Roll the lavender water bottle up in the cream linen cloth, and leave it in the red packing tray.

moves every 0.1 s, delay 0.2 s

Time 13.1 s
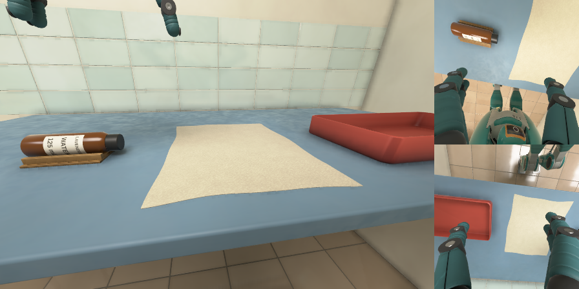C521 R556471303500600499405500468126t500425646i512574647m488574647e622432276 L468481307500600499595500532126t500575645i512426647m488426647e404427268

hold
B499502498
B498509494
B496517489
B494525484
B493529480
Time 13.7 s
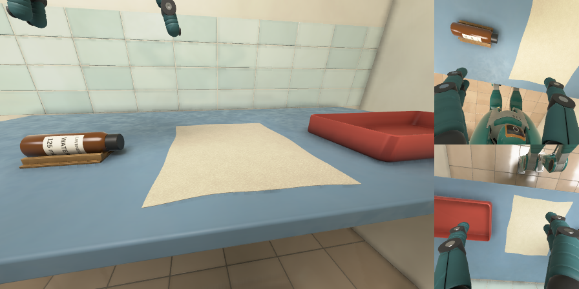C521 R555471302500600499405500469126t500425646i512574647m488574647e622432276 L468481307500600499595500531126t500575645i512426647m488426647e403427267

B492531479
B493529480
B494525483
B496518488
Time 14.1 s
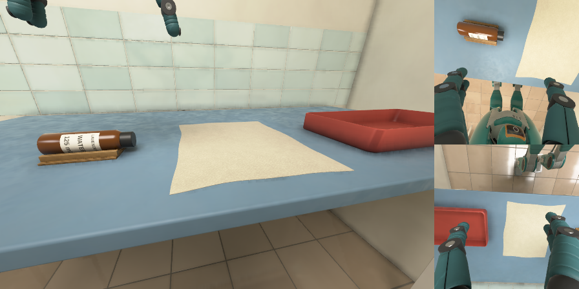C521 R556474305500600499405500469126t500425646i512574647m488574647e623435279 L468484310500600499595500531126t500575645i512426647m488426647e405430271

B498510493
hold
hold
hold
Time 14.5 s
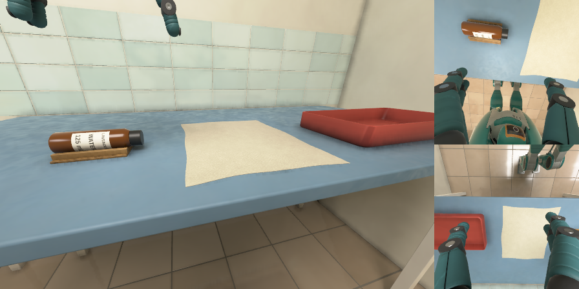C521 R553472308501600500405500468126t500425646i512574647m488574647e620433282 L465482311500600499595500532126t500575645i512426647m488426647e402428272

hold
hold
hold
hold
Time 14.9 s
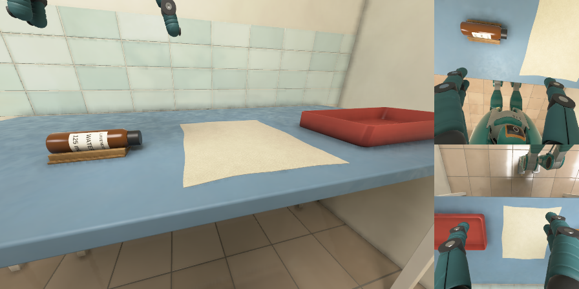C521 R553472308500600499405500468126t500425646i512574647m488574647e619433281 L465482311500600499595500532126t500575645i512426647m488426647e401428271

hold
R500501500500501500500
R500502502500504500500
R501504504500507500500
R502506507500511501500e502503500
R502508509500515501500
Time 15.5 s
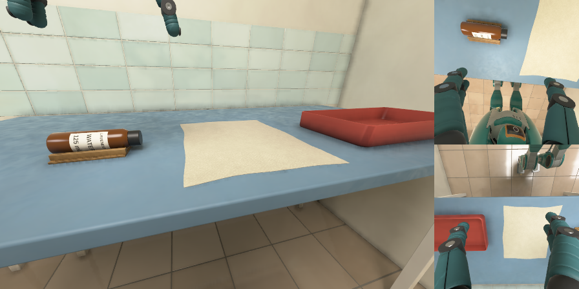C521 R553472308500600499404500471126t500425646i512574647m488574647e620433282 L465482311500600499595500532126t500575645i512426647m488426647e401428271

R502510510500519501500e502505502
R502513511500522501500e502508504
R502515512500524501500e502508504
R502517513500526501500e502507504
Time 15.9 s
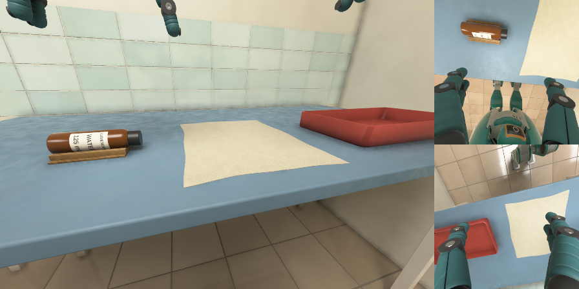C521 R554476312499600499400499495126t500425646i512574647m488574647e620434282 L465482311500600499595500532126t500575645i512426647m488426647e401428271

R502518513500527501500e502507504
R502519513500528501500e501507504
R502520513499529500500
R501521512499529500500
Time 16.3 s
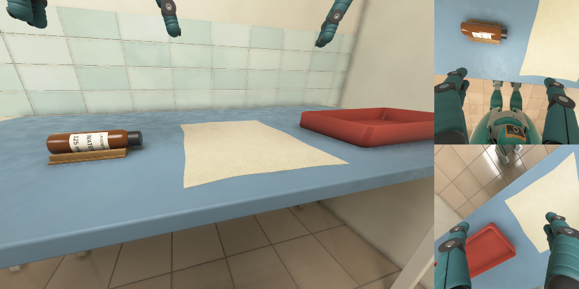C521 R554484318497600500406498534126t500425646i512574647m488574647e621438284 L465482311500600499595500532126t500575645i512426647m488426647e401428271

R501522511499528500500
R501521510500527500500
R500519509500526499500
R500519508500525499500
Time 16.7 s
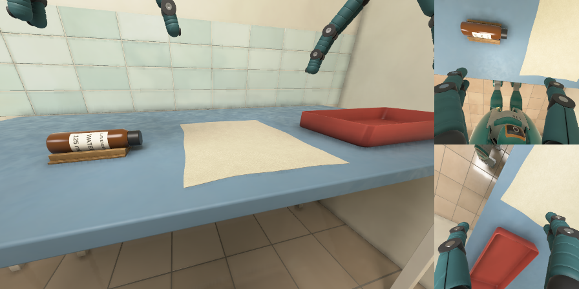C521 R555493323497600499428499570126t500425646i512574647m488574647e621441286 L465482311500600499595500532126t500575645i512426647m488426647e401428271

R500518507500522499500e499503504
R500515505500519499500e498500503
R499513504500518499500e498500504
R500513503500515499500
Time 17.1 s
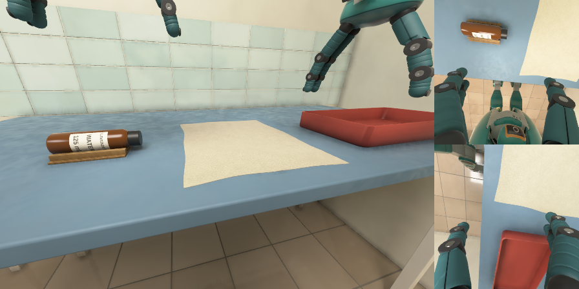C521 R555501326499600500456500590126t500425646i512574647m488574647e621444289 L465482311500600499595500532126t500575645i512426647m488426647e401428271

R501510503500511499500
R500507501500508500500
R500503501500505500500
R500501500
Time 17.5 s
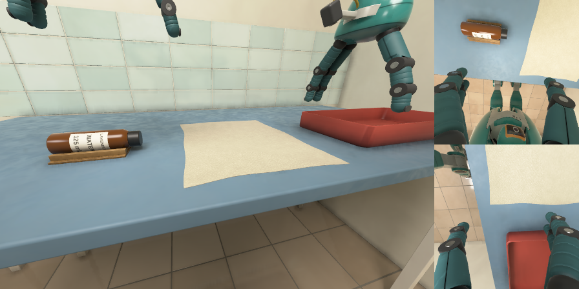C521 R555506327500600500475500597126t500425646i512574647m488574647e620444291 L465482311500600499595500532126t500575645i512426647m488426647e401428271

hold
hold
R500508500t500503500i500497500m500497500 L498502501500497500500t500497500i500504500m500504500
R500515500t500512500i500489500m500489500 L496504502500493500500t500488500i500512500m500512500
R500518500501499500500i500488500m500488500 L493507504500488500500t500488500i500512500m500512500
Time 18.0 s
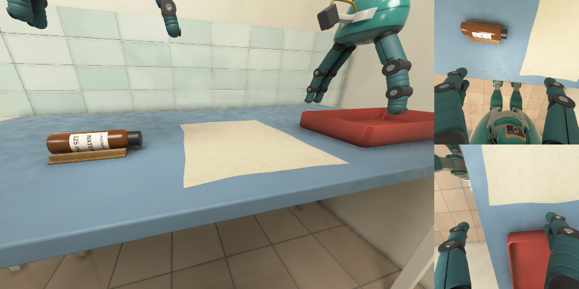C521 R555506327500600500478500598126t500425646i512574647m488574647e620445291 L465482311500600499595500532126t500575645i512426647m488426647e401428271

R500515501t500510499i500489499m500489499 L490508506500484500500t500490500i500511500m500511500
R500509500t500507499i500490499m500490499 L489509506500482500500t500493500i500511500m500511500
Rt500506500i500489500m500489500 L489510506500481500500t500494500i500511500m500511500
R500501500t500506500i500488500m500488500 L489511507500481500500t500494500i500511500m500511500
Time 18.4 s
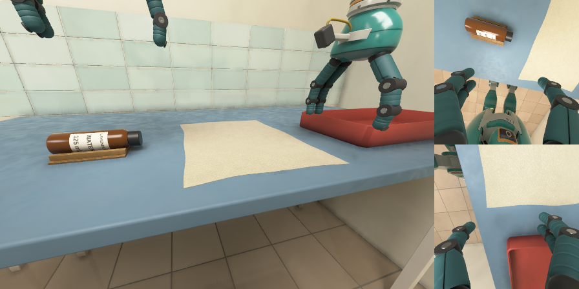C521 R554513328500600501477500597107t500437646i512561647m488561647e620446291 L462485313500600499588500547107t500563646i512439647m488439647e400428271

Rt500506500i500487500m500487500 L489510507500481500500t500494500i500511500m500511500
Rt500507500i500488500m500488500 L489510506501481500500t500493500i500511500m500511500
Rt500508500i500488500m500488500 L488510506501481500500t500492500i500504500m500504500
Rt500509500i500488500m500488500 L488510506500481500500t500491500i500505500m500505500e496500497
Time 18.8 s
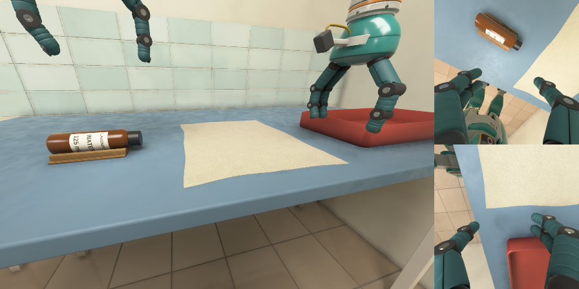C521 R555514328500600501477499597086t500445646i512547647m488547647e620446292 L457489315500600499571500570087t500556646i512452647m488452647e398430270

Rt500509500i500488500m500488500 L489510507500481500500t500491500i500504500m500504500e498499498
Rt500509500i500488500m500488500 L489509507500481500500t500500499i500501500m500501500
Rt500509500i500489500m500489500 L489510507500481500500t500497499i500506499m500506499
Rt500512500i500495500m500495500 L488510506500481500500i500501500m500501500
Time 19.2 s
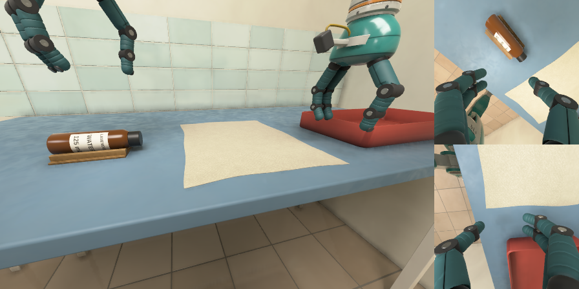C521 R555514328500600501477499597062t500454646i512533647m488533647e620446292 L452494318500600500548500588070t500546646i512459647m488459647e396431269

Rt500512500i500496500m500496500 L489510506500482500500t500495500i500501500m500501500
Rt500512500 L489510507501482500500t500495500i500503500m500503500
Rt500502499i500496499m500496499 L489510507501481500500t500489499i500508499m500508499
Rt500508498i500492498m500492498 L489510506500481500500t500499500i500499500m500499500
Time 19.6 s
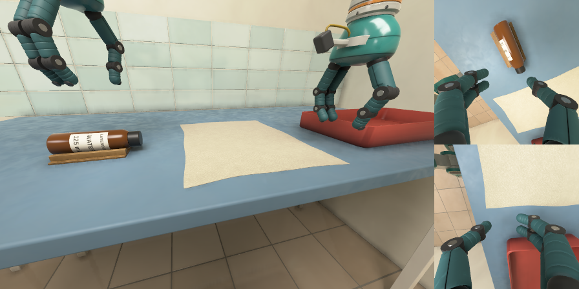C521 R554514328500600501477499597040t500467646i512524647m488524647e620446292 L447498321500600499522500598064t500543645i512461647m488461647e394432268

Rt500502500i500499500m500499500 L489510506500481500500
Rt500508498i500496499m500496499 L489510506500482500500
Rt500501501i500504501m500504501 L490509506500483500500
L492507505500487500500
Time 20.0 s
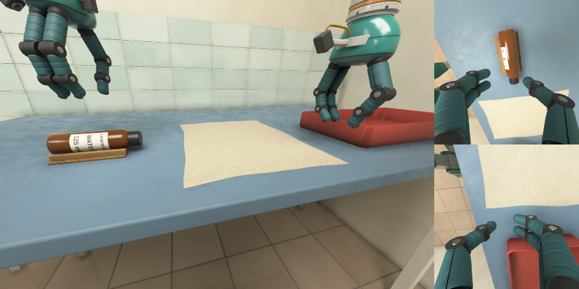C521 R554514328500600501477499597027t500475644i512519645m488519645e620446292 L443502324500600500494500600058t500538645i512463647m488463647e393434268

L495504503500492500500e501498500
L498502501500496500500
hold
hold
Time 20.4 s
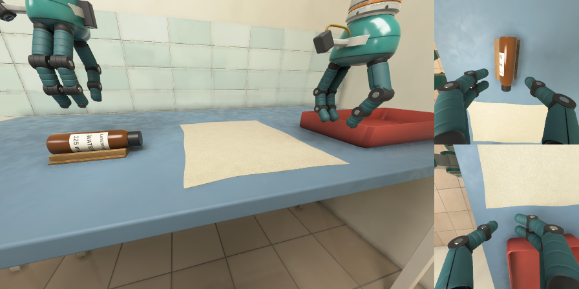C521 R554514328500600501477499597029t500476645i512522646m488522646e620446292 L439506326500600500474500597062t500540645i512461647m488461647e392435268

hold
L501509500
L501519501t500496500i500504500m500504500
L502528501i500503500m500503500
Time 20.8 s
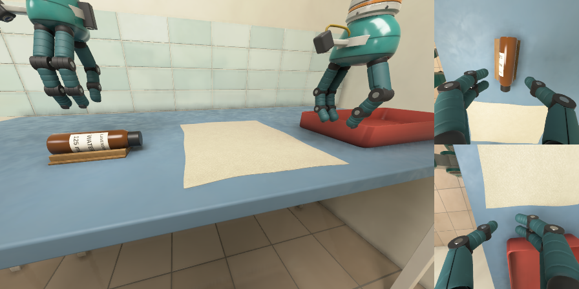C521 R554514328500600501477499597029t500476645i512522646m488522646e620446292 L439506326500600500473500596062t500540645i512461647m488461647e392435268

L502532501t500497500i500503500m500503500
L501530500t500496500i500503500m500503500
L500527500t500492499i500507499m500507499
L500521500t500499500i500501500m500501500
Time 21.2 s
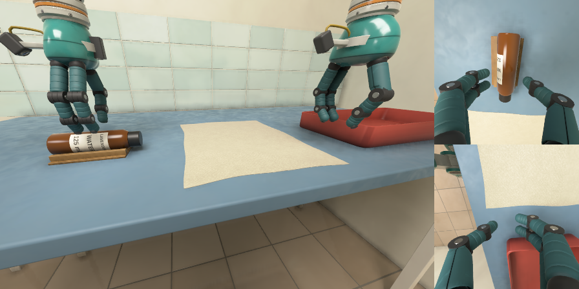C521 R555514328500600501477499597029t500476645i512522646m488522646e620446292 L440518326500600500473501596056t500537645i512464647m488464647e392440270

L500516501t500502500
L500508500
L500503500
Lm500499500
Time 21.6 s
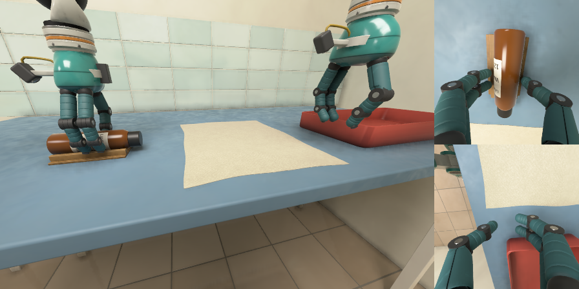C521 R554514328500600501477499597029t500476645i512522646m488522646e620446292 L440526326500600500473500596051t500535645i512466647m488466647e392444272

Lt500496500i500504500m500504500
Li500505500m500505500
Lt500495500i500501500m500501500
Lt500495500i500499500m500499500
R500500500 Lt500496500
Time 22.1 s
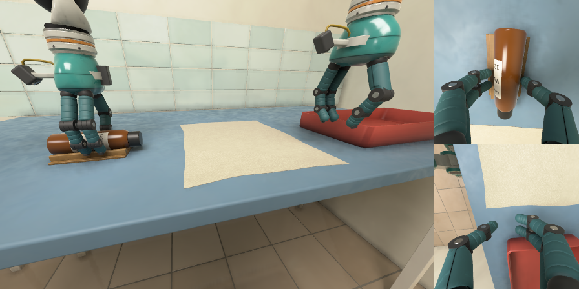C521 R554514328500600501477499597029t500476645i512522646m488522646e620446292 L440527326500600500473500596048t500533645i512467647m488467647e392445272

Lt500495500
Lt500496500
Lt500499500i500501500m500501500
Lt500495499i500506499m500506499
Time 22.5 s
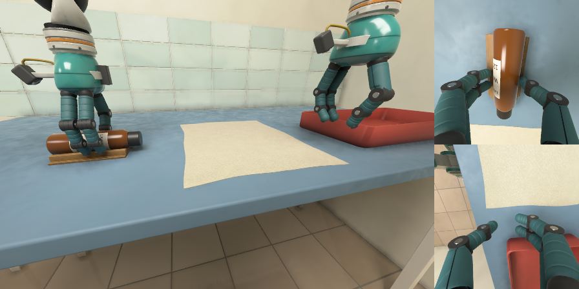C521 R555514327500600501477499597029t500476645i512522646m488522646e620446292 L440526326500600500473500596045t500528645i512466647m488466647e392445272

Lt500491497i500510498m500510498
Lt500487496i500512498m500512498
hold
Lt500489497
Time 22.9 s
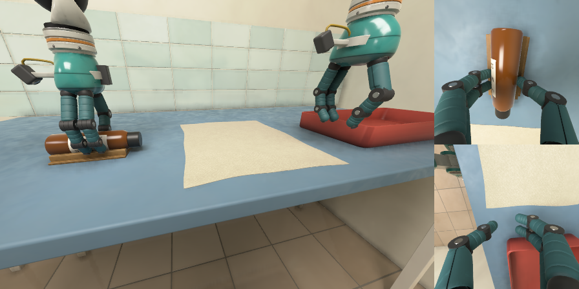C521 R555514327500600501477499597029t500476645i512522646m488522646e620446292 L440526326500600500473500596038t500524645i512469646m488469646e392445272

Li500510499m500510499
hold
L500500500i500510498
L500497500
L500491500
L500480501
L503472501e503485497
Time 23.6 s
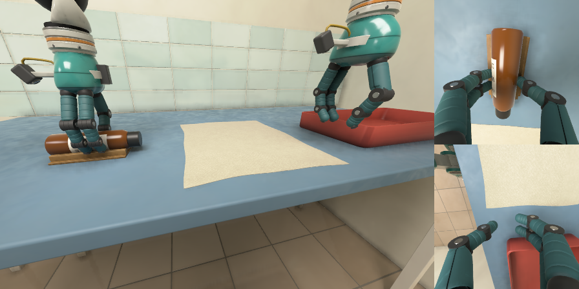C521 R555514328500600501477499597029t500476645i512522646m488522646e620446292 L440526326500600499473501596037t500524645i512470646m488470647e392445272

L513473504e510484502
L524480508
L538490513500501500500
L547498515
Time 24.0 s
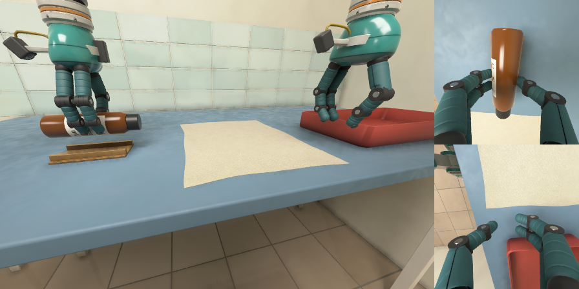C521 R555513328500600501477499597029t500476645i512522646m488522646e620446292 L442516327500600500473500596036t500524645i512470646m488470647e394439272

L552500517500501500500
L553501518500502500500
L552501518
L552501517501501500500
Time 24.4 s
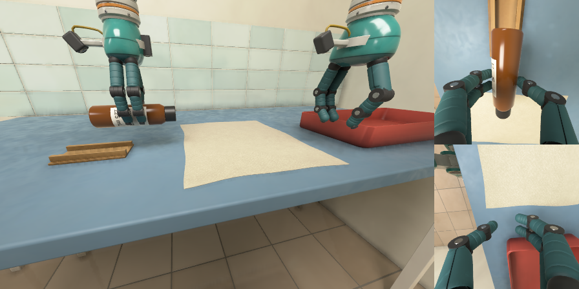C521 R555514327500600501477499597029t500476645i512522646m488522646e620446292 L460514333500600500474501597036t500524645i512470646m488470647e409440281

L552501517501501500500
L552501517
L552501518500501500500
L551501518
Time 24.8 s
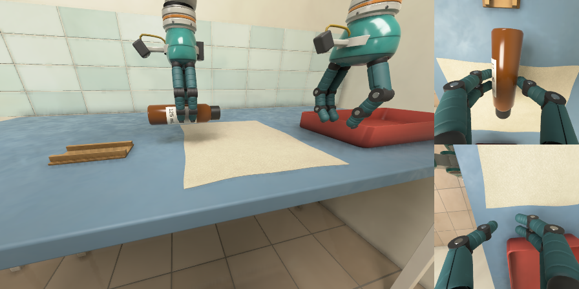C521 R555514327500600501477499597029t500476645i512522646m488522646e620446292 L483515341500600500476500597036t500524645i512470646m488470647e430444289

L543504515501501500500
L535508512501501500500
L522513508
L511516504
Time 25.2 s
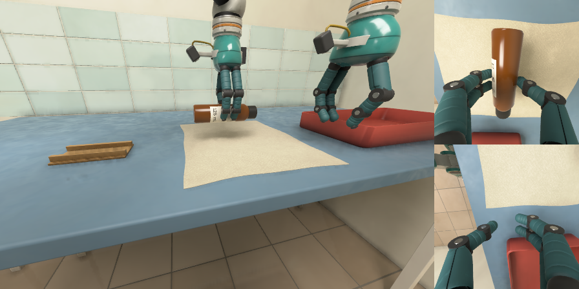C521 R555514327500600501477499597029t500476645i512522646m488522646e620446292 L504516348500600499478501598036t500524645i512470646m488470647e457452291

L502512502
hold
hold
hold
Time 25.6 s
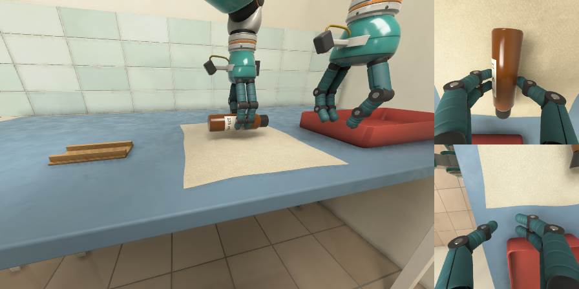C521 R554514328500600501477499597029t500476645i512522646m488522646e620446292 L510522350500600500478500598036t500524645i512470646m488470647e469459288

L500505502
L500512502
L500513501
L500510501
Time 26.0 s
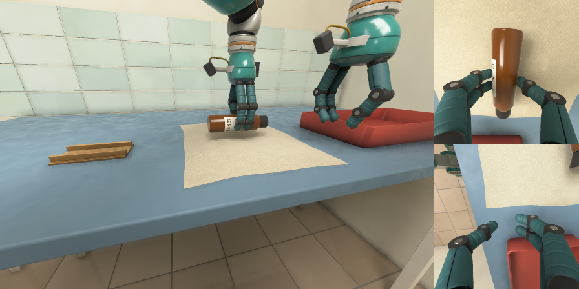C521 R554514327500600501477499597029t500476645i512522646m488522646e620446292 L510523351500600500478500598036t500524645i512470646m488470647e469460288

hold
hold
hold
hold
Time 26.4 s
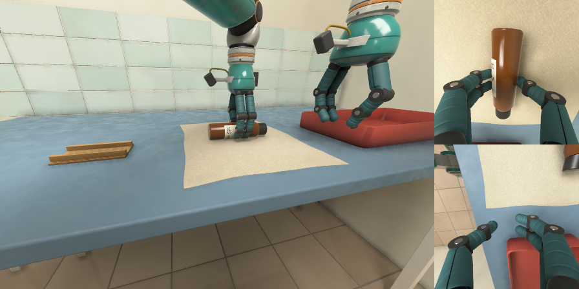C521 R555514327500600501477499597029t500476645i512522646m488522646e620446291 L510527351500600500478500598036t500524645i512471646m488470647e471463288

L500501500t500494498i500504499m500505499
Lt500501500i500501500m500501500
Lt500502500i500499500m500498500
Lt500503500i500497500m500497500
Lt500503500i500495500m500495500
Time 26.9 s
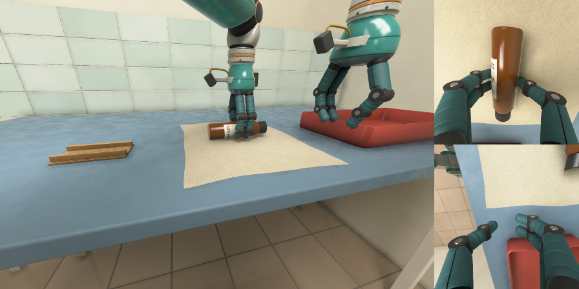C521 R555514328500600501477499597029t500476645i512522646m488522646e620446292 L510528351500600500478500598038t500525645i512470646m488470647e471463288

Lt500509500i500493500m500494500
Lt500509500i500496500m500497500
Li500499500
hold
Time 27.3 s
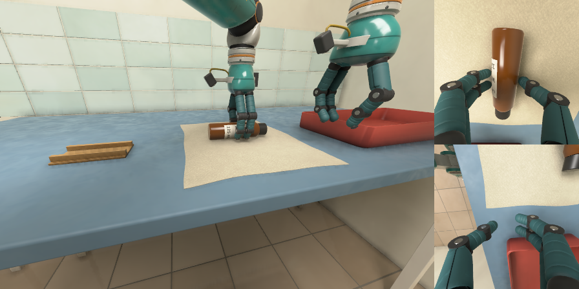C521 R555514327500600501477499597029t500476645i512522646m488522646e620446292 L510528351500600500478500598049t500531645i512465646m488465647e471463288

hold
L500496500
L500487500
L500478500
L500471499
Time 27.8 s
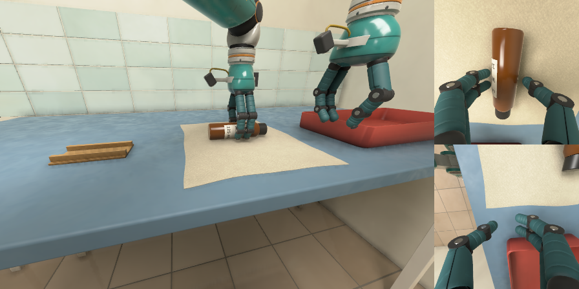C521 R555514327500600501477499597029t500476645i512522646m488522646e620446292 L510527351500600500478500598054t500536645i512465646m488465647e471463288

L498472496t500492501i500508501m500508500
L495482489t500489501i500512501m500512500
L492490484t500495500i500504500m500504500
L490494481t500495499i500504499m500505499
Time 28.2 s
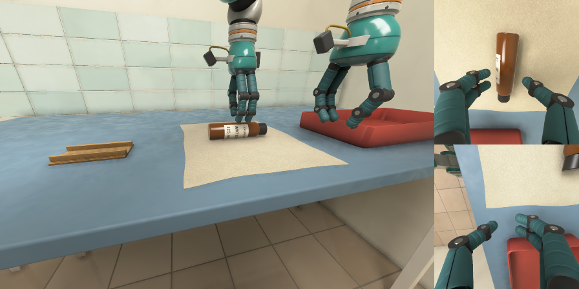C521 R555514327500600501477499597029t500476645i512522646m488522646e620446292 L510516350500600500478500598052t500535645i512466646m488466647e468456288

Re500501500 L488497474t500496500i500504500m500504500e460478502
L485501467t500494499i500506499m500505499
R496501498 L481503461500501500500t500491498i500508499m500507499
R488501496 L479504457t500498500i500502500m500501500
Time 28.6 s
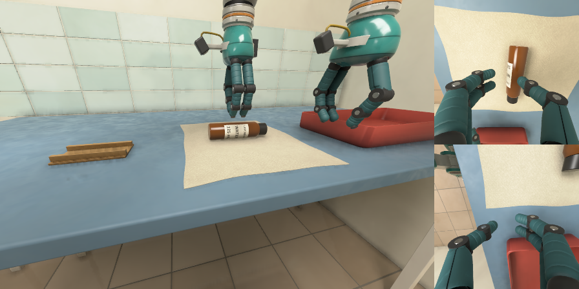C521 R555514328500600501477499597029t500476645i512522646m488522646e620446291 L506513342500600501478499598035t500526645i512474647m488474646e452446290

R481503494500501500500 L479505456t500502501i500499501
R478504493 L481505459i500498501
R479508491 L485507464
R483513489 L490511471
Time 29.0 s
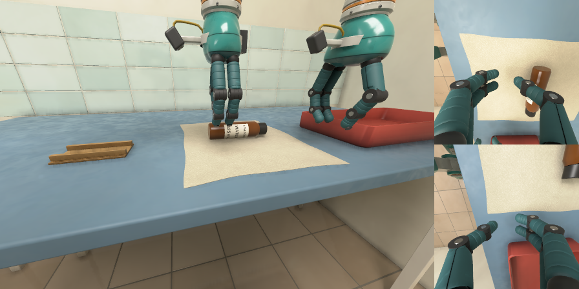C521 R550514326500600501478499598029t500476645i512522646m488522646e618448295 L497515324500600501479499598026t500521645i512478646m488478646e434438288

R491515489 L496515478
R497515490 L499516485
R500511493 L500511491
R501505497
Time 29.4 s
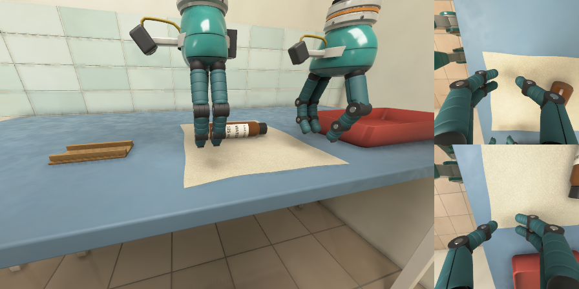C521 R543519322500600501478499598029t500476645i512522646m488522646e615453301 L493519311500600501479499598029t500524645i512478647m488477646e426436286

hold
R500500500
L501501500
R500505500 L501505498
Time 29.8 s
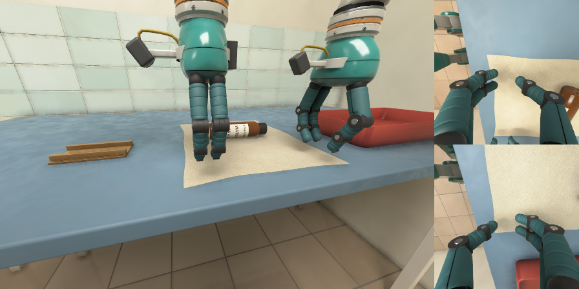C521 R543522320500600501478499598029t500476645i512522646m488522646e615453301 L493522309500600500479500598029t500524645i512478647m488477646e426437286

R501512500 L502511496
R502515501 L502515495
R501514501 L502514496
R500512500 L501512498
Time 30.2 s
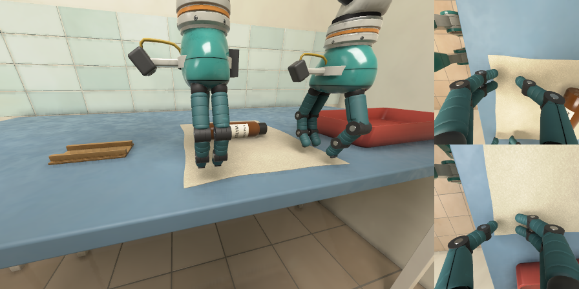C521 R544525320500600501478499598029t500476645i512522646m488522646e615454301 L494525308500600500479500598029t500524645i512478647m488477646e426439287

R500510500 L500511499
R500510500 L500508500
L500506501
Li500498501
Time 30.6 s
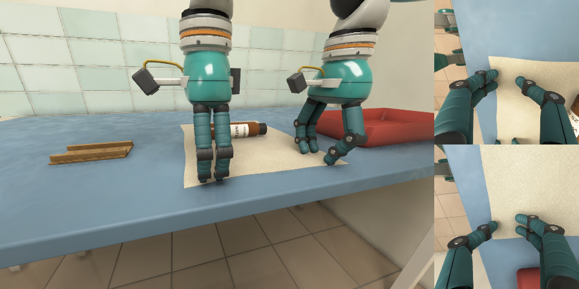C521 R544528320500600501478499598029t500476645i512522646m488523646e615456302 L494529307500600500479500598029t500524645i512478646m488478646e427441288

Rt500501500i500499500m500499500 Lm500499501
Rt500505499i500496499m500497499
R501508500t500506499m500496499 Li500498501
R500505500i500495500m500496500 L500505501
R500504501t500511497i500492498m500492498 Lt500495500i500503501m500504501
Rt500517493i500487496m500487496
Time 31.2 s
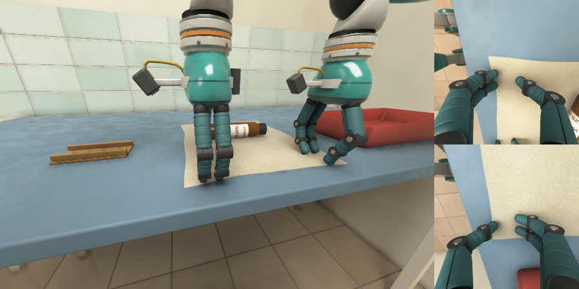C521 R544528320500600500478500598026t500478644i512521645m488521645e615456302 L494529307500600500479500598029t500524645i512478646m488478646e427442289

Rt500516494i500487496m500488496 Li500504500
Rt500512496i500489498m500490498 L499505501t500495500i500504500m500505500
Ri500492499m500493499 Lt500495500i500504500m500505500
Rt500506499i500494499m500492499
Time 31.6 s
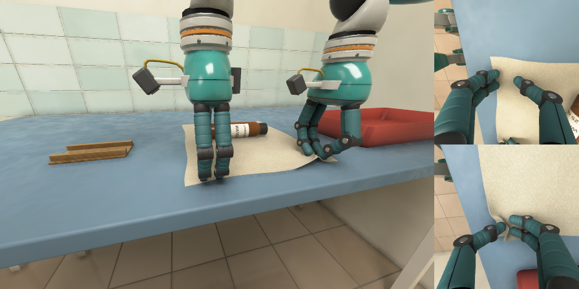C521 R544529320500600501478499598000t500493639i512510642m488510642e615456302 L494529307500600500479500598022t500520645i512481646m488481646e427441288

Rt500508498i500493498m500492498 Lt500496500i500504500m500504500
Ri500492497m500491497 Lt500496501i500503501m500504501
Rt500509496m500491497 Lt500496501i500503501
Rt500509496i500491497m500490497 Lt500495500i500504500m500504500
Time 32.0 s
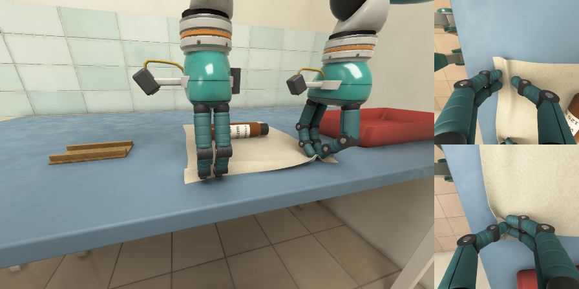C521 R544529320500600501478499598000t500495640i512507643m488508643e615456302 L494529307500600500479500598013t500516645i512485646m488486646e427441288

Rt500510496 Lt500494500i500505500m500505500
Lt500494500m500505500
Rt500511495i500491496m500489496 Lt500501500i500504500m500505500
Ri500490496 Lt500502500i500505500m500505500
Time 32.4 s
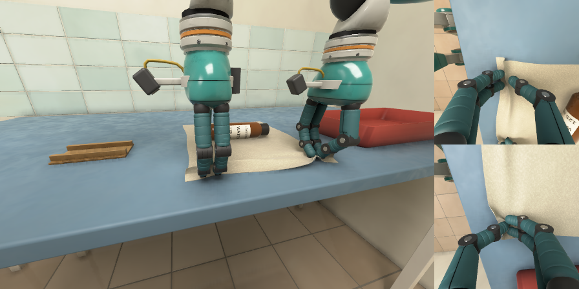C521 R544529320500600501478499598000t500495641i512506644m488507644e615456302 L494529307500600501479499598004t500511646i512489646m488490646e427441288

Lm500505500
Li500504500m500505500
Rt500512494m500488495 Li500505500m500505500
L499505501i500505500m500501500
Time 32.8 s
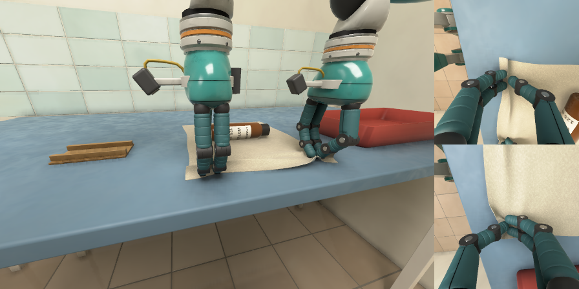C521 R544529320500600501478499598000t500495641i512505644m488507644e615456302 L494529307500600500479500598000t500511646i512493646m488495647e427441288

Li500505500
Ri500490495 Lt500494498i500504498m500505498
Lt500486494i500509495m500511495
Lt500479489i500514492m500517492
R501500501 L499502500t500478489i500516492m500516492
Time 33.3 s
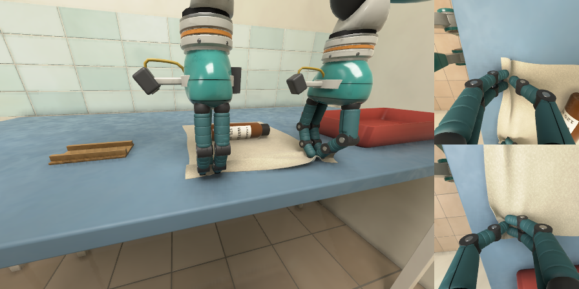C521 R544529320500600501478499598000t500496641i512505644m488507644e615456302 L494529307500600500479500598000t500513646i512496647m488496647e427441288

R501495501 L499497501e501496499
R500490503 L499491502m500516492e501493498
R499486504i500489495 L499486503e499491497
R499486505 L498486504
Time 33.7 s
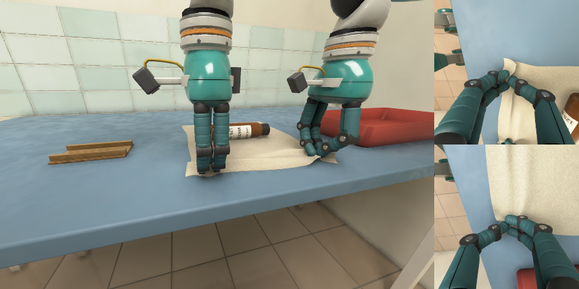C521 R544528320500600501478499598000t500496641i512505644m488507644e615455301 L494529307500600500479500598000t500510645i512497646m488498646e428441288

R499487505 L498486505
R500491504t500512494 L499491504
Rm500488495
R500499500
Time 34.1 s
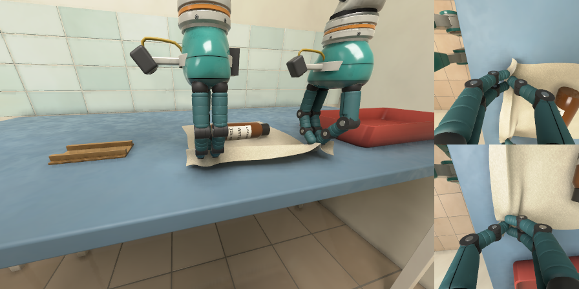C521 R543522322500600501478499598000t500496642i512505644m488506644e615454301 L494523309500600500479500598000t500510645i512497646m488498646e427437287

hold
Rt500513493i500489495
hold
Rm500488494
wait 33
R499494505 L498493505
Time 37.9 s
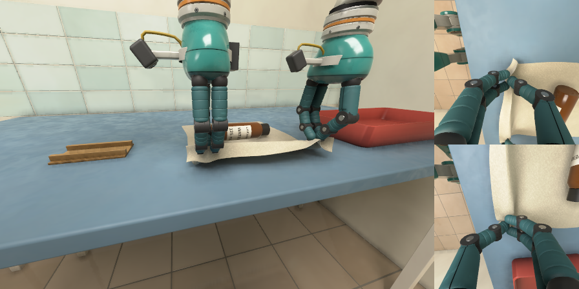C521 R543521322500600501478499598000t500496642i512505644m488506645e615454301 L493522309500600500479500598000t500509645i512497646m488499646e427437287

R498487511 L497486511
R497482517e495495505 L496481517
R496480523 L494480522
R495480530 L492481530
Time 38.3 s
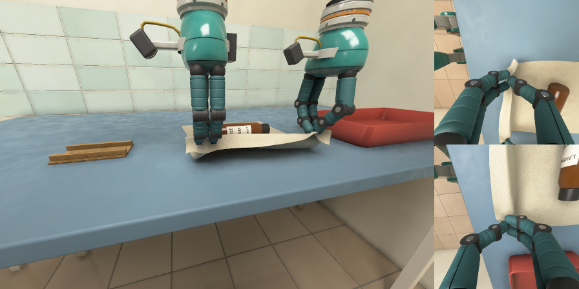C521 R542517325500600501478499598000t500496642i512505644m488506645e614453302 L493518312500600500479500598000t500509645i512497646m488499646e426436286

R495484534 L491484535
R494488537 L490488538
R494492538 L490492539
R494497538 L490497538
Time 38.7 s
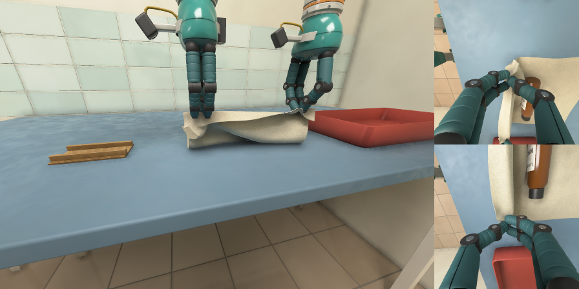C521 R540510338500600500478500598000t500496642i512505644m488506645e610454307 L490511326500600500479500598000t500509645i512497646m488499646e427436286

R494501537 L491501537
R494506535 L491505536
R495511533 L491509534
R497518527 L492516528m500516491
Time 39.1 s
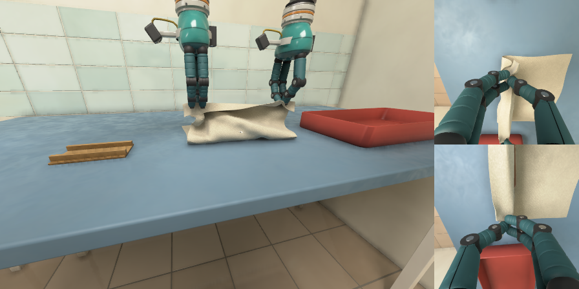C521 R536508354499600500478500598000t500496642i512505644m488506645e601458314 L486509342500600500479500598000t500509645i512497646m488499646e432441289

R498523520 L493522522
R500525512e493507505 L495525515
R501524506 L497526508500499500500
R502522499 L499523499
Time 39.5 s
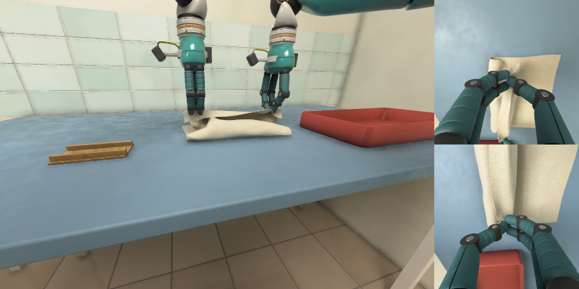C521 R534516364499600500478500598000t500496642i512505644m488506645e595462319 L484516353500600500479500598000t500509645i512497646m488499646e440449291

R504519492 L500520493
R505512487 L500513488501500501500
R505507485 L501507485
R505504485 L501504485
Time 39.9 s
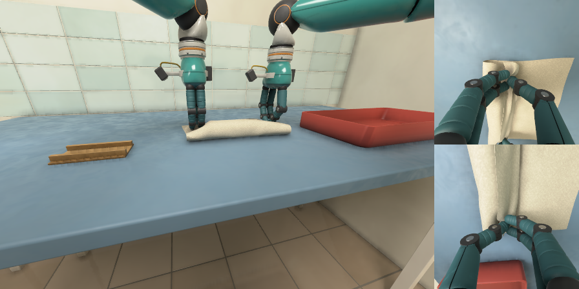C521 R534524363499600500478500598000t500496642i512505644m488506645e595465319 L484525352501600500479500598000t500509645i512497646m488499646e440454292

R506503486 L501503487
R504502491 L500502491
L499502496
hold
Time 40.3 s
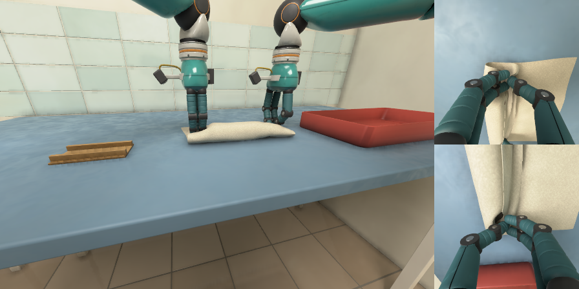C521 R536525357499600501478499598000t500496642i512505644m488506645e599465317 L485526346500600500479500598000t500509645i512497646m488499646e436452292

hold
Lm500515492
Rt500507496i500494497m500493496 Lt500487493i500507495m500508494
Rt500495501i500504501m500503500 Lt500499498i500495499m500495499
Rt500487503i500511502m500510502 Lt500508500i500487500m500486500
Rt500486503i500512502m500511501 Lt500510501i500486501m500485501
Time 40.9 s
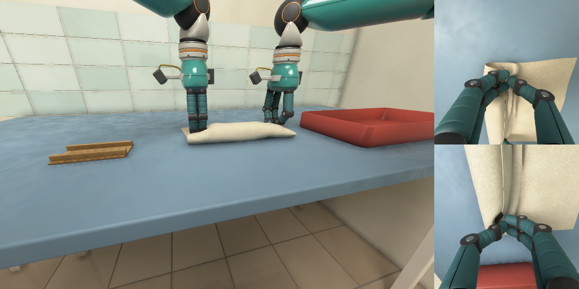C521 R536525357499600501478499598000t500496642i512505644m488506645e599464317 L485526346501600500479500598000t500509645i512496646m488498646e435452292

Rm500509502 Lm500485502
Rt500496501m500504501 Lt500504501i500495501m500493501
Lm500498500
R500499500 L501499500m500501500
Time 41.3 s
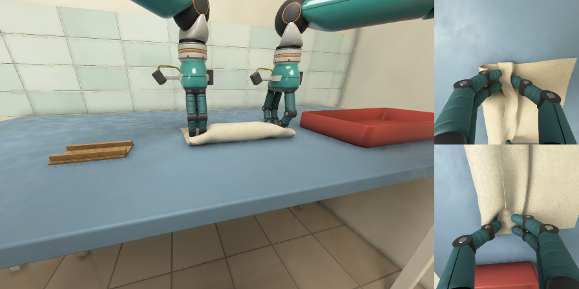C521 R536525357500600501478499598017t500482645i512516646m488517647e600464316 L485527346500600500479500598018t500518645i512483646m488483647e435452292

R500493500 L500492500t500499500
R500484500 L500484500
R500476500 L500476500
R499472499 L499472499
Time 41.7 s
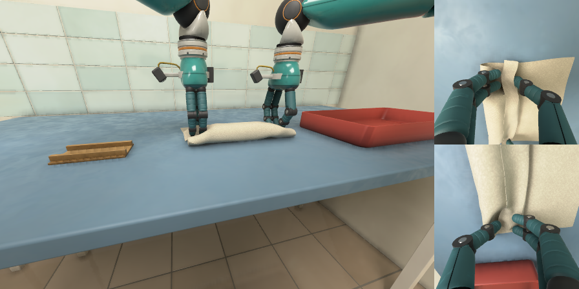C521 R536523357500600501478499598018t500482645i512517646m488517647e600464316 L485524346500600500479500598019t500518645i512482646m488483647e435452291

R496472495 L496471498
R491475489t500504500i500496500m500496500 L491472497
R484485480t500503499i500498499m500497499 L481477494
R477496471t500509497i500493498m500492497e494496504 L471482491e472484491
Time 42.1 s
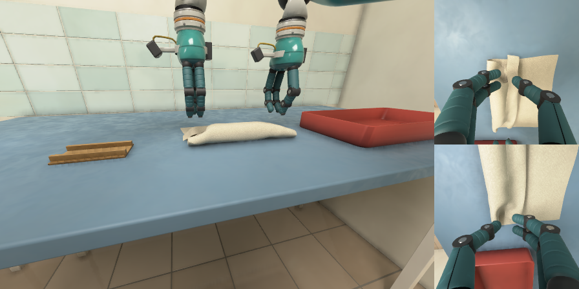C521 R535512355500600501478499598018t500482645i512517646m488517647e599460316 L484513345500600500479500598018t500518645i512482646m488483647e434446290

R471503465499500500500t500501500i500499500m500498500 L463486488e465483487
R470505463t500506498i500495499m500494498 L458487487
R471506465t500498502i500500501m500501501 L455488486
R474505468t500502500i500498500m500498500 L455488486
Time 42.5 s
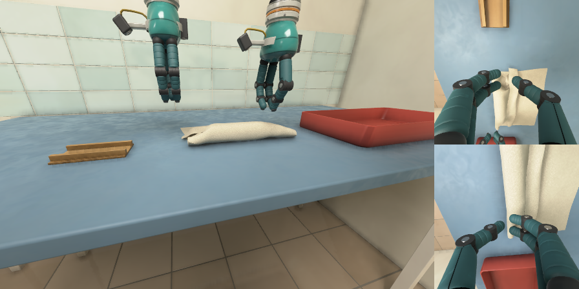C521 R525510343500600501478499598007t500488644i512513646m488512646e597459318 L470505341500600501479499598018t500518645i512482646m488483647e423438286

R480503476t500497502i500501501m500503501 L458489486
R487502484i500501501m500502501 L463490488
R494502492 L472492491
L482495494
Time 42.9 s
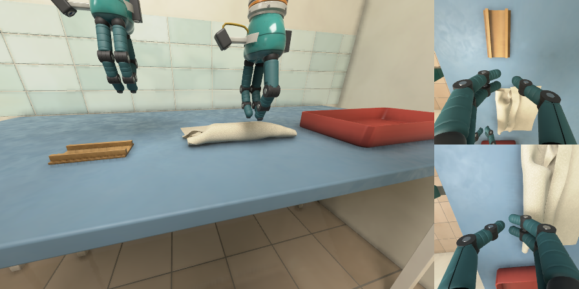C521 R515512330500600501478499598007t500488645i512512646m488511646e590461322 L452500335500600500479500598018t500518645i512482646m488483647e406434278

Rt500499500 L491498497
R500500500
hold
hold
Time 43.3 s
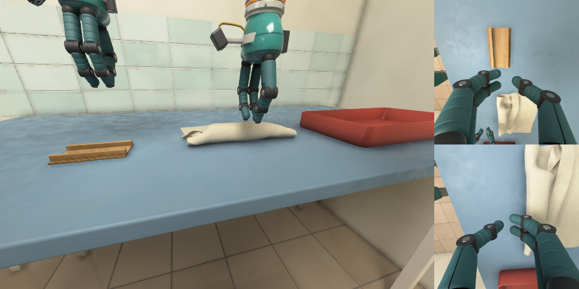C521 R515512329500600500478500598009t500486646i512513647m488513647e589461322 L445498333500600500479500598018t500518645i512482646m488483647e399433273

R500509501
R500519501
R500527501
R500529502
R499521509
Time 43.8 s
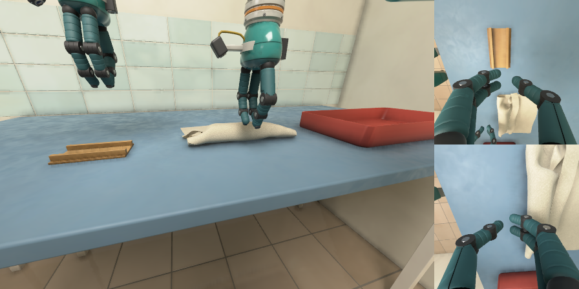C521 R515516329500600500478500598010t500486646i512513647m488513647e589463322 L445498333500600500479500598018t500518645i512482646m488483647e399434273

R497510516
R495498522
R494490526e492494504
R494487529
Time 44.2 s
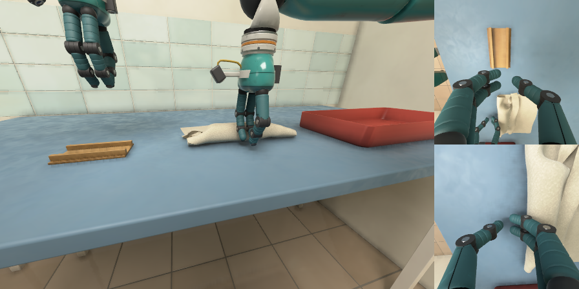C521 R514525333500600500478500598010t500486646i512513647m488513647e588468323 L445498333500600500479500598018t500518645i512482646m488483647e399434273

R494489529
R494490529
R494491530
R494494530
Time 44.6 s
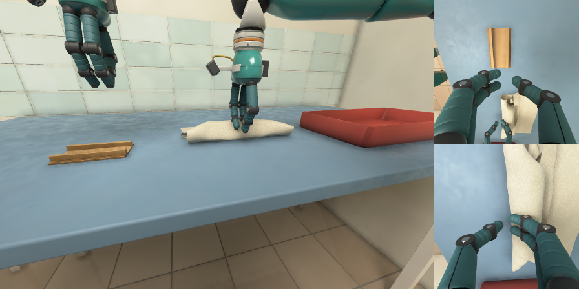C521 R511521345500600500478500598010t500486646i512512647m488513647e583466325 L445498333500600500479500598018t500518645i512482646m488483647e399434273

R494498530i500502500
R495502531
R495505530i500503501m500502501
R495505528m500503501
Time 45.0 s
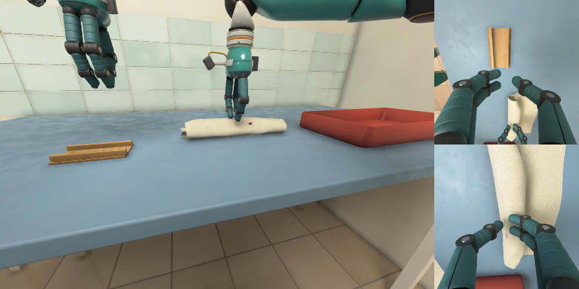C521 R508517357500600500478500598008t500486646i512511646m488511646e577466327 L445498333500600500479500598018t500518645i512482646m488483647e399434273

R495503526i500501500
R496502522i500499500m500501500
R497503518i500499500
R499498510m500499500 L500500501
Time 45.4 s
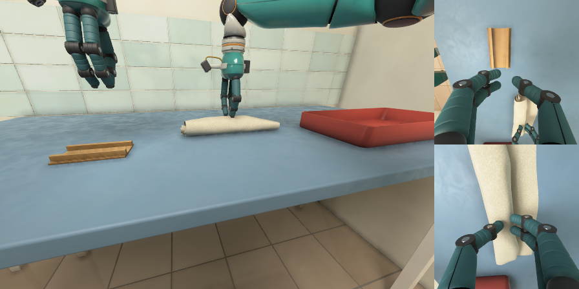C521 R505518370499600500478500598010t500487645i512514647m488513647e568467329 L445498333500600500479500598018t500518645i512482646m488483647e399434273

R501491502t500498501e500492500
R502487492
R503489482
R506495471
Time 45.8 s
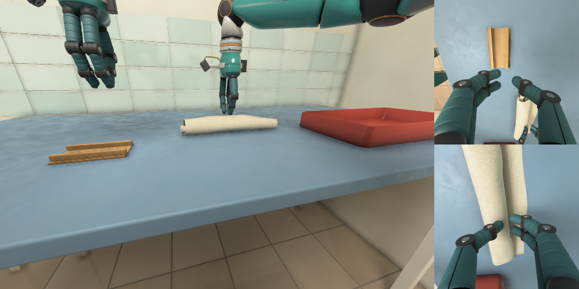C521 R505516374500600500478500598010t500486645i512513647m488513647e565465330 L445498333500600500479500598018t500518645i512482646m488483647e399434273

R507498464
R508500462
R507500465
R505500473
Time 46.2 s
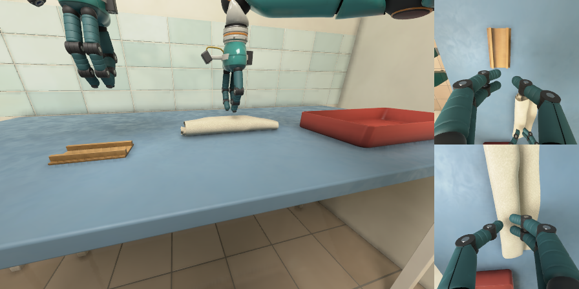C521 R507513363500600501478499598010t500485646i512513647m488513647e573464328 L445498333500600500479500598018t500518645i512482646m488483647e399434273

R503500482e509496497
R502500492
hold
R500500500
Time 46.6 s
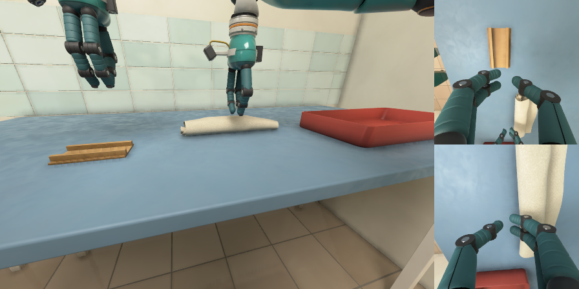C521 R510513351500600501478499598010t500485646i512513647m488513647e580463326 L445498333500600500479500598018t500518645i512482646m488483647e399434273

hold
R500502500
R501508501500497500500
R503516502500494500500
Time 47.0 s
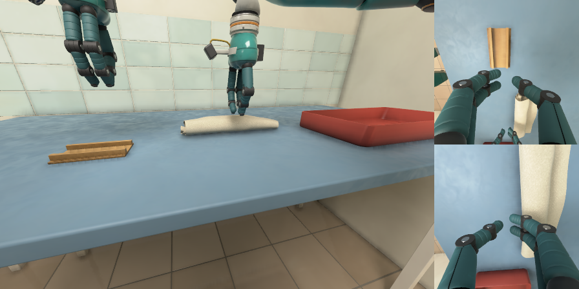C521 R510513350500600500478500598010t500485646i512513647m488513647e581463326 L445498333500600500479500598018t500518645i512482646m488483647e399433273

R503524501500494500500
R502527502
R498519509
R495507517500499500500
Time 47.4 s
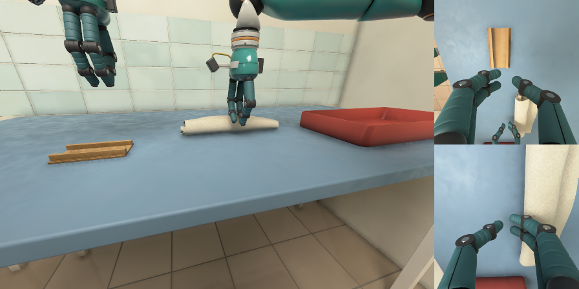C521 R511521351500600500472500596010t500485646i512513647m488513647e581465326 L445498333500600500479500598018t500518645i512482646m488483647e399433273

R493497523
R493490525
R492489527
R492491527
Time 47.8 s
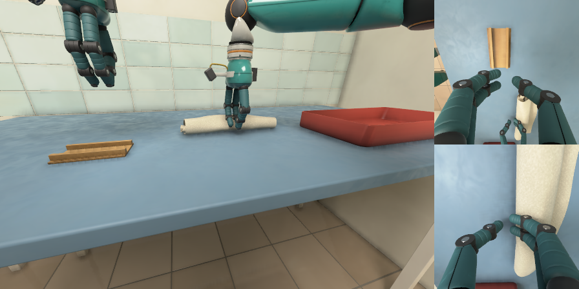C521 R509523359500600500471500596010t500485646i512512647m488513647e578468327 L445498333500600500479500598018t500518645i512482646m488483647e399433273

R492492527i500501500
R493493528
R493496529m500502501
R492499529m500503501e473495503
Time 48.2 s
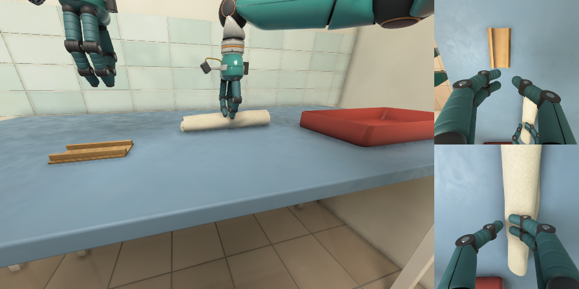C521 R505518370500600500471500596009t500485646i512511646m488511646e569467329 L445498333500600500479500598018t500518645i512482646m488483647e399433273

R492502529i500503501
R492505529m500504501
R493506528i500503501m500504501
R493503526
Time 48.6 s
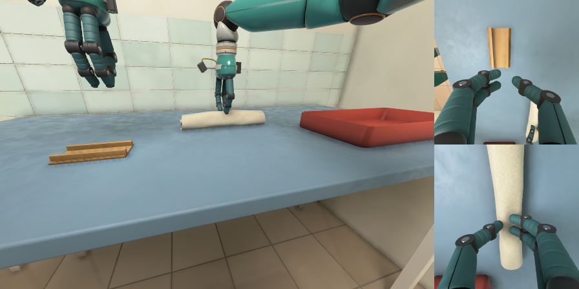C521 R501517383499600500471500596010t500485646i512513646m488512646e557465331 L445498333500600500479500598018t500518645i512482646m488483647e399434273

R494502521503500500500t500501500i500500501m500499500
R496503516505500500500i500499500
R498498510t500499501
R500492502t500492501i500503499m500504500
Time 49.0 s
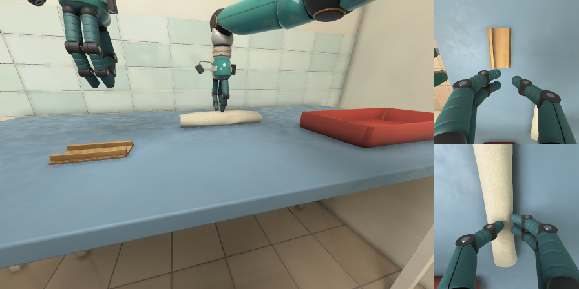C521 R498517392499600501471498596010t500488645i512515647m488514647e542464330 L445498333500600500479500598018t500518645i512482646m488483647e399434273

R501489495500500500500t500483501i500512500m500512500
R503490489499501500500t500479500i500520500m500520500
R503494487498501500500t500475500i500524500m500524500
R503497489498500499500i500519500m500520500
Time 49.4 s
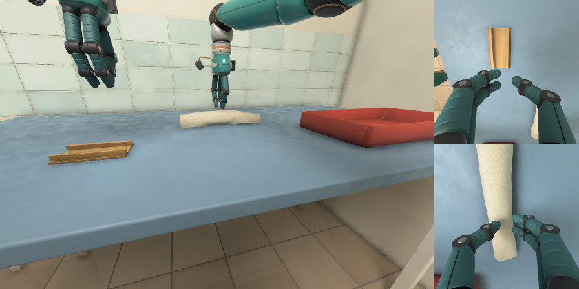C521 R498514392499600503471497596026t500477646i512520647m488520647e542463330 L445498333500600500479500598018t500518645i512482646m488483647e399434273

R502499493
R501500497499500500500
hold
hold
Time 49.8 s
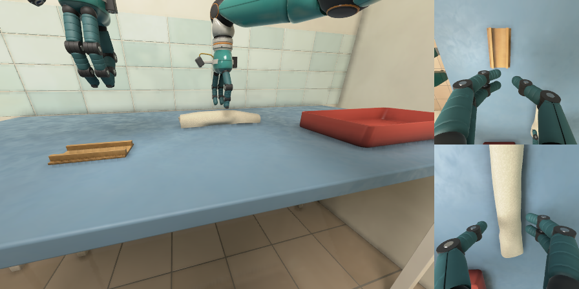C521 R500513388500600501471499596068t500457646i512541647m488542647e547463330 L445498333500600500479500598018t500518645i512482646m488483647e399434273

R499506502
R499513503t500504500i500497500m500496500
R499518503i500498500m500497500
R500520502t500503500i500497500
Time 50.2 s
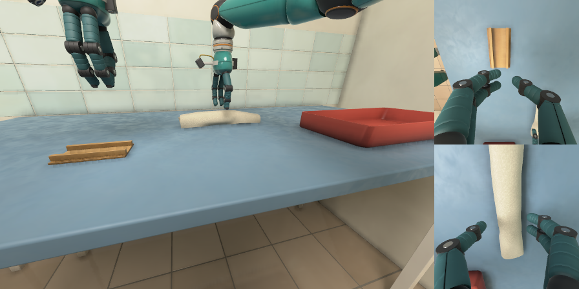C521 R499514389500600500471500596069t500456646i512542647m488543647e547463330 L445498333500600500479500598018t500518645i512482646m488483647e399434273

R500520501t500504499i500497499m500497499
R500519500t500508499i500493499m500493499
R500516500t500500499i500499500m500499500
R500512500t500498500i500501500
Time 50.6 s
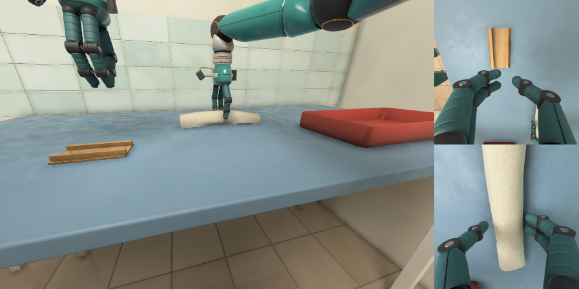C521 R499523389500600500471500596061t500461645i512539647m488539646e546467330 L445498333500600500479500598018t500518645i512482646m488483647e399434273

R500507500
Rt500498501i500502500
Rm500501500
Rt500504500i500496500m500496500
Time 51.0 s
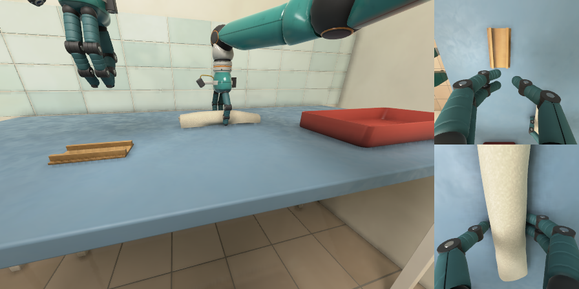C521 R499527389500600500471500596061t500460645i512538646m488538647e546470330 L445498333500600500479500598018t500518645i512482646m488483647e399434273

Rt500505500i500495500m500495500
Rt500505500i500495500
Rt500505500i500495500m500495500
Rt500505500i500495500m500495500
Rt500505500i500495500m500495500
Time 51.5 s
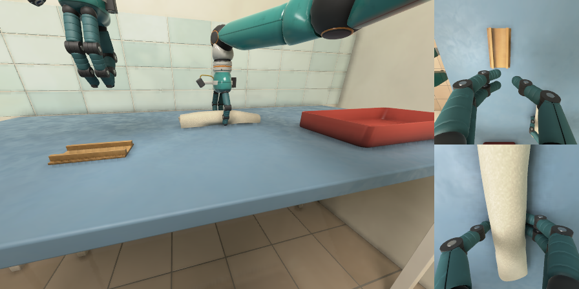C521 R499527389500600500471500596052t500465645i512534647m488534647e546470330 L445498333500600500479500598018t500518645i512482646m488483647e399434273

Rt500505500i500495500m500495500
Rt500505500i500495500m500495500
Rt500505500i500495500m500495500
Rt500505500i500495500m500494500
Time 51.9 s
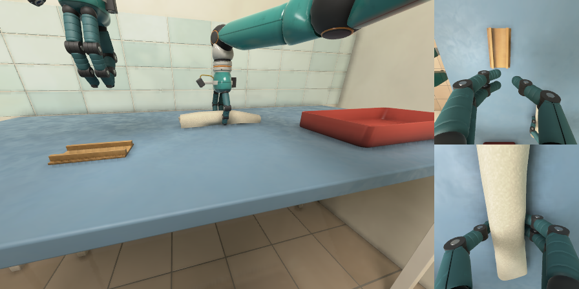C521 R499527389500600500471500596042t500470646i512529647m488529647e546470330 L445498333500600500479500598018t500518645i512482646m488483647e399434273

Rt500501500i500494500
Rm500493499
Ri500493499m500493499
Ri500493499m500493499
Rt500502499i500493499m500493499
Ri500493499m500498499
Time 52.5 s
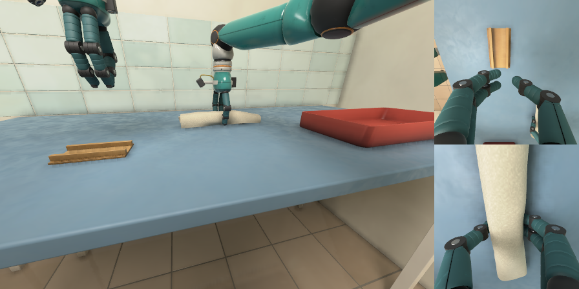C521 R499527389500600500471500596040t500469646i512526647m488526647e546470330 L445498333500600500479500598018t500518645i512482646m488483647e399434273

Rt500505499i500497499m500497499
Rt500511498i500493498m500493498
Rt500516496i500490497m500489497
Rt500517495i500488496m500488496
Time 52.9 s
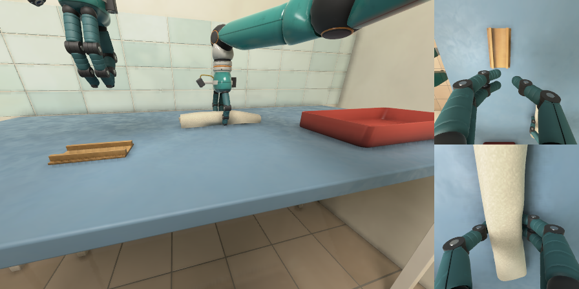C521 R499527389500600500471500596040t500467646i512524647m488525647e546470330 L445498333500600500479500598018t500518645i512482646m488483647e399434273

Rt500516496
hold
hold
R500493500m500488497
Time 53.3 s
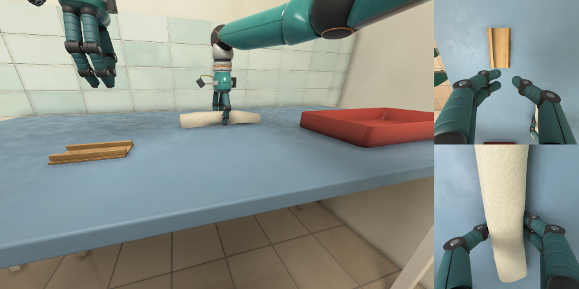C521 R499527389500600500471500596039t500469645i512525647m488525647e546470330 L445498333500600500479500598018t500518645i512482646m488483647e399434273

R500485500e500488501
R500473500
R501464500
R508461498
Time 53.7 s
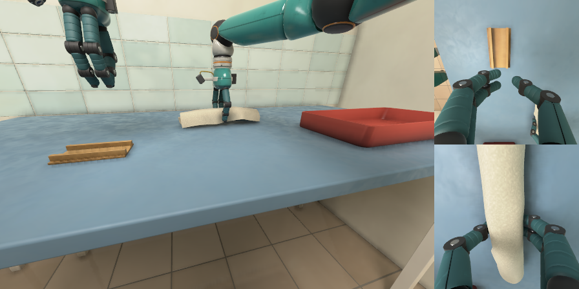C521 R499523389500600500471500596039t500469645i512525647m488525647e546468330 L445498333500600500479500598018t500518645i512482646m488483647e399434273

R518463497
R532468496
R543472494
R551478492
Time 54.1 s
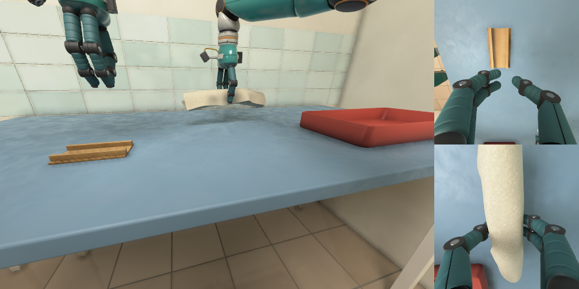C521 R505508388500600501471499596038t500469645i512525647m488525647e550461331 L445498333500600500479500598018t500518645i512482646m488483647e399434273

R552483491e549492491
R554489491e548493488
R555494491e546495485
R554497491
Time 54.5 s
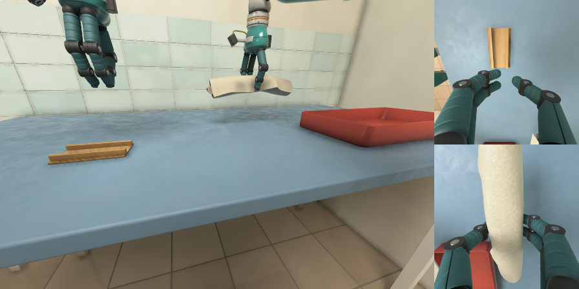C521 R526499385500600501471499596038t500469645i512525647m488525647e570457329 L445498333500600500479500598018t500518645i512482646m488483647e399434273

R554499492
R555501491
R554499491
R555499491
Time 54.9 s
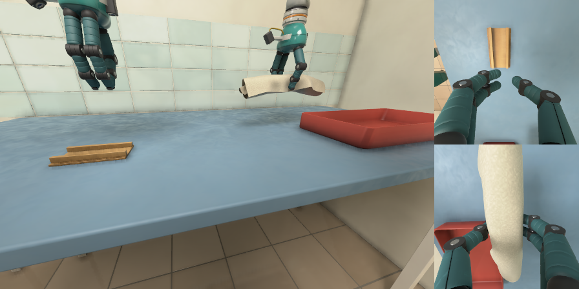C521 R550499382500600501471499596038t500469646i512525647m488525647e589456322 L445499333500600500479500598018t500518645i512482646m488483647e399434273

R555499492
R554500492
R554502491
R554504491500501499500
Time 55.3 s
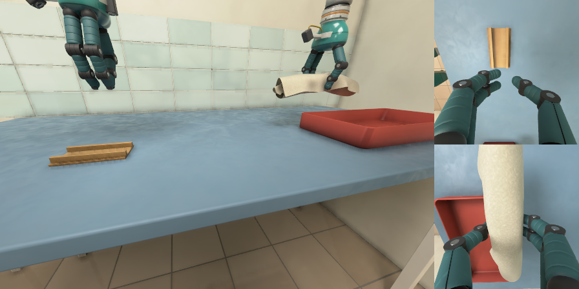C521 R574499378500600500471499596038t500469646i512525647m488525647e603455312 L445499333500600500479500598018t500518645i512482646m488483647e399434273

R554506491
R552509492
R548510492
R536508494
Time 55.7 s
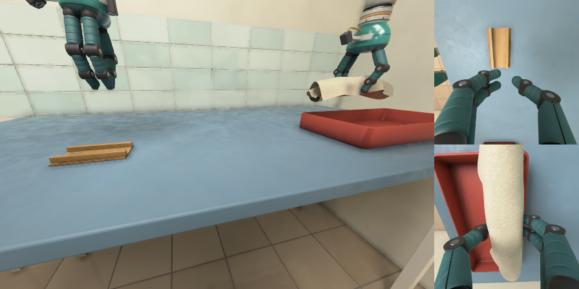C521 R597502375500600500472500596038t500469646i512525647m488525647e613453303 L445499333500600500479500598018t500518645i512482646m488483647e399434273

R524506496
R511503498
R503500500
R500499500
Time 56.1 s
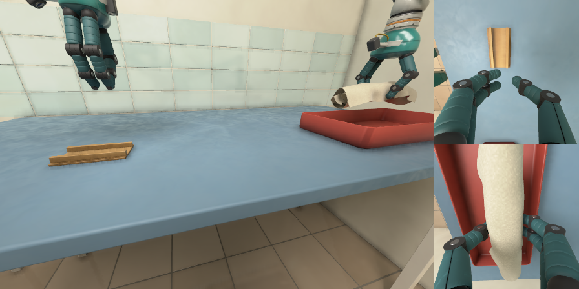C521 R611506373500600500472500596038t500469646i512525647m488525647e616452298 L445499333500600500479500598018t500518645i512482646m488483647e399434273

hold
hold
hold
R499508500
R498517500500501500500
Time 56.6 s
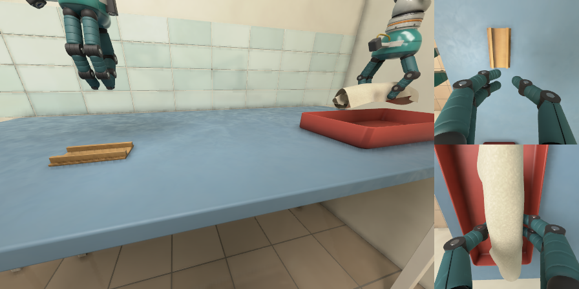C521 R611506373500600500472500596038t500469646i512525647m488525647e617452298 L445499333500600500479500598018t500518645i512482646m488483647e399434273

R497525499500502500500
R498527498
R501526493500501500500
R502523490
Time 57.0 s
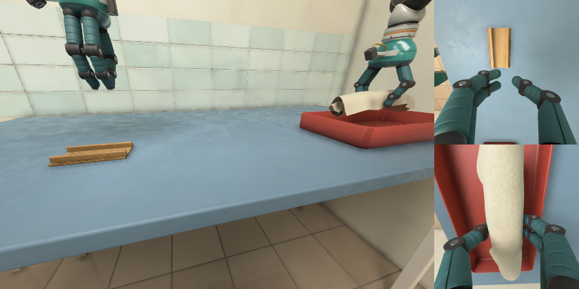C521 R610512373500600500473500596038t500469646i512525647m488525647e617453298 L445499333500600500479500598018t500518645i512482646m488483647e399434273

R502518490
R502515493
R502513496
R501511498
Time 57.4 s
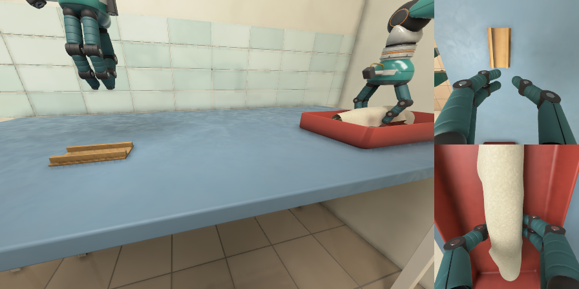C521 R611523370500600500474500597038t500470646i512525647m488525647e619454296 L445499333500600500479500598018t500518645i512482646m488483647e399434273

R500506499
hold
hold
hold
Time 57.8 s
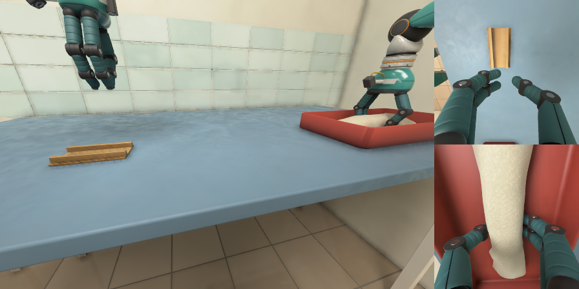C521 R612527368500600500474500597038t500470645i512525647m488525647e620454295 L445499333500600500479500598018t500518645i512482646m488483647e399434273

R500501500
Rt500510497i500493498m500494498
R500500500t500499500i500504500m500505500
Rt500491500i500513500m500513500
Rt500489501i500514500m500514500
Rt500491500
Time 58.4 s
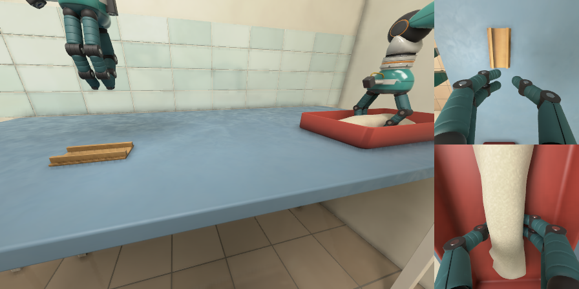C521 R612527368500600500474500597041t500470645i512527647m488527647e619454295 L445499333500600500479500598018t500518645i512482646m488483647e399434273

Rt500496500i500505500m500505500
hold
R500499500
R500493500
R500486500
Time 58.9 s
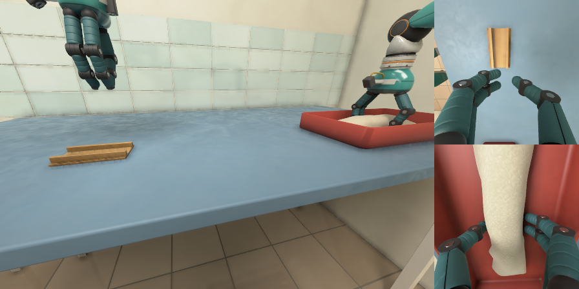C521 R611527368500600500474500597062t500460646i512539647m488539647e619454295 L445499333500600500479500598018t500518645i512482646m488483647e399434273

R500479500
R500474500
R500470500
R500467500
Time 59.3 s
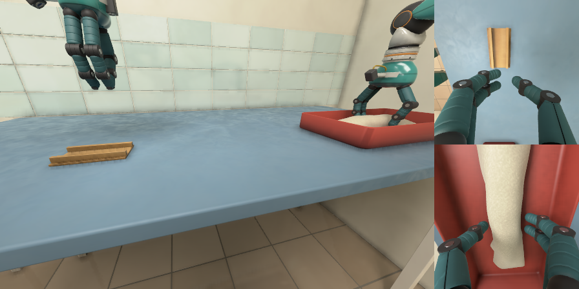C521 R611522368500600500474500597062t500460646i512539647m488539647e620453294 L445499333500600500479500598018t500518645i512482646m488483647e399434273

R500464500
R500462500
R499462500
R499464499
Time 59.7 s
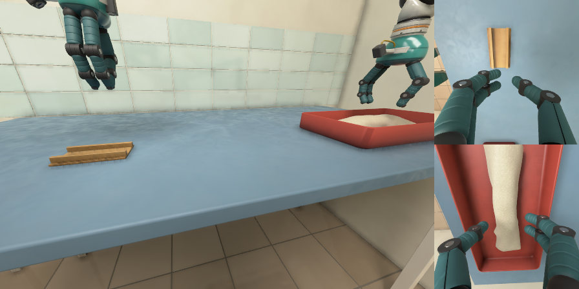C521 R612508368500600500474500597062t500460646i512539647m488539647e620450294 L445499333500600500479500598018t500518645i512482646m488483647e399434273

R500471500
R500480500
R500490500
hold
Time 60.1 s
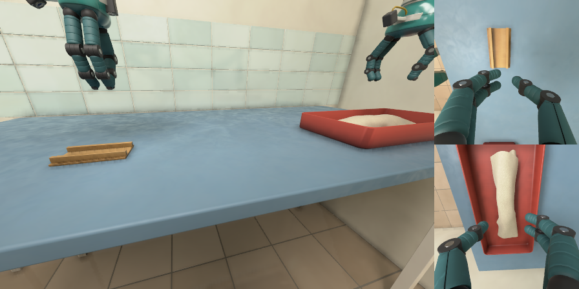C521 R612492368500600501474500597062t500460646i512539647m488539647e618448295 L445499333500600500479500598018t500518645i512482646m488483647e399434273

hold
hold
hold
hold
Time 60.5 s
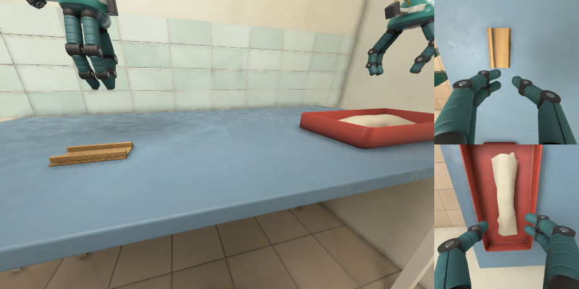C521 R611490368500600500474500597062t500460646i512539647m488539647e618448295 L445499333500600500479500598018t500518645i512482646m488483647e399434273

hold
hold
hold
hold
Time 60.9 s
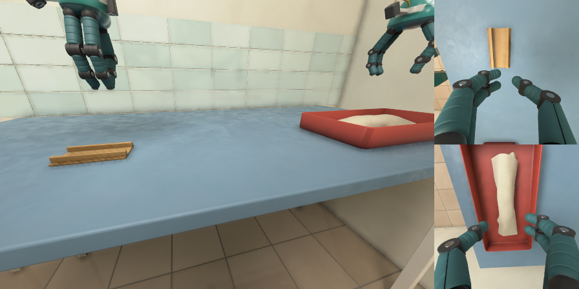C521 R612490368500600500474500597062t500460646i512539647m488539647e618448295 L445499333500600500479500598018t500518645i512482646m488483647e399434273

hold
hold
hold
hold
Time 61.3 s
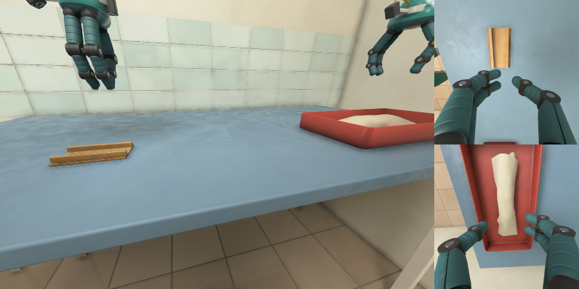C521 R612490368500600500474500597062t500460646i512539647m488539647e618448295 L445499333500600500479500598018t500518645i512482646m488483647e399434273

done
